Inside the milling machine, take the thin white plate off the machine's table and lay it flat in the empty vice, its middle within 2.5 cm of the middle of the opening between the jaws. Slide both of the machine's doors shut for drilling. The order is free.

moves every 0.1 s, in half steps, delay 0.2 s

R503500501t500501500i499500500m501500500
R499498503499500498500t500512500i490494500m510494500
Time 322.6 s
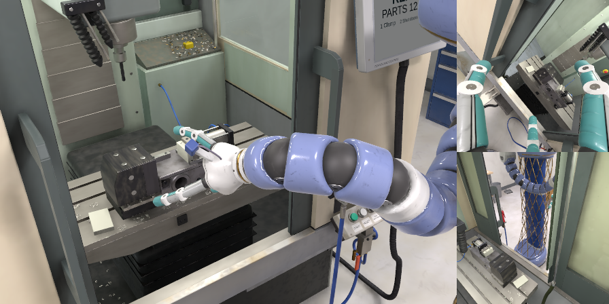C530 R470620445428543555554483583142t500418647i571541647m429541647e573628422

R494496506498498494500
R479492515498496486500t500511499i491495499m509495499
R465490523497494476500t500507499i491495499m509495499
R449484537498490465500t500506500i490495500m510495500
R435478545498486454500t500505500i490494500m510494500
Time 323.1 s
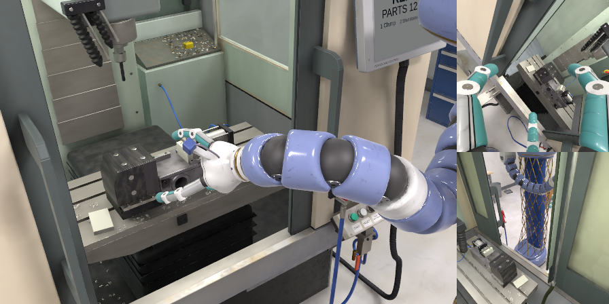C530 R469620446429545554552482583124t500430647i560535647m439535647e571626422

R431470561505478450500t500505500i495497500m505497500
R437466580517470447500t500507500i497498500m504498500
R439460594529460451500t500500501i497498500m503498500
R436468597538452461500t500507501i484491499m516491499
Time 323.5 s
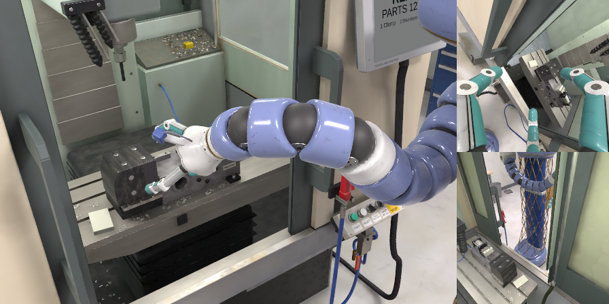C530 R459618453439561550540469586102t500438646i550529647m450529647e554608434

R431470595545450469500t500503500i499500500m500499500
R430472593551450476500t500505499i497498500m502498500
R432472592558452478500t500500499i507504500m493504500
R435474589562456477500
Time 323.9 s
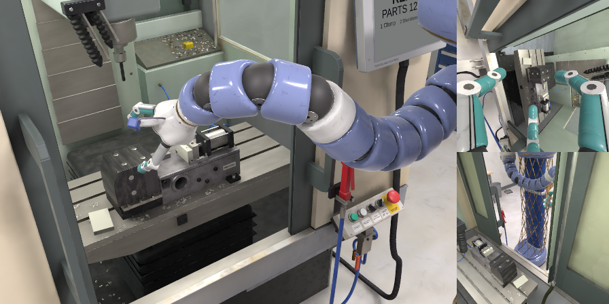C530 R450613466441565549513448585085t500444647i541524646m459524646e546603444

R439474588564460476500m496503500
R437472587566462475500i502501500
R436472585566464475500
R436474585567464473500
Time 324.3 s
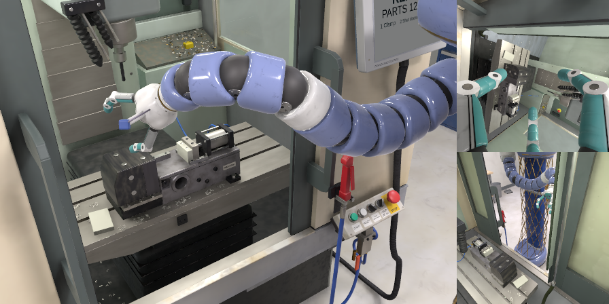C530 R439609481437557553486424564094t500444646i547527646m453527646e540601455

R436472583567466473500
R436470585567466473500e467484577
R436472585566468471500e469476581
R434472585566468471500
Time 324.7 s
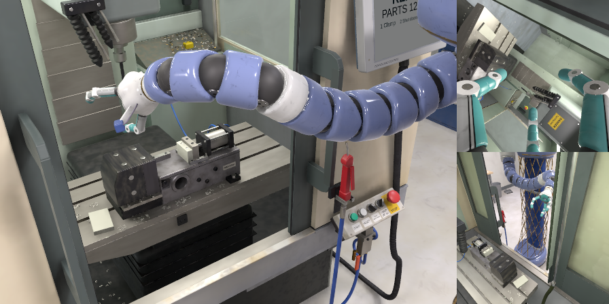C530 R428604495435546560464411529095t500444646i548528647m452528647e534599465

R432472586566468471500
R429470583567466473500
R430474578565466472500
R428474571561466475500
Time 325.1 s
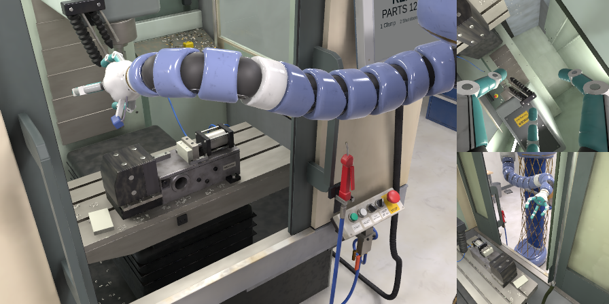C530 R417600509431535564448415490096t500444646i548528647m452528647e528594477

R431472561556470477500
R440480550547474481500
R451482538537478484500
R467490529524484488500e485468534
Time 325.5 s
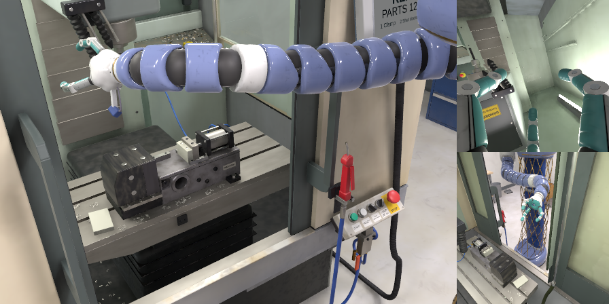C530 R406596521425524562441433455096t500444646i548528647m452528647e523586490

R479488515515488493500e491482524
R492494507507492496500e498494513
hold
R502500499
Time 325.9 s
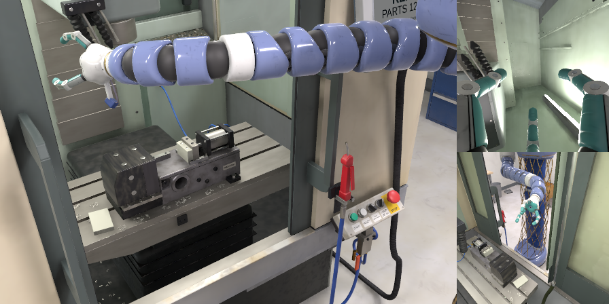C530 R399594526421519559441447439096t500444646i548528647m452528647e520580495

hold
hold
hold
hold
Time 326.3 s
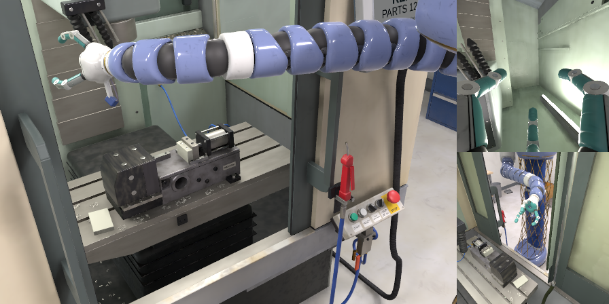C530 R398593527421519558442448437096t500444646i548528647m452528647e520580496

hold
R505496496
hold
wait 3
R504500499
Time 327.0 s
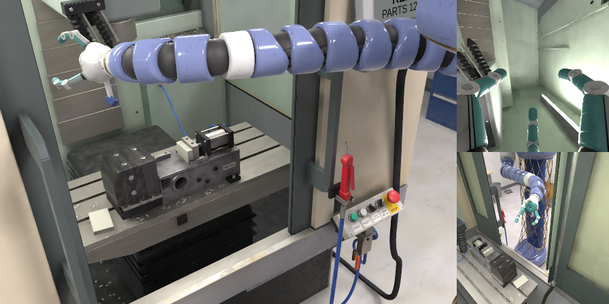C530 R398593526420519557442448437096t500444646i548528647m452528647e521580496

R504508499e500512500
R504520499
R504534499e500538500
R504546499e500550500
R504560499e500562500
R504570499e500572500
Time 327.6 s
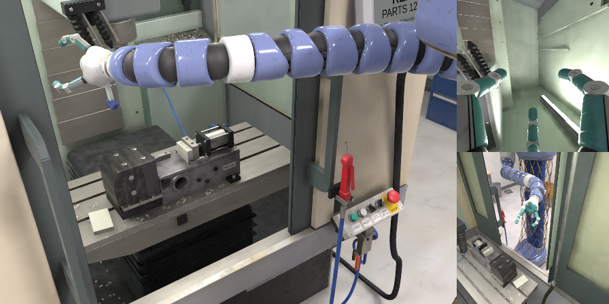C530 R398596527420519557442448437096t500444646i548528647m452528647e521583496

R504570499e500572500
R504564499e500568500
R504562499e500566500
R504560499e500564500
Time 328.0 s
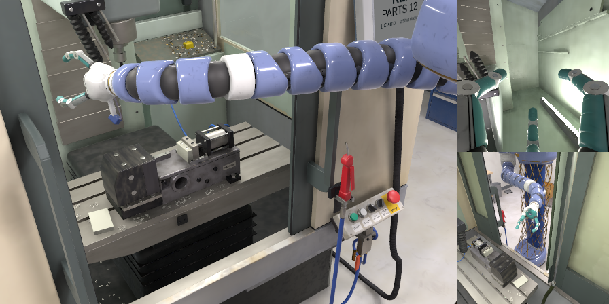C530 R398606526420519557442448437096t500444646i548528647m452528647e521593496

R504560499e500564500
R504562499e500566500
R504562499e500564500
R504562499e500564500
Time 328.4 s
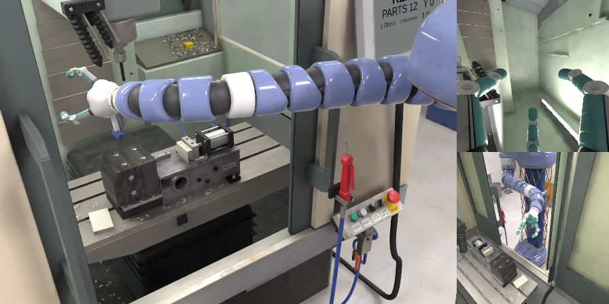C530 R398618526420519557442448437096t500444646i548528647m452528647e521606496

R504560499e500562500
R504562499e499564498
R502560499e500562500
R502560499e500562500
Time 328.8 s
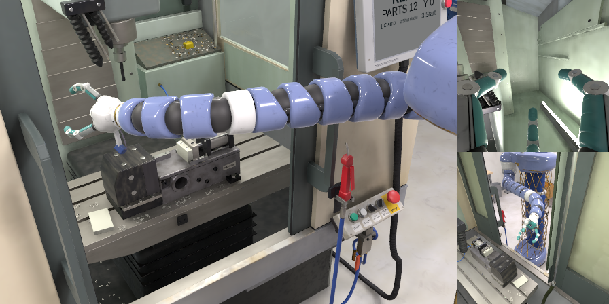C530 R398627526420519557442448437096t500444646i548528647m452528647e521613496

R504560499e500564500
R504560499e500564500
R504560499e500564500
R504558499e500562500
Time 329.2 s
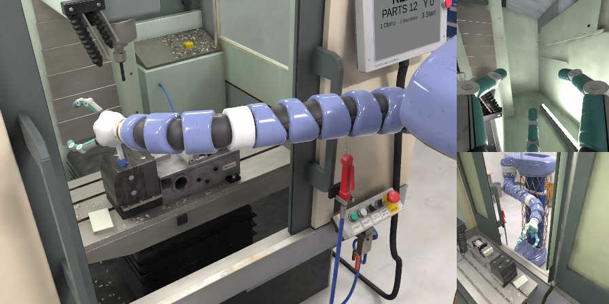C530 R398637526420519557442448437096t500444646i548528647m452528647e521623496

R504554499e500556500
R504544499e500546500
R502532499
hold
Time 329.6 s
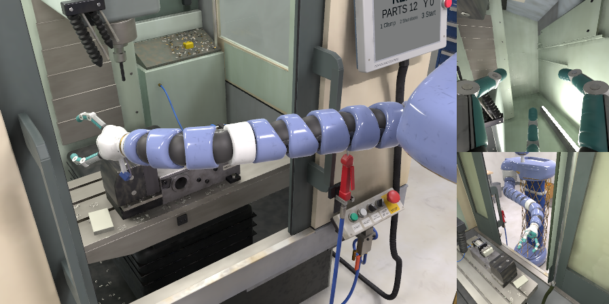C530 R398646526420519557442448437096t500444646i548528647m452528647e521633496

hold
hold
R504500499
hold
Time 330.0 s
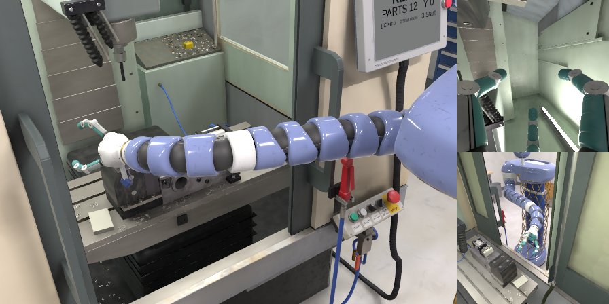C530 R398650526420519557442448437096t500444646i548528647m452528647e521637496

hold
R504500499
R504506499
R504516499e500520500
R502528499e499532498
R502542499e500544500
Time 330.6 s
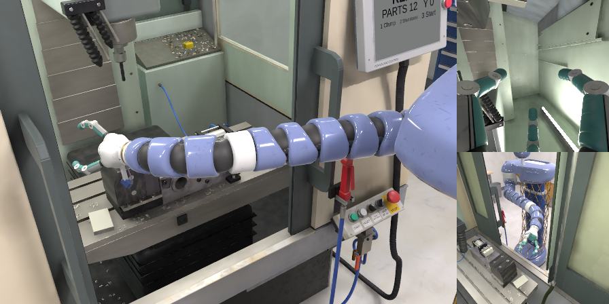C530 R398651526420519557442448437096t500444646i548528647m452528647e521637496

R502552499e500556500
R504562499e500566500
R504572499e500576500
R504576499e500580500
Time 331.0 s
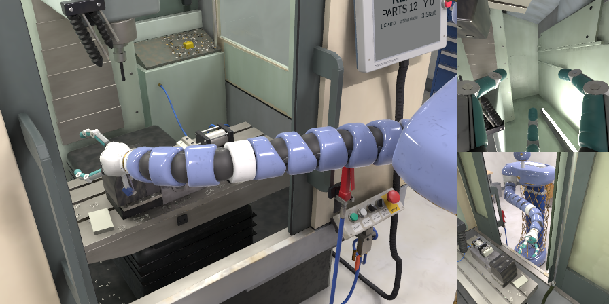C530 R398658526420519557442448437096t500444646i548528647m452528647e521644496

R502574499e500578500
R502568499e500570500
R504564499e500566500
R504564499e500566500
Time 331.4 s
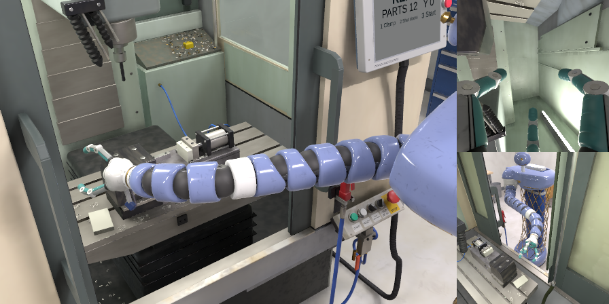C530 R398670526420519557442448437096t500444646i548528647m452528647e521655496

R504564499e500566500
R502560499e500562500
R502558499e500560500
R502558499e500562500
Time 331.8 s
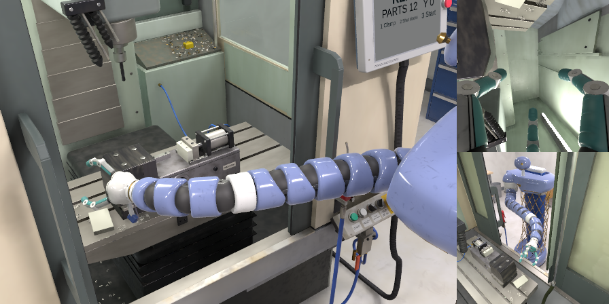C530 R398680526420519557442448437096t500444646i548528647m452528647e521666496

R504562499e500566500
R504554499
hold
Re500518500
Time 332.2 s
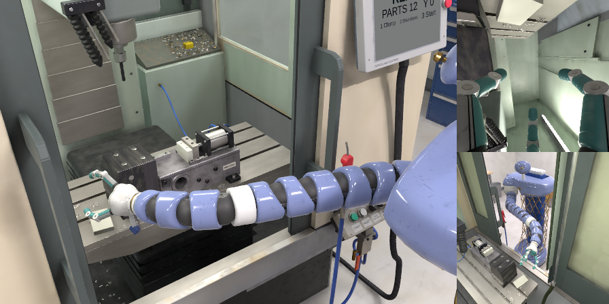C530 R398691526420519557442448437096t500444646i548528647m452528647e521678496

R502506499e500510500
R502524499e500526500
R502542499e500544500
R502554499e500556500
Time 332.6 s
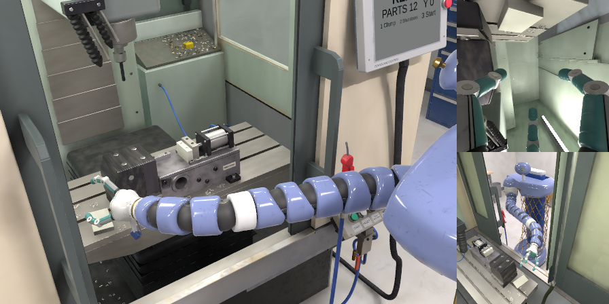C530 R398694526420519557442448437096t500444646i548528647m452528647e521680496

R504558499
R504540499
hold
Re500510500
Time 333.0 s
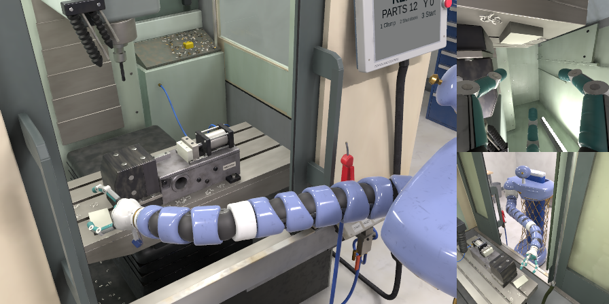C530 R398702526420519557442448437096t500444646i548528647m452528647e521687496

R502514499e500516500
R502524499e500526500
R502528499
R502520499e500522500
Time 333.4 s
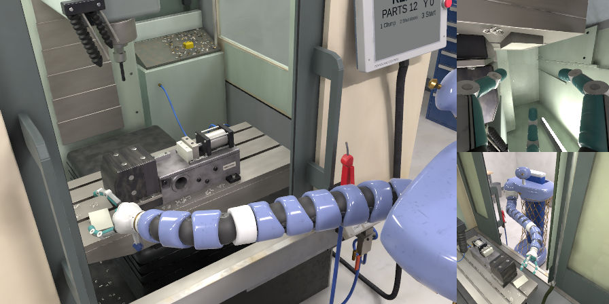C530 R398705526420519557442448437096t500444646i548528647m452528647e521691496

hold
hold
hold
hold
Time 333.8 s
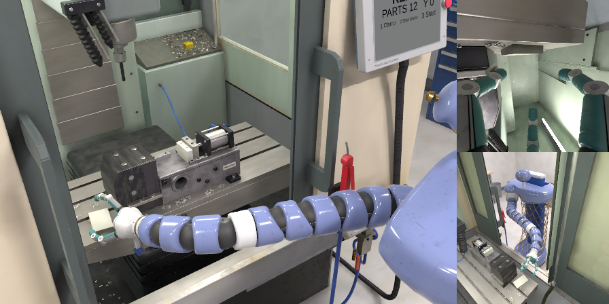C530 R398708526420519557442448437096t500444646i548528647m452528647e521695496

hold
R503500501
R499504504
R497510509501502502500
R491518513
R489526518
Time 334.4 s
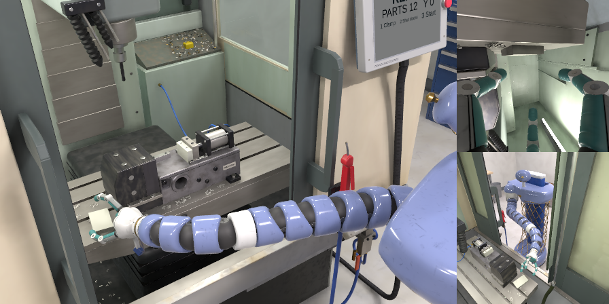C530 R398709527420519557442448437096t500444646i548528647m452528647e520695496

R488532523503502501500
R489532524
R490528522
R490520522501500502500
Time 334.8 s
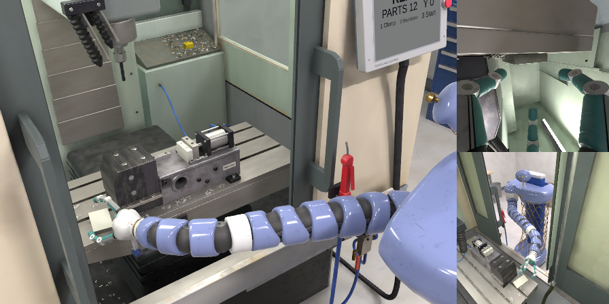C530 R396713530421518558442448437096t500444646i548528647m452528647e519698496

R491514519501500502500
R493512513
R495508512
R499504509
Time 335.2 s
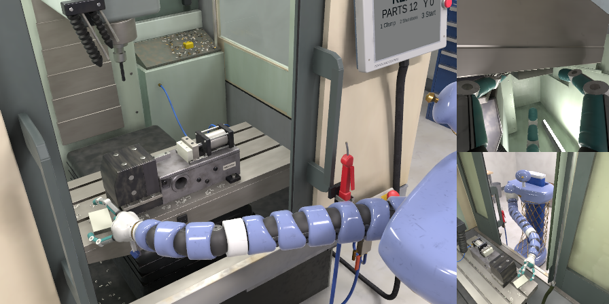C530 R394717534421518559442448437096t500444646i548528647m452528647e516702496

R500502508
hold
hold
hold
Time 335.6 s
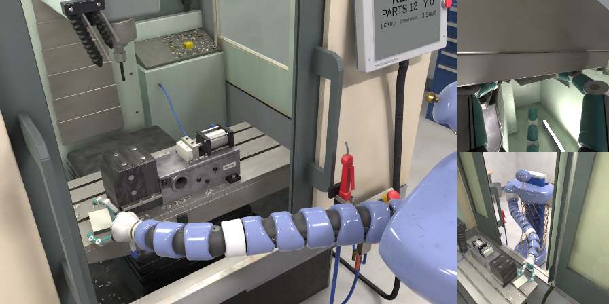C530 R393718535421517559442448437095t500445646i548528647m452528647e516703496

Rt500501500i491495500
Rt500517500i486492500
Rt500522500
Ri490494500
Rt500513499i487491499
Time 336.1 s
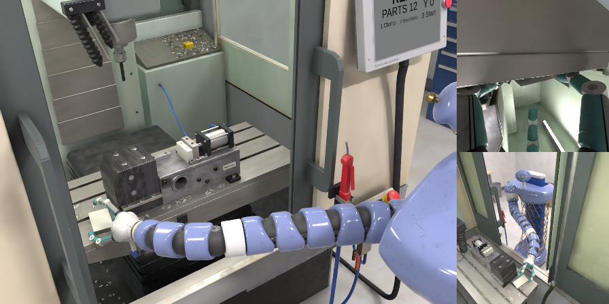C530 R393718535421518559442448437084t500452647i540524647m452528647e516703496

Ri487487498
Ri487484496
Ri489481496
Ri490479496
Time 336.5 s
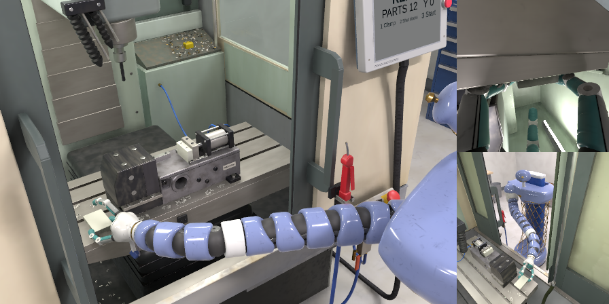C530 R393718535421518559442448437078t500460648i537525647m452528647e516703496

Ri490479496
hold
hold
hold
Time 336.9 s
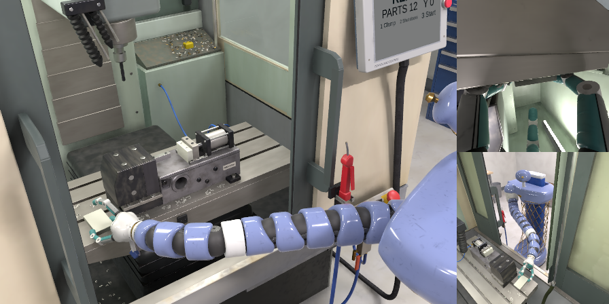C530 R393718535421517559442448437079t500457648i538520647m452528647e516703496

hold
hold
R503498501
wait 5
Re501512496
Re500522492
hold
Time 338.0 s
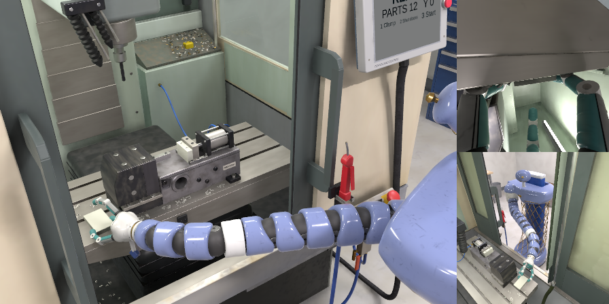C530 R393718535421517559442448437079t500457648i538520647m452528647e516703496

Re502520487
hold
hold
hold
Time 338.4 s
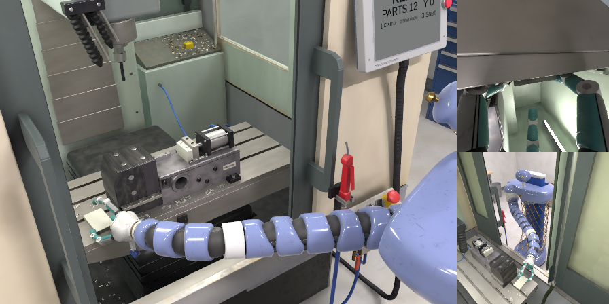C530 R393718535421518559442448437079t500456648i539519647m452528647e516705495

hold
R505498496
R510498493500498500500
R517498486500494500500
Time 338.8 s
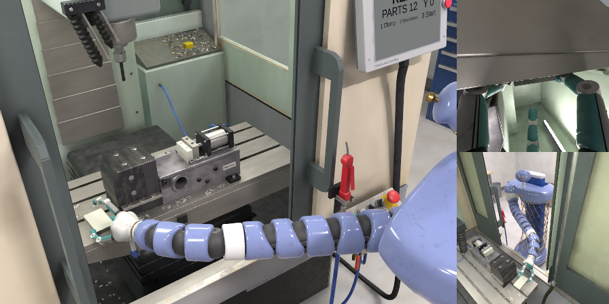C530 R393718535421517559442448437079t500456648i539519647m452528647e516706494

R524498482500490500500
R530498480501484502500e534586521
R535502479503480501500
R535500477503476501500
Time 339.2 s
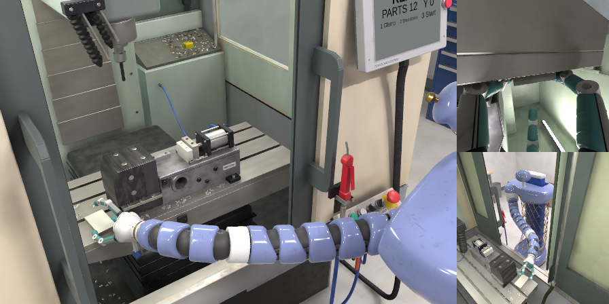C530 R396718533418518555445448435079t500456648i538519647m452528647e519716496

R536500481503474501500
R529496487501476502500
R522498491501482502500
R515496495
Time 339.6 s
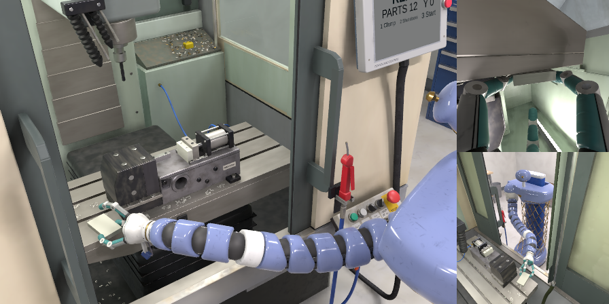C530 R400718529413518545452448429079t500456648i538520647m452528647e524724499

R509498495
R506498498500496500500
R504498499500498500500
hold
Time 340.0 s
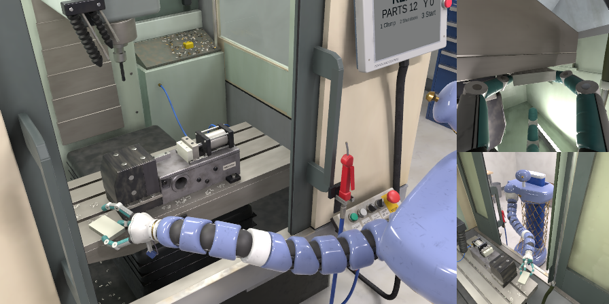C530 R402718528410517540457448426079t500456648i538519647m452528647e528728502

hold
hold
hold
R501498496
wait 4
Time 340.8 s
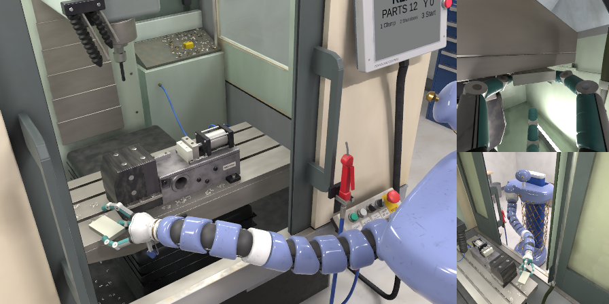C530 R402718528410517540458448426079t500456648i538519647m452528647e528728502

Rt500506499i498500500
Rt500501500i500500501
Rt500498500i502501500m498501500
Rt500495500i503500500m496502500
Rt500489499i509504499m494503500
Rt500491499i509505499m498501500
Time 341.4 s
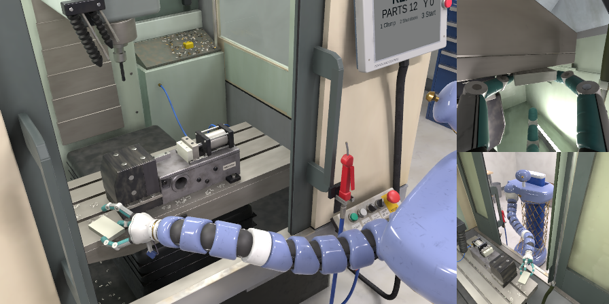C530 R402718528410517539458448426081t500455648i539521648m451528647e528728502

Rt500495499i505505499m502499500
Ri501502499m506497500
Rt500499499m506497500
Ri499500500
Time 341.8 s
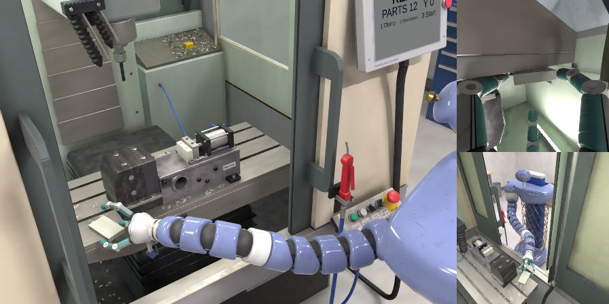C530 R402718528410517539458448426095t500447647i547526647m448530647e528728502

R500498500499500498500
R499496503498502494500m501499500
R492494507496506489500t500498500
R485494511492510481500
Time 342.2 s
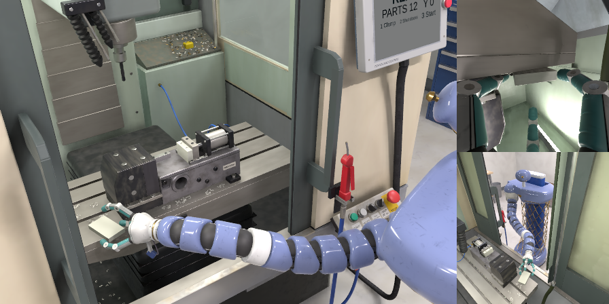C530 R402718528410518539457448426090t500448646i546526647m453527647e528728502

R481494514490514476500e460412498
R481496514490514476500t500497500
R483500514492514475500t500499500
R487500512492512480500
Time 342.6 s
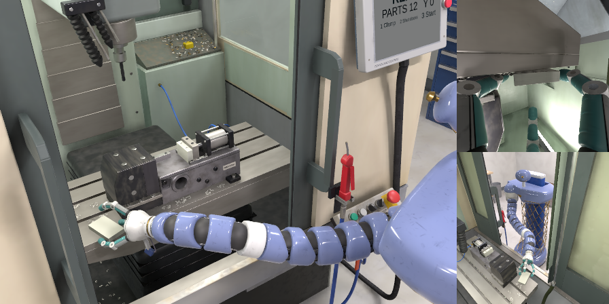C530 R400718530413526543450450429090t500447646i546526647m454527647e524719503

R491502511493508483500
R494502508495506489500t500497501
Rt500496501
hold
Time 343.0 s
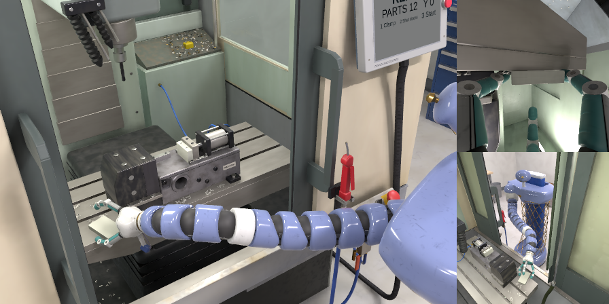C530 R397718532420538547440454435088t500450646i545527647m454527647e518702502

Rt500494501
Rt500494500
Rt500493500
Rt500493500i501499500
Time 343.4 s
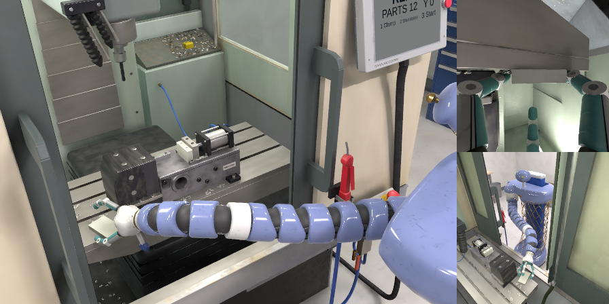C530 R397718532422540548438454436088t500450647i545527647m454527647e518700502

Rt500492500i502499500
Rt500519500i487492500
hold
hold
R502498499500500500500t500509500i494495500
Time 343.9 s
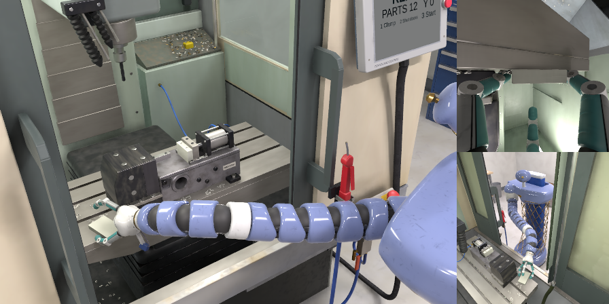C530 R397719533422540548438455437080t500456647i540523647m454527647e518700502

R504496499t500508500i494493500
hold
Rt500507499i493492499
hold
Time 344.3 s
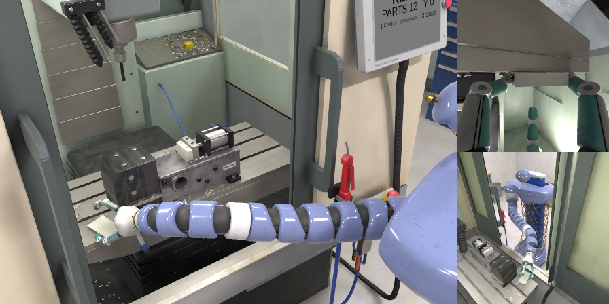C530 R397719533422540548438454437075t500463649i539525648m454527647e518700502

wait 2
R501494497
R501492497
R505484494
R510476493
R522468483
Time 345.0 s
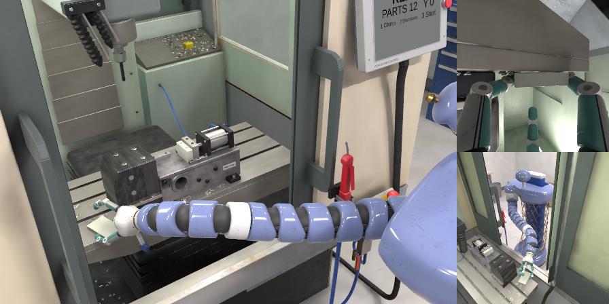C530 R397718532422540548437455437075t500463649i539525648m454527647e518699502

R537460472
R559448467
R575436473
R581428479
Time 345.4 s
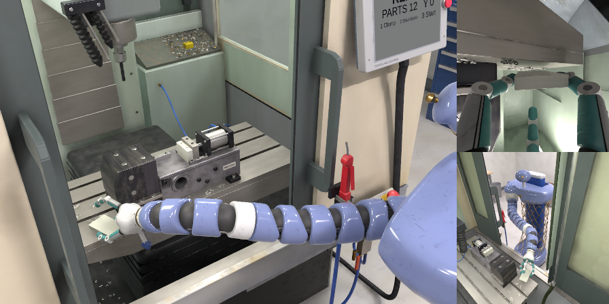C530 R401713529422541547438455436075t500463649i539524648m454527647e521702501

R579434486
R565446493
R546456494
R529476497
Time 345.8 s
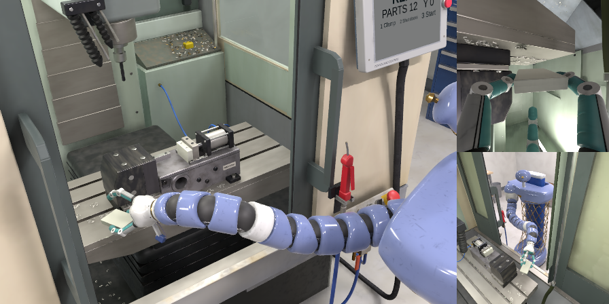C530 R412704526422540547438454436075t500463649i539524648m454527647e526705499

hold
hold
hold
R504496499
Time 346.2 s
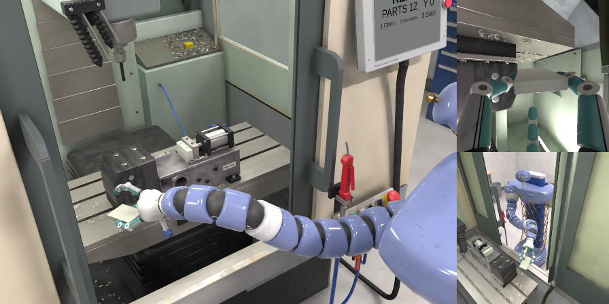C530 R416701525422541548438454437075t500463649i539524648m454527647e529705497

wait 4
R505494503
R511486507501502502500
R519478513503506503500e501506489
R527468521503508503500e503508482
R538462528504510505500e502514480
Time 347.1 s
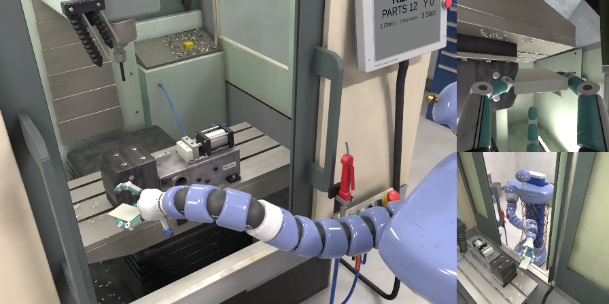C530 R417700526422540548437454437075t500463649i539524648m454527647e529705497

R549454537506514505500e510510478
R561452542506518505500e511510474
R571454547506520505500e513512473
R582454550504522505500e516514470
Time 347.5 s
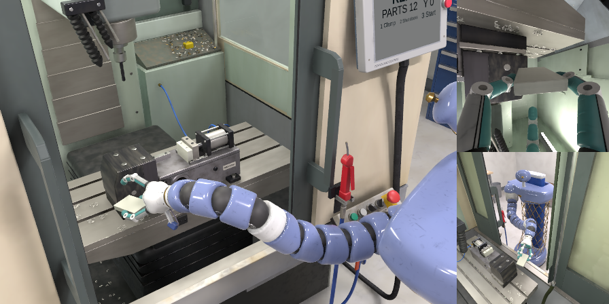C530 R423694531424537553435454439075t500463649i539524648m454527647e530707493

R590462554504522505500e519518473
R596468552503524503500e515520468
R598474551503524501500
R595480544501522502500
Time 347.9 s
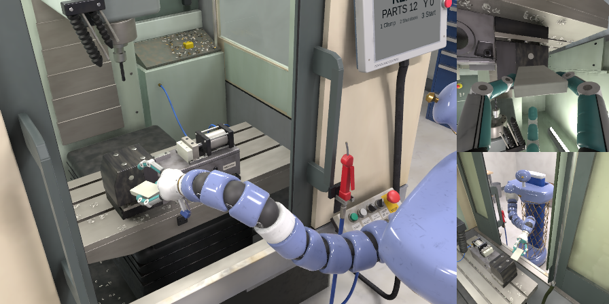C530 R433688538428535560431454444075t500463649i539524648m454527647e532709490

R590486539500520500500
R581492531498518501500
R569494527498516501500
R551498518
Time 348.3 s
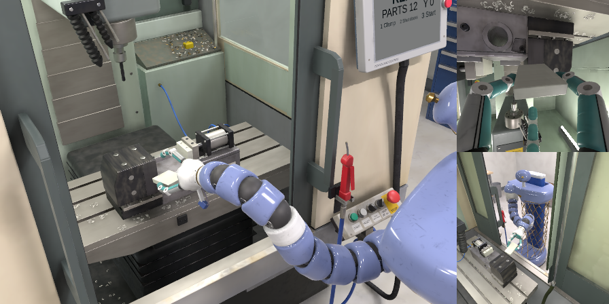C530 R448685546434534568426453451075t500463649i539524648m454527647e535712486

R533498511500508500500
hold
R509496501500504500500
hold
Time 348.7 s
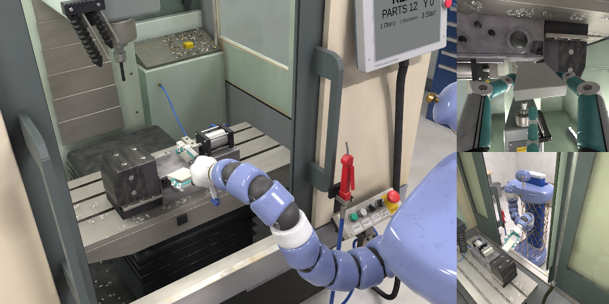C530 R457685549439534571423453457075t500463649i539524648m454527647e537714484

hold
R499496504
R494496514
R485498532
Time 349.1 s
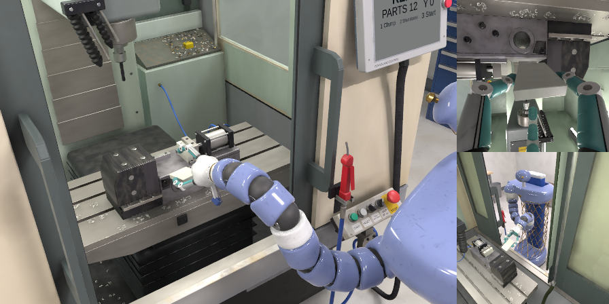C530 R458685550440534572423453458075t500463649i539524648m454527647e537713484

R475498548
R468500564
R462500574500500500500
R459504578
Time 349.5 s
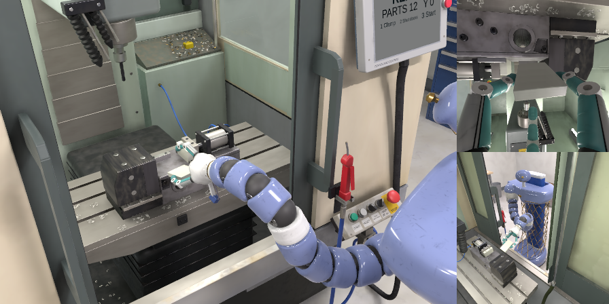C530 R456685554440534572422453458075t500463649i539524648m454527647e536713488

R460506573
R464508566
R469510556
R477518541
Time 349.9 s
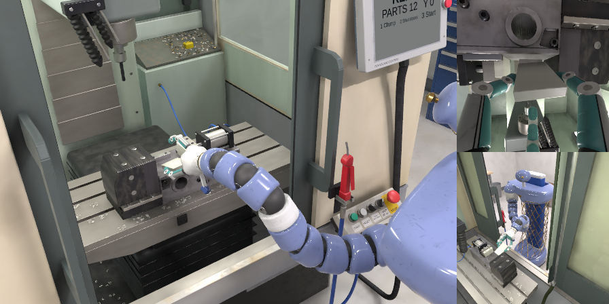C530 R448685567441534573422453459074t500463649i539524648m454527647e532710503

R484524528
R492528515
R498528507
R501526502
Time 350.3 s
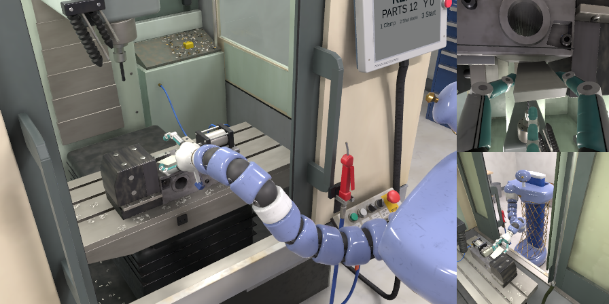C530 R445688573441534573422453458074t500463649i539524648m454527647e531711508

R502522499
R502516499
R502510499
hold
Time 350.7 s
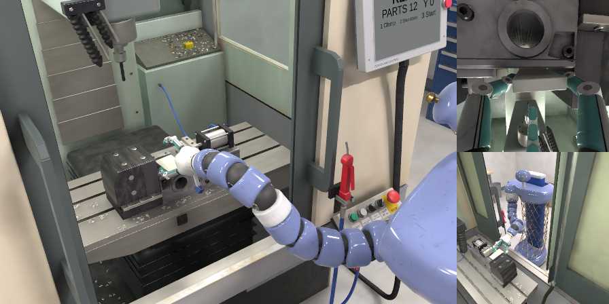C530 R444692574440534572422453458074t500463649i539524648m454527647e531714509

hold
hold
hold
hold
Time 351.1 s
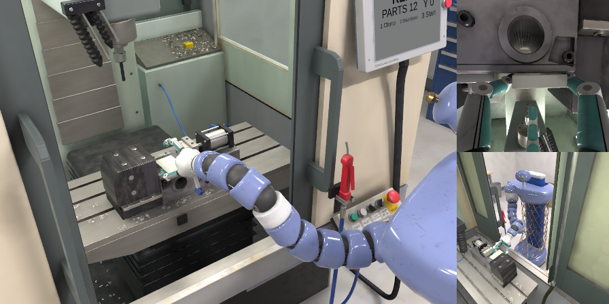C530 R444693574440534572422453458074t500464649i538525648m454527647e531715509

Rt500505499i495494499
Rt500502500i498498500
Rt500499500i501500500m499501500
Rt500496500i503501500m497502500
Rt500495499i505502500m495503500
Rt500482498i510503499m493504500
Rt500487498i510503499m497502500
Ri510502499m502499500
R503502501t500492499i508500499m506497500
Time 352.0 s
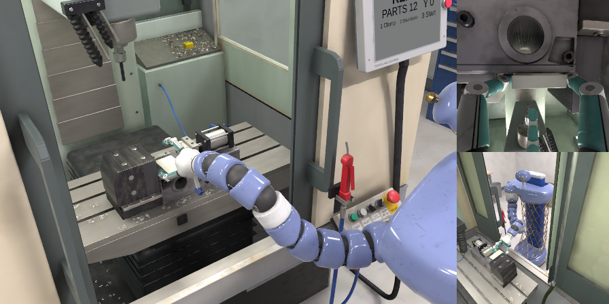C530 R444693574440534572423453458087t500456648i542528647m448530647e531715509

R503502501t500494499i502497499m503498500
R502500499t500495500i500497500m504498500
R503496495t500496500m504497500
R505490488
R518476476t500500501i497496500m503498500
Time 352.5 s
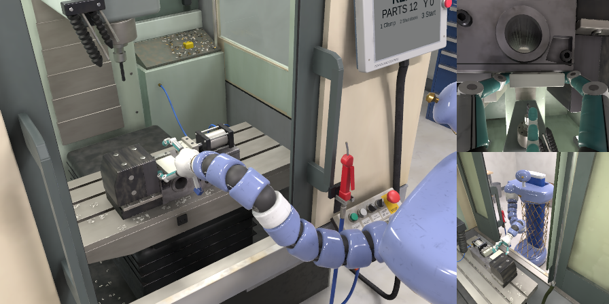C530 R444693574440534572422453458086t500453646i544528646m453527647e531715508

R532464461t500503500i494495500m504498500
R553452442499502503500t500499500i500499500m501500500
R570446428496508508500i502501500
R586446434490520522500
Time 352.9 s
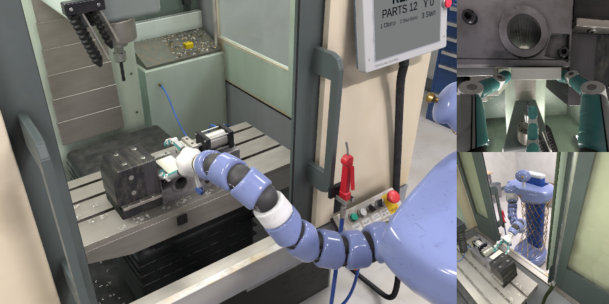C530 R446689570440534572422453458079t500453647i540524647m457525647e532713503

R596448445485532538500
R598454459479542548500
R599456467477546555500
R598454472477548560500
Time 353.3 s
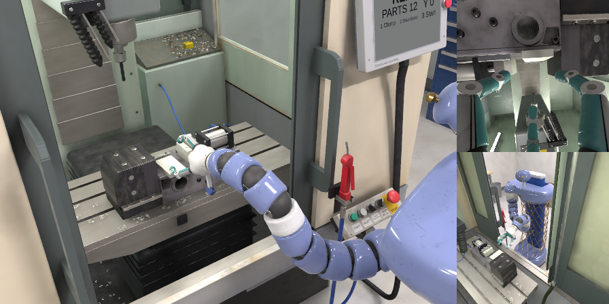C530 R457682561442532575425444466084t500450646i543525647m457525647e535713493

R598454472479548561500
R598454472480548563500
R599454474480548563500
R599454474480548565500
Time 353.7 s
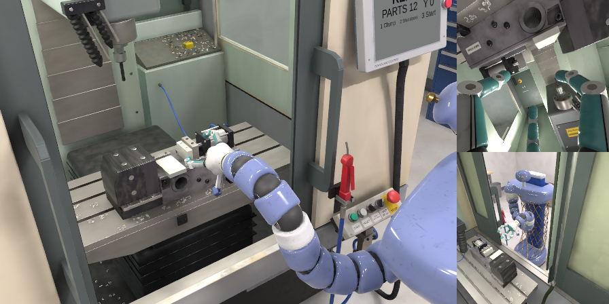C530 R473676557452526584440420491084t500450646i543525647m457525647e537714482

R601456473481548567500
R601456473483546566500
R602454472485546567500
R603454474490544568500
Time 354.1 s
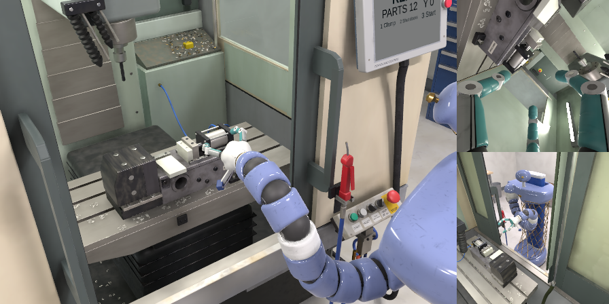C530 R488670553466522592471405512084t500450646i543525647m457525647e538713473

R601456475492544568500
R601458475494544569500
R601460475494544569500
R601460475499542570500
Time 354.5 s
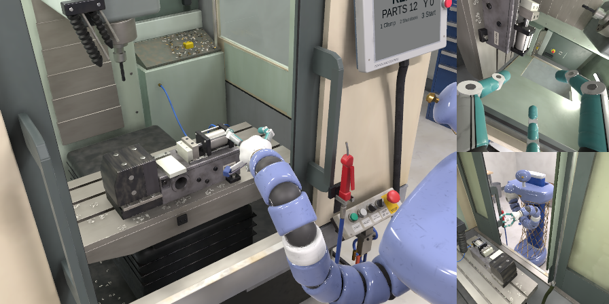C530 R504663550481519596510403521084t500450646i543525647m457525647e539710467

R601458475500542569500
R601458475505542570500
R601458475507542569500
R601460475511540570500
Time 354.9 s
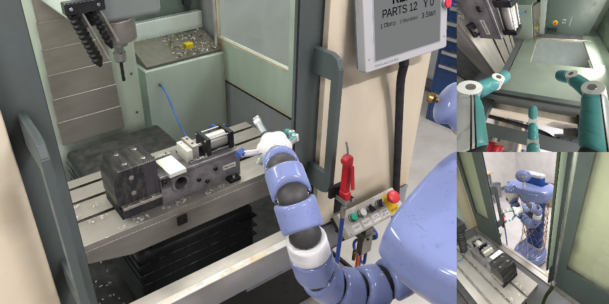C530 R520657546496516599548414516084t500450646i543525647m457525647e540707463

R603462474513540569500
R602464479515540569500
R604464485517540568500
R601466496517536568500
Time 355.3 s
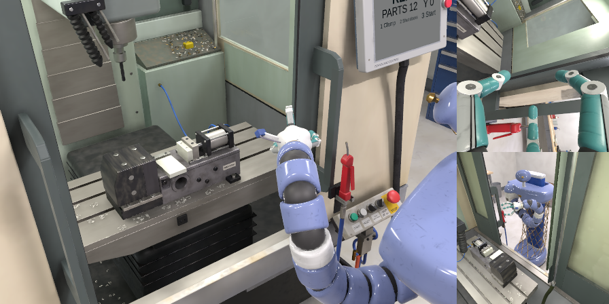C530 R536651542512513598579438499084t500450646i543525647m457525647e541704460

R599468509518532566500
R591472522516526560500
R578478530516522552500
R559484530512516538500
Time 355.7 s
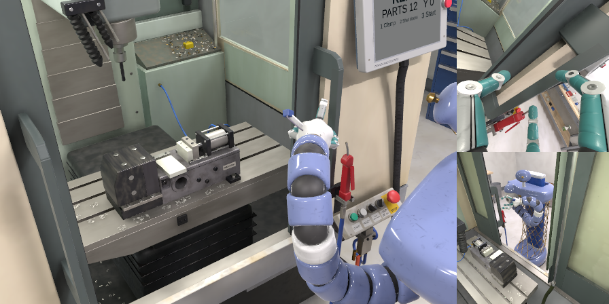C530 R552645541526512596593472478084t500450646i543525647m457525647e541701461

R543490522508510527500
hold
R512496505502502508500
hold
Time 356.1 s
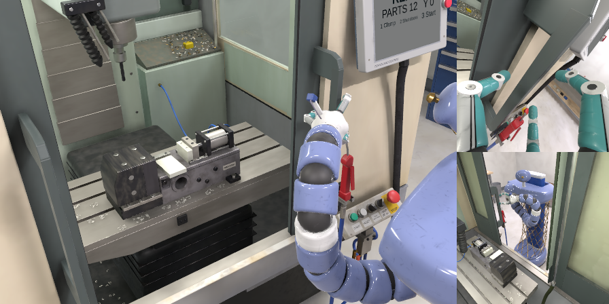C530 R563642545532512594595496468084t500450646i543525647m457525647e541698467

hold
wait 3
R503500501
hold
hold
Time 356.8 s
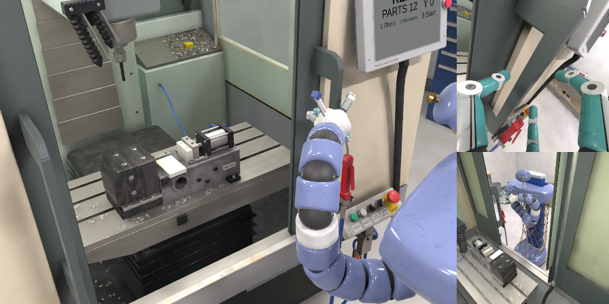C530 R564642546533512594594500467084t500450646i543525647m457525647e541698468

R504500505
R506502513
R510502526
R514504540
R520506552
R520508559
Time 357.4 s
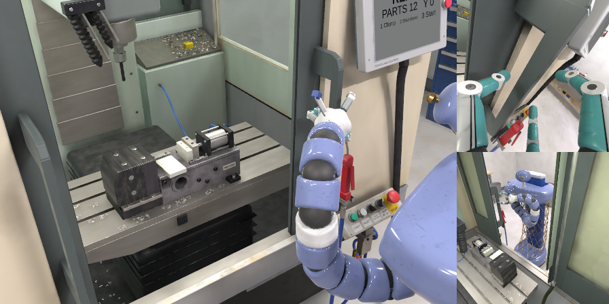C530 R564642548533512594594500467084t500450646i543525647m457525647e541698470

R514506552
R506504540
R497502524
R495502510
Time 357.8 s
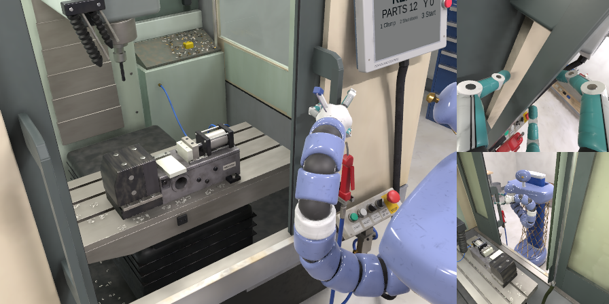C530 R567643556533512594594500467084t500450646i543525647m457525647e540699478

hold
R497500499
hold
hold
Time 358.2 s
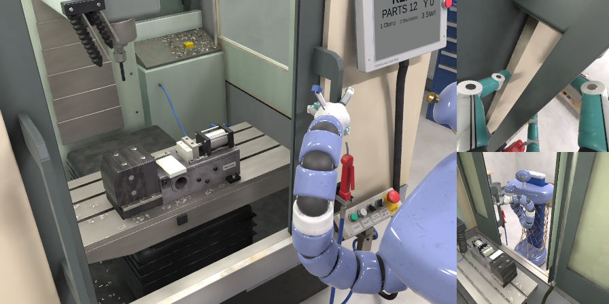C530 R566644559533512594594500467084t500450646i543525647m457525647e540700481

hold
R499498498t500506500i495497500m505497500
R499498496t500512500i490494500m510494500
R494500494t500512500i490494500m510494500
R491500490502498499500t500512500i490494500m510494500
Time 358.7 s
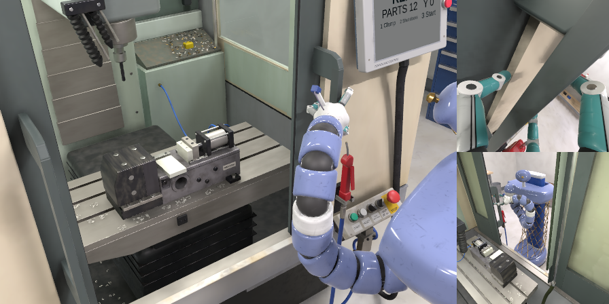C530 R566644559533513594594500467079t500453646i541524647m459524647e540700481

R486500488t500511500i489494500m510494500
R483500484502496499500t500507499i491495498m509495498
R475498480502494499500t500516495i480488492m521487492
R465500475502494499500t500522490i471482484m530480484
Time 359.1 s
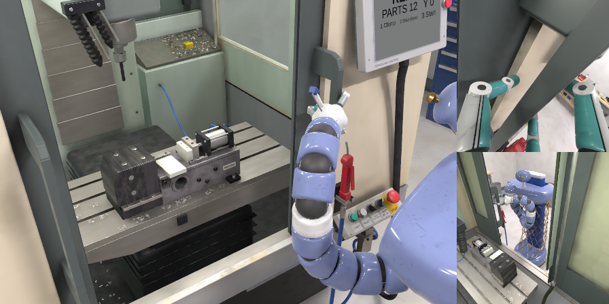C530 R564644558532512594595500467051t500468647i529517647m470519647e540700480

R453500469504492499500
R438500461504492499500t500511496i483485491m519482490
R423502453506490498500t500484507i516501508m485500507
R414502447505488496500t500481508i521502509m481500508
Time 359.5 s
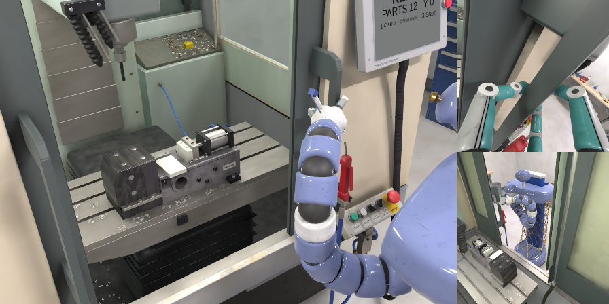C530 R561644554528511595596501471018t500485640i510514639m489516640e540701475

R409502442507488496500t500480507i522502508m479499507
R406500439508486498500t500495501i517497503m484495503
R398500433508484498500t500503499i510492501m489490501
R389502426508482498500i506488499m492487499
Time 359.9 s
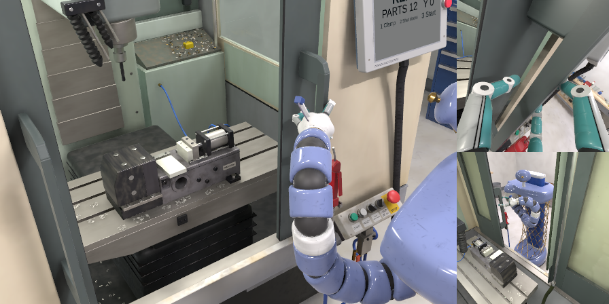C530 R550644547523508597597500477055t500466648i528525649m475525648e540702468

R381504422510482497500t500503499i503485499m494483499
R380504418510482497500i501483498m495481498
R381504420510480497500i500482498m496480498
R383504421510480499500i497483498m497480497
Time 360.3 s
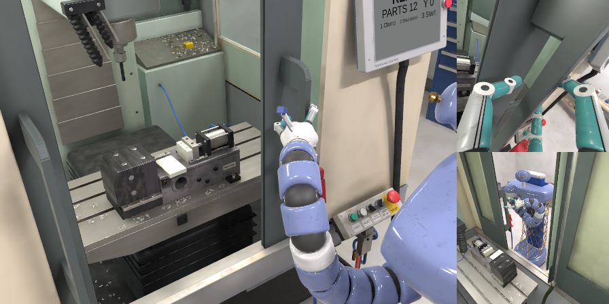C530 R535644538514503599599501486056t500470647i531526649m472526648e541704459

R385504427510480499500i497482497m498482497
R388506430510480499500i497482497m498481497
R394506436510480499500i497482496m499481497
R402506440510482499500i497483496m500482497
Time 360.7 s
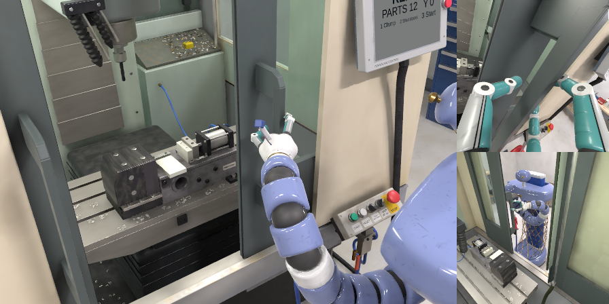C530 R519643526505499600600501495050t500471647i530519648m472519647e541704449

R411506448508484500500i496484496m501483498
R421506455506486500500i496486497m502484498
R434506464i495488497
R445506471504492499500i495489497m502487498
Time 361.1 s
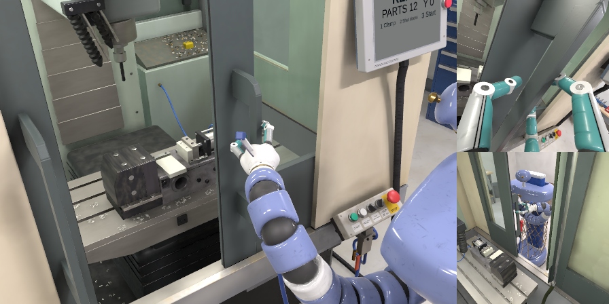C530 R506643517496495600600501504045t500471647i529512646m471512646e541704444

R458504479i494489497
R469504487m503492498
Ri493490497m503493498
Ri493490498m503490498
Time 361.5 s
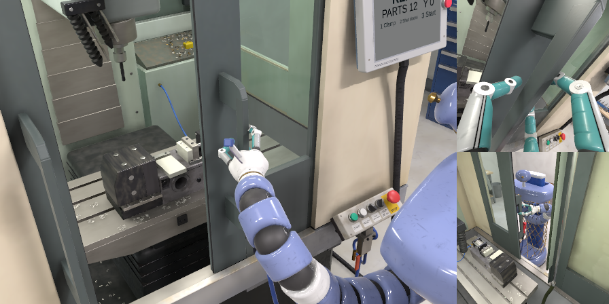C530 R499643513492494599600500508044t500471647i529511646m471510647e540703441

Ri492490497m504490498
Ri491490497m505491498
Rm506490497
Ri490489496m506490497
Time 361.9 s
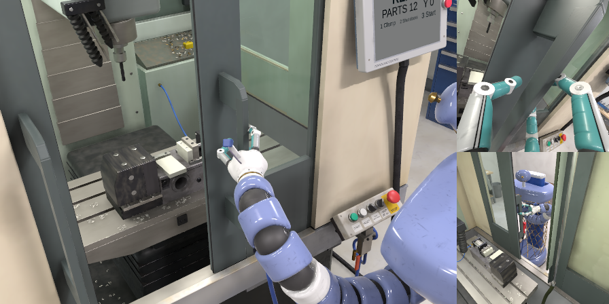C530 R498643513491493599600500509046t500471647i528515647m471514647e540703441

Ri490488496m507490497
hold
Rt500489500i500493497m496495498
R489504497t500477500i513500499m484502499
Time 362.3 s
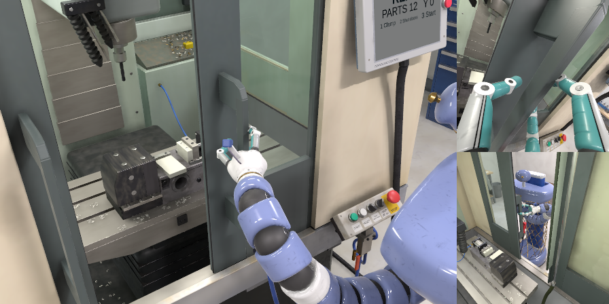C530 R498643513491493599600500509045t500471647i528516647m473515647e540703441

R493504498i516502499m481504499
R501502502i517502499m479505499
R513500507t500496500i515501499m484503499
R522500510i512501499m490503499
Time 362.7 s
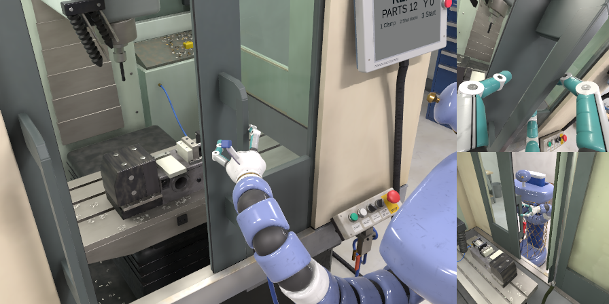C530 R497644513491493599600500509076t500450647i537521646m460521646e540703441

R529500497i508502499m498504500
R526502469i500504501m505503501
R517504438i496504501m506502501
R505508415502498499500i495503501m505501501
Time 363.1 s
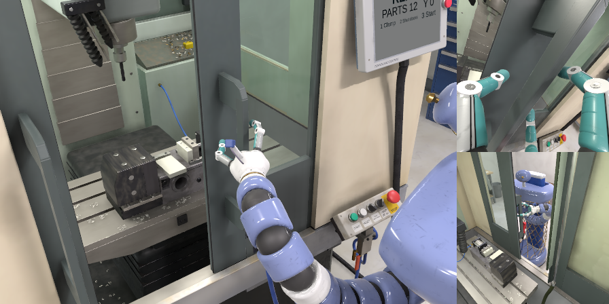C530 R500644513491493599600500509093t500448647i550522645m449524645e541705441

R484512407504490499500
R453520410510478499500
R421528420510466497500
R398536433509458495500
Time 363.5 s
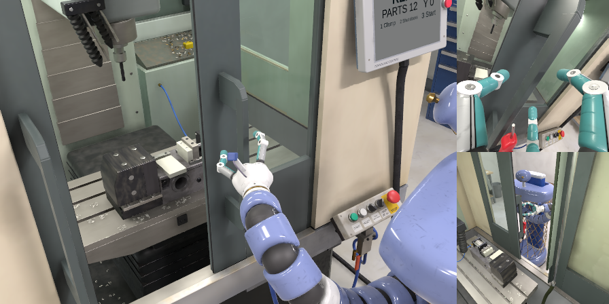C530 R500645501488492599599499511089t500448647i546526646m454526647e544705434

R385540446502454493500
R379544456493452490500
R381546461486454488500
R384546458481454485500
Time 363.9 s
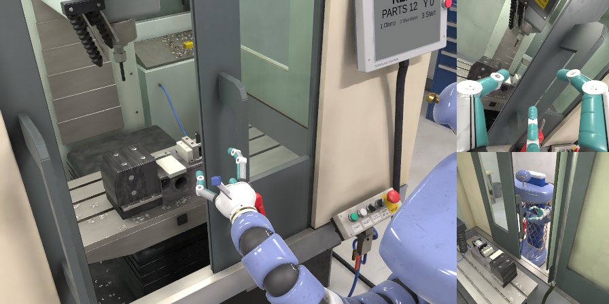C530 R483651490468489594595496532088t500448647i546526646m455526647e547710430

R391542452479452486500
R398538442479452486500
R404534433479452488500
R411530423482450489500
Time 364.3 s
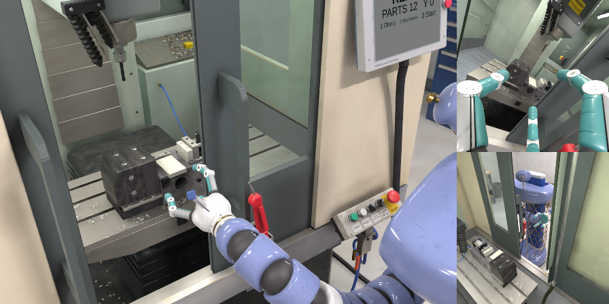C530 R464658483446501584584494554088t500448647i545526646m455526647e546707431

R415528413482450491500
R418526404486448494500
R417526396489448499500
R418526391495446504500
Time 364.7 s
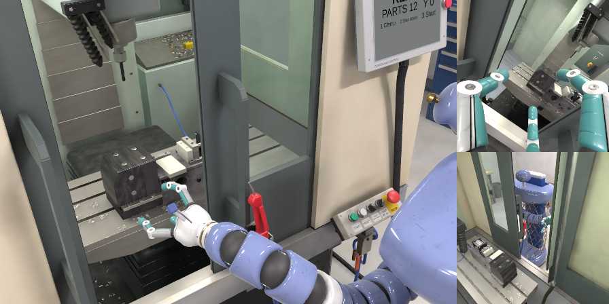C530 R449664470427512568568496574088t500448647i545526646m455526647e545703434

R417528394499448509500
R412526399502450514500
R410522413503456518500
R414518432504462520500
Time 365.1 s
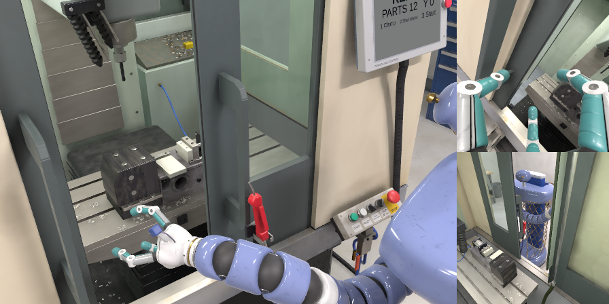C530 R433669451410512543543499590088t500448647i545526646m455526647e543705437

R427514454503470518500
R445512471504478513500
R464506484503484510500
hold
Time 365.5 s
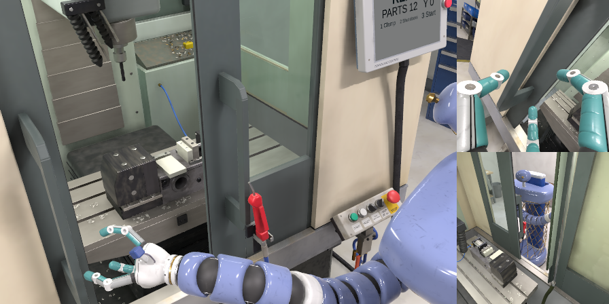C530 R421671441404503528528500596088t500448647i545526646m455526647e539708442

R492500496
hold
hold
hold
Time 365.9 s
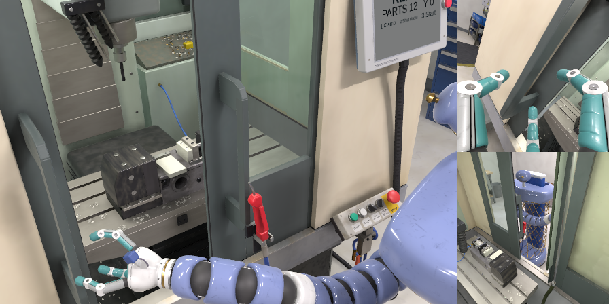C530 R418672440403501524524500597088t500448647i545526646m455526647e538709444

R503498501
hold
hold
R504496501
hold
hold
R503496501
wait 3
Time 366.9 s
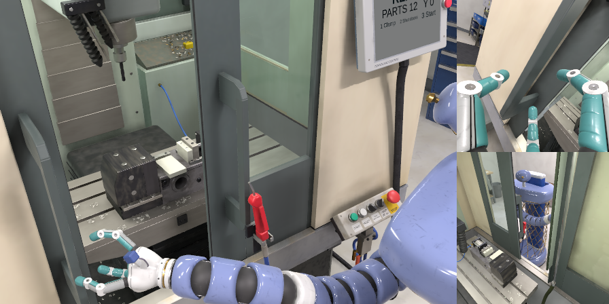C530 R418671440403500524524500597088t500448647i545526646m455526647e538709444

R499498503
R491498505
R476498512
R462498514
R450500515
R443500518
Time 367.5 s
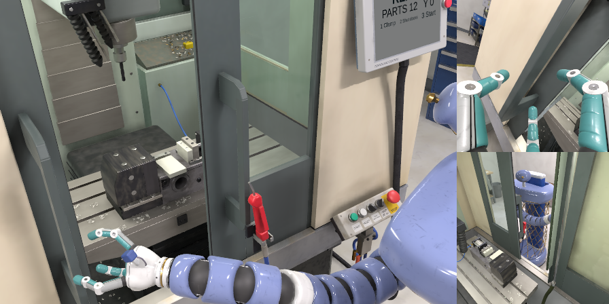C530 R417671441403500524524500597088t500448647i545526646m455526647e537708445

R446498515
R452498515
R468498510
R479500507
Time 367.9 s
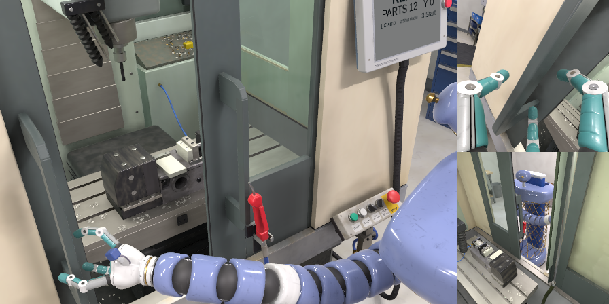C530 R408671444403500525525500597088t500448647i545526646m455526647e532702448

hold
hold
hold
hold
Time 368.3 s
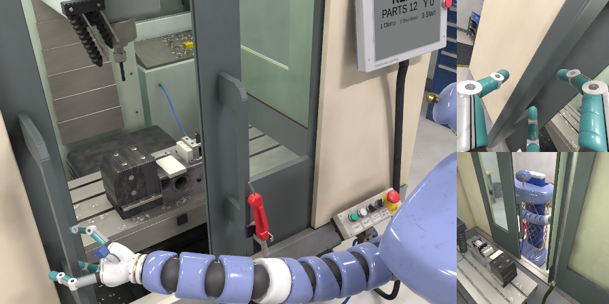C530 R403672445403500524524500597088t500448647i545526646m455526647e529698449

R504498501t500511500i489494500m510494500
R507498502500502500500
R512498505t500511500i489494500m510494500
R514496506500504500500t500512500i490494500m511494500
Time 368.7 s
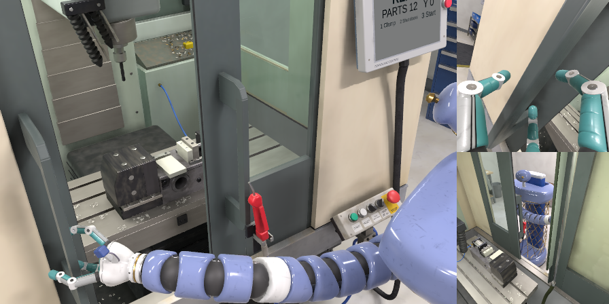C530 R403672445403501524524500597073t500456647i538522647m461522647e529698449

R520496511501506502500t500512500i490494500m511494500
R525494513501508502500t500504499i495497499m505497499
R534496517501512502500t500512496i484491495m516491495
R543498522501514502500t500523491i475486488m525486488
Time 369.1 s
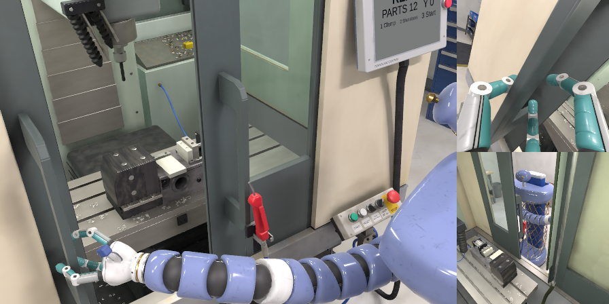C530 R405671446403500526526500597051t500466647i529517647m471516647e530699449

R556498527501516502500t500533487i471483483m529483483
R569498535501518502500i481489488m519489488
R580498542501520502500t500503501i519511510m481511510
R585498545501522502500i525513513m475513512
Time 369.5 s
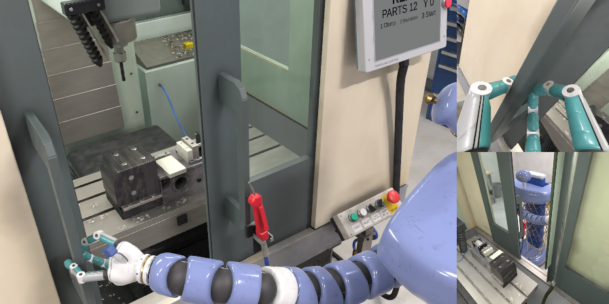C530 R410671448406500534534500594014t500470645i506505636m494505636e532701445

R591498549501526502500i526513512m472514512
R598498553501530502500i510505503m489505503
R606500559501536502500t500511497i499499499m501499499
R618498562501538504500t500520495
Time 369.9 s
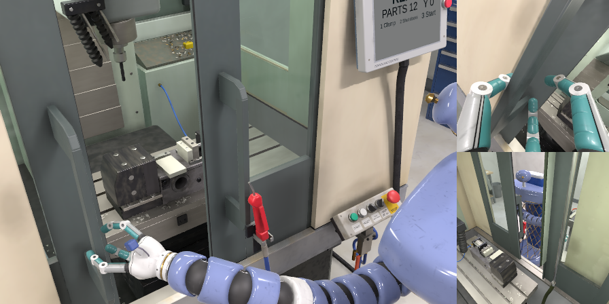C530 R422671455411499546546500589056t500459649i529517648m470517648e537709441

R623498567501538504500t500525495m504498499
R622498569503540503500t500529494
R620498570501540502500t500529493
R616498569501542502500t500529492
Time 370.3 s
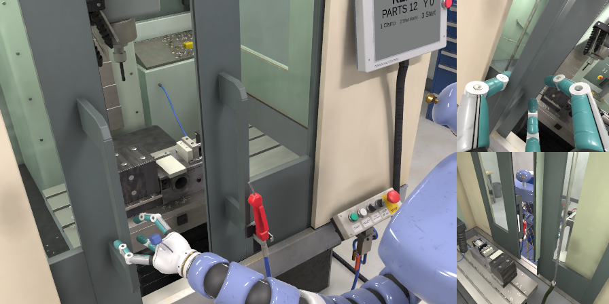C530 R441671464423497564564500577052t500458649i526515647m474515647e544716434

R613498568503544501500t500529491
R611498566503544501500t500528491
R611498566503544503500t500529490
R609498567503544503500t500528490
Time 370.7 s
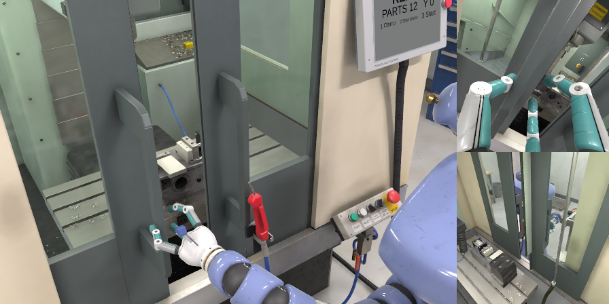C530 R456671472435496576576500565047t500464648i526515647m474515647e548720431

R603498562503542503500t500528489
R593498557501540502500
R585498551501536502500
R574498542501530502500
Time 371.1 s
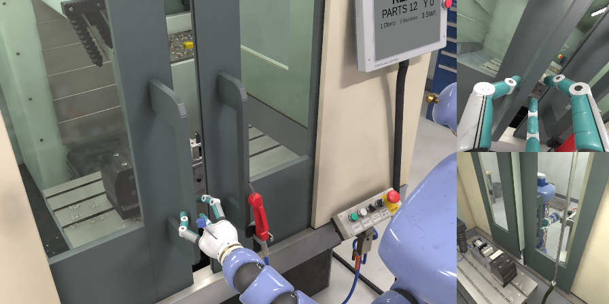C530 R471671481452494588588500548042t500472646i526515647m474515647e550723429

R561498534501522502500
R551498528500516500500t500515493
R540498521t500512494
R533498517t500513494
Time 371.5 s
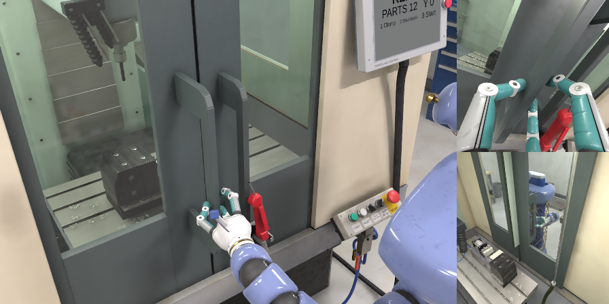C530 R482671488465493593594500535038t500479644i526515647m474515647e551725430

Rt500516494
Rt500519493
hold
Rt500523492
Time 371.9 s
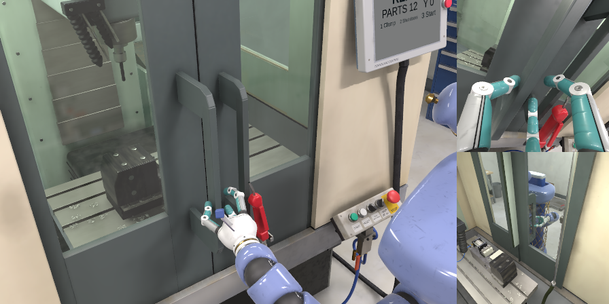C530 R485671488466493594594500534045t500468647i526515647m474515647e552726430

hold
Rt500524491
Rt500518493i506503500m494503500
R510496514t500505496i516509500m484509500
R507496510t500490499i526515500m474515500
R500498506t500473502i531518500m469518500
R491498497t500467501i527516499m473516499
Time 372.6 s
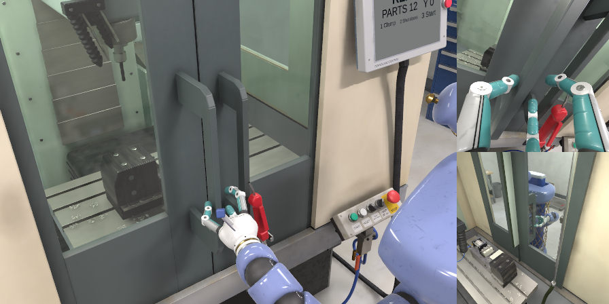C530 R485671489466493594594500534055t500465647i531518647m469518647e552726430

R488500476t500470500
R493502456t500483498
R502504439t500491499
R509504426500502500500
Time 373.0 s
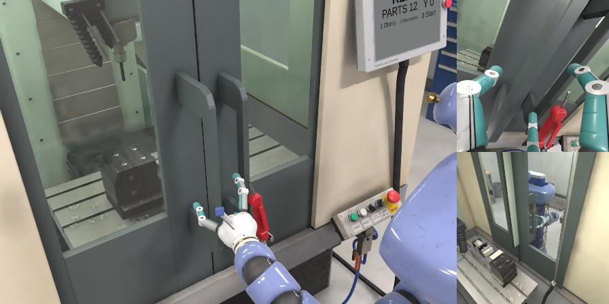C530 R485671489468493595595500532127t500432648i563536647m437536647e551725430

R507504416500506500500t500499500
R501506410500508500500
R496504413500510500500
R493500425
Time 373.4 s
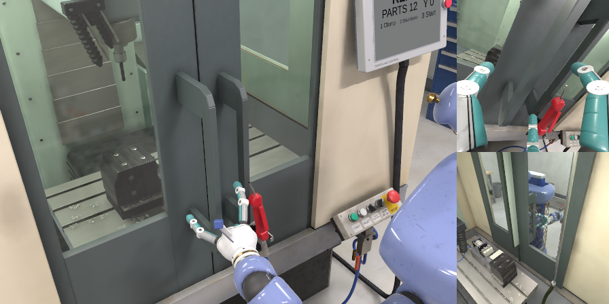C530 R485672478469493595595500531136t500423647i566538646m434538646e553722422

R495500445500506500500
R499502463
R502498479498502501500
hold
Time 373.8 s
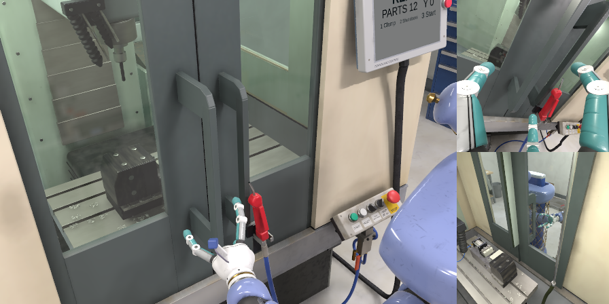C530 R484673465474493596597500526136t500424647i566538646m434538646e554716414

hold
hold
hold
hold
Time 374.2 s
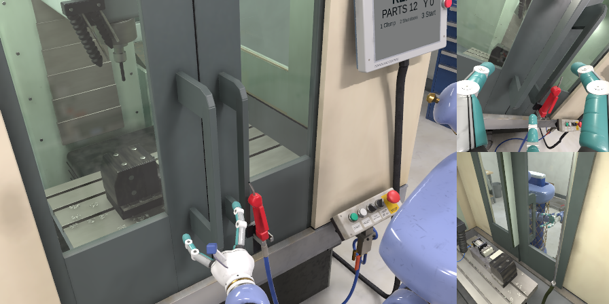C530 R484673462475493597597500525136t500424647i566538646m434538646e554713412

hold
R501500502
hold
hold
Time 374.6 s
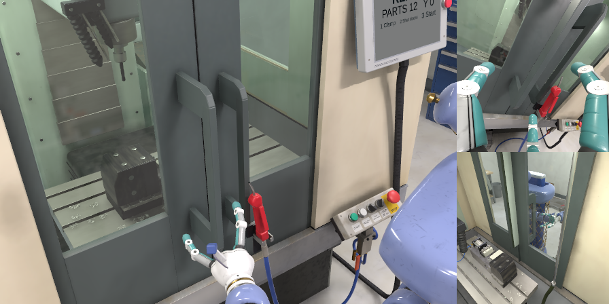C530 R484673462475493597597500525136t500424647i566538646m434538646e554713412

R501500502
hold
hold
hold
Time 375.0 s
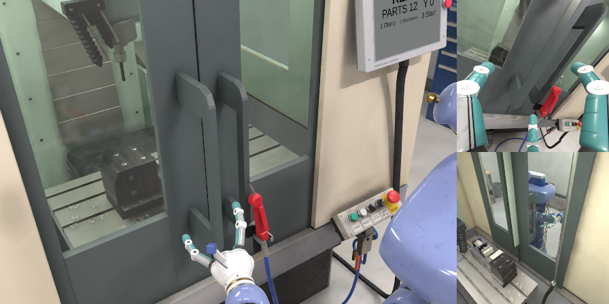C530 R484673463475493597597500525136t500424647i566538646m434538646e554713412

done
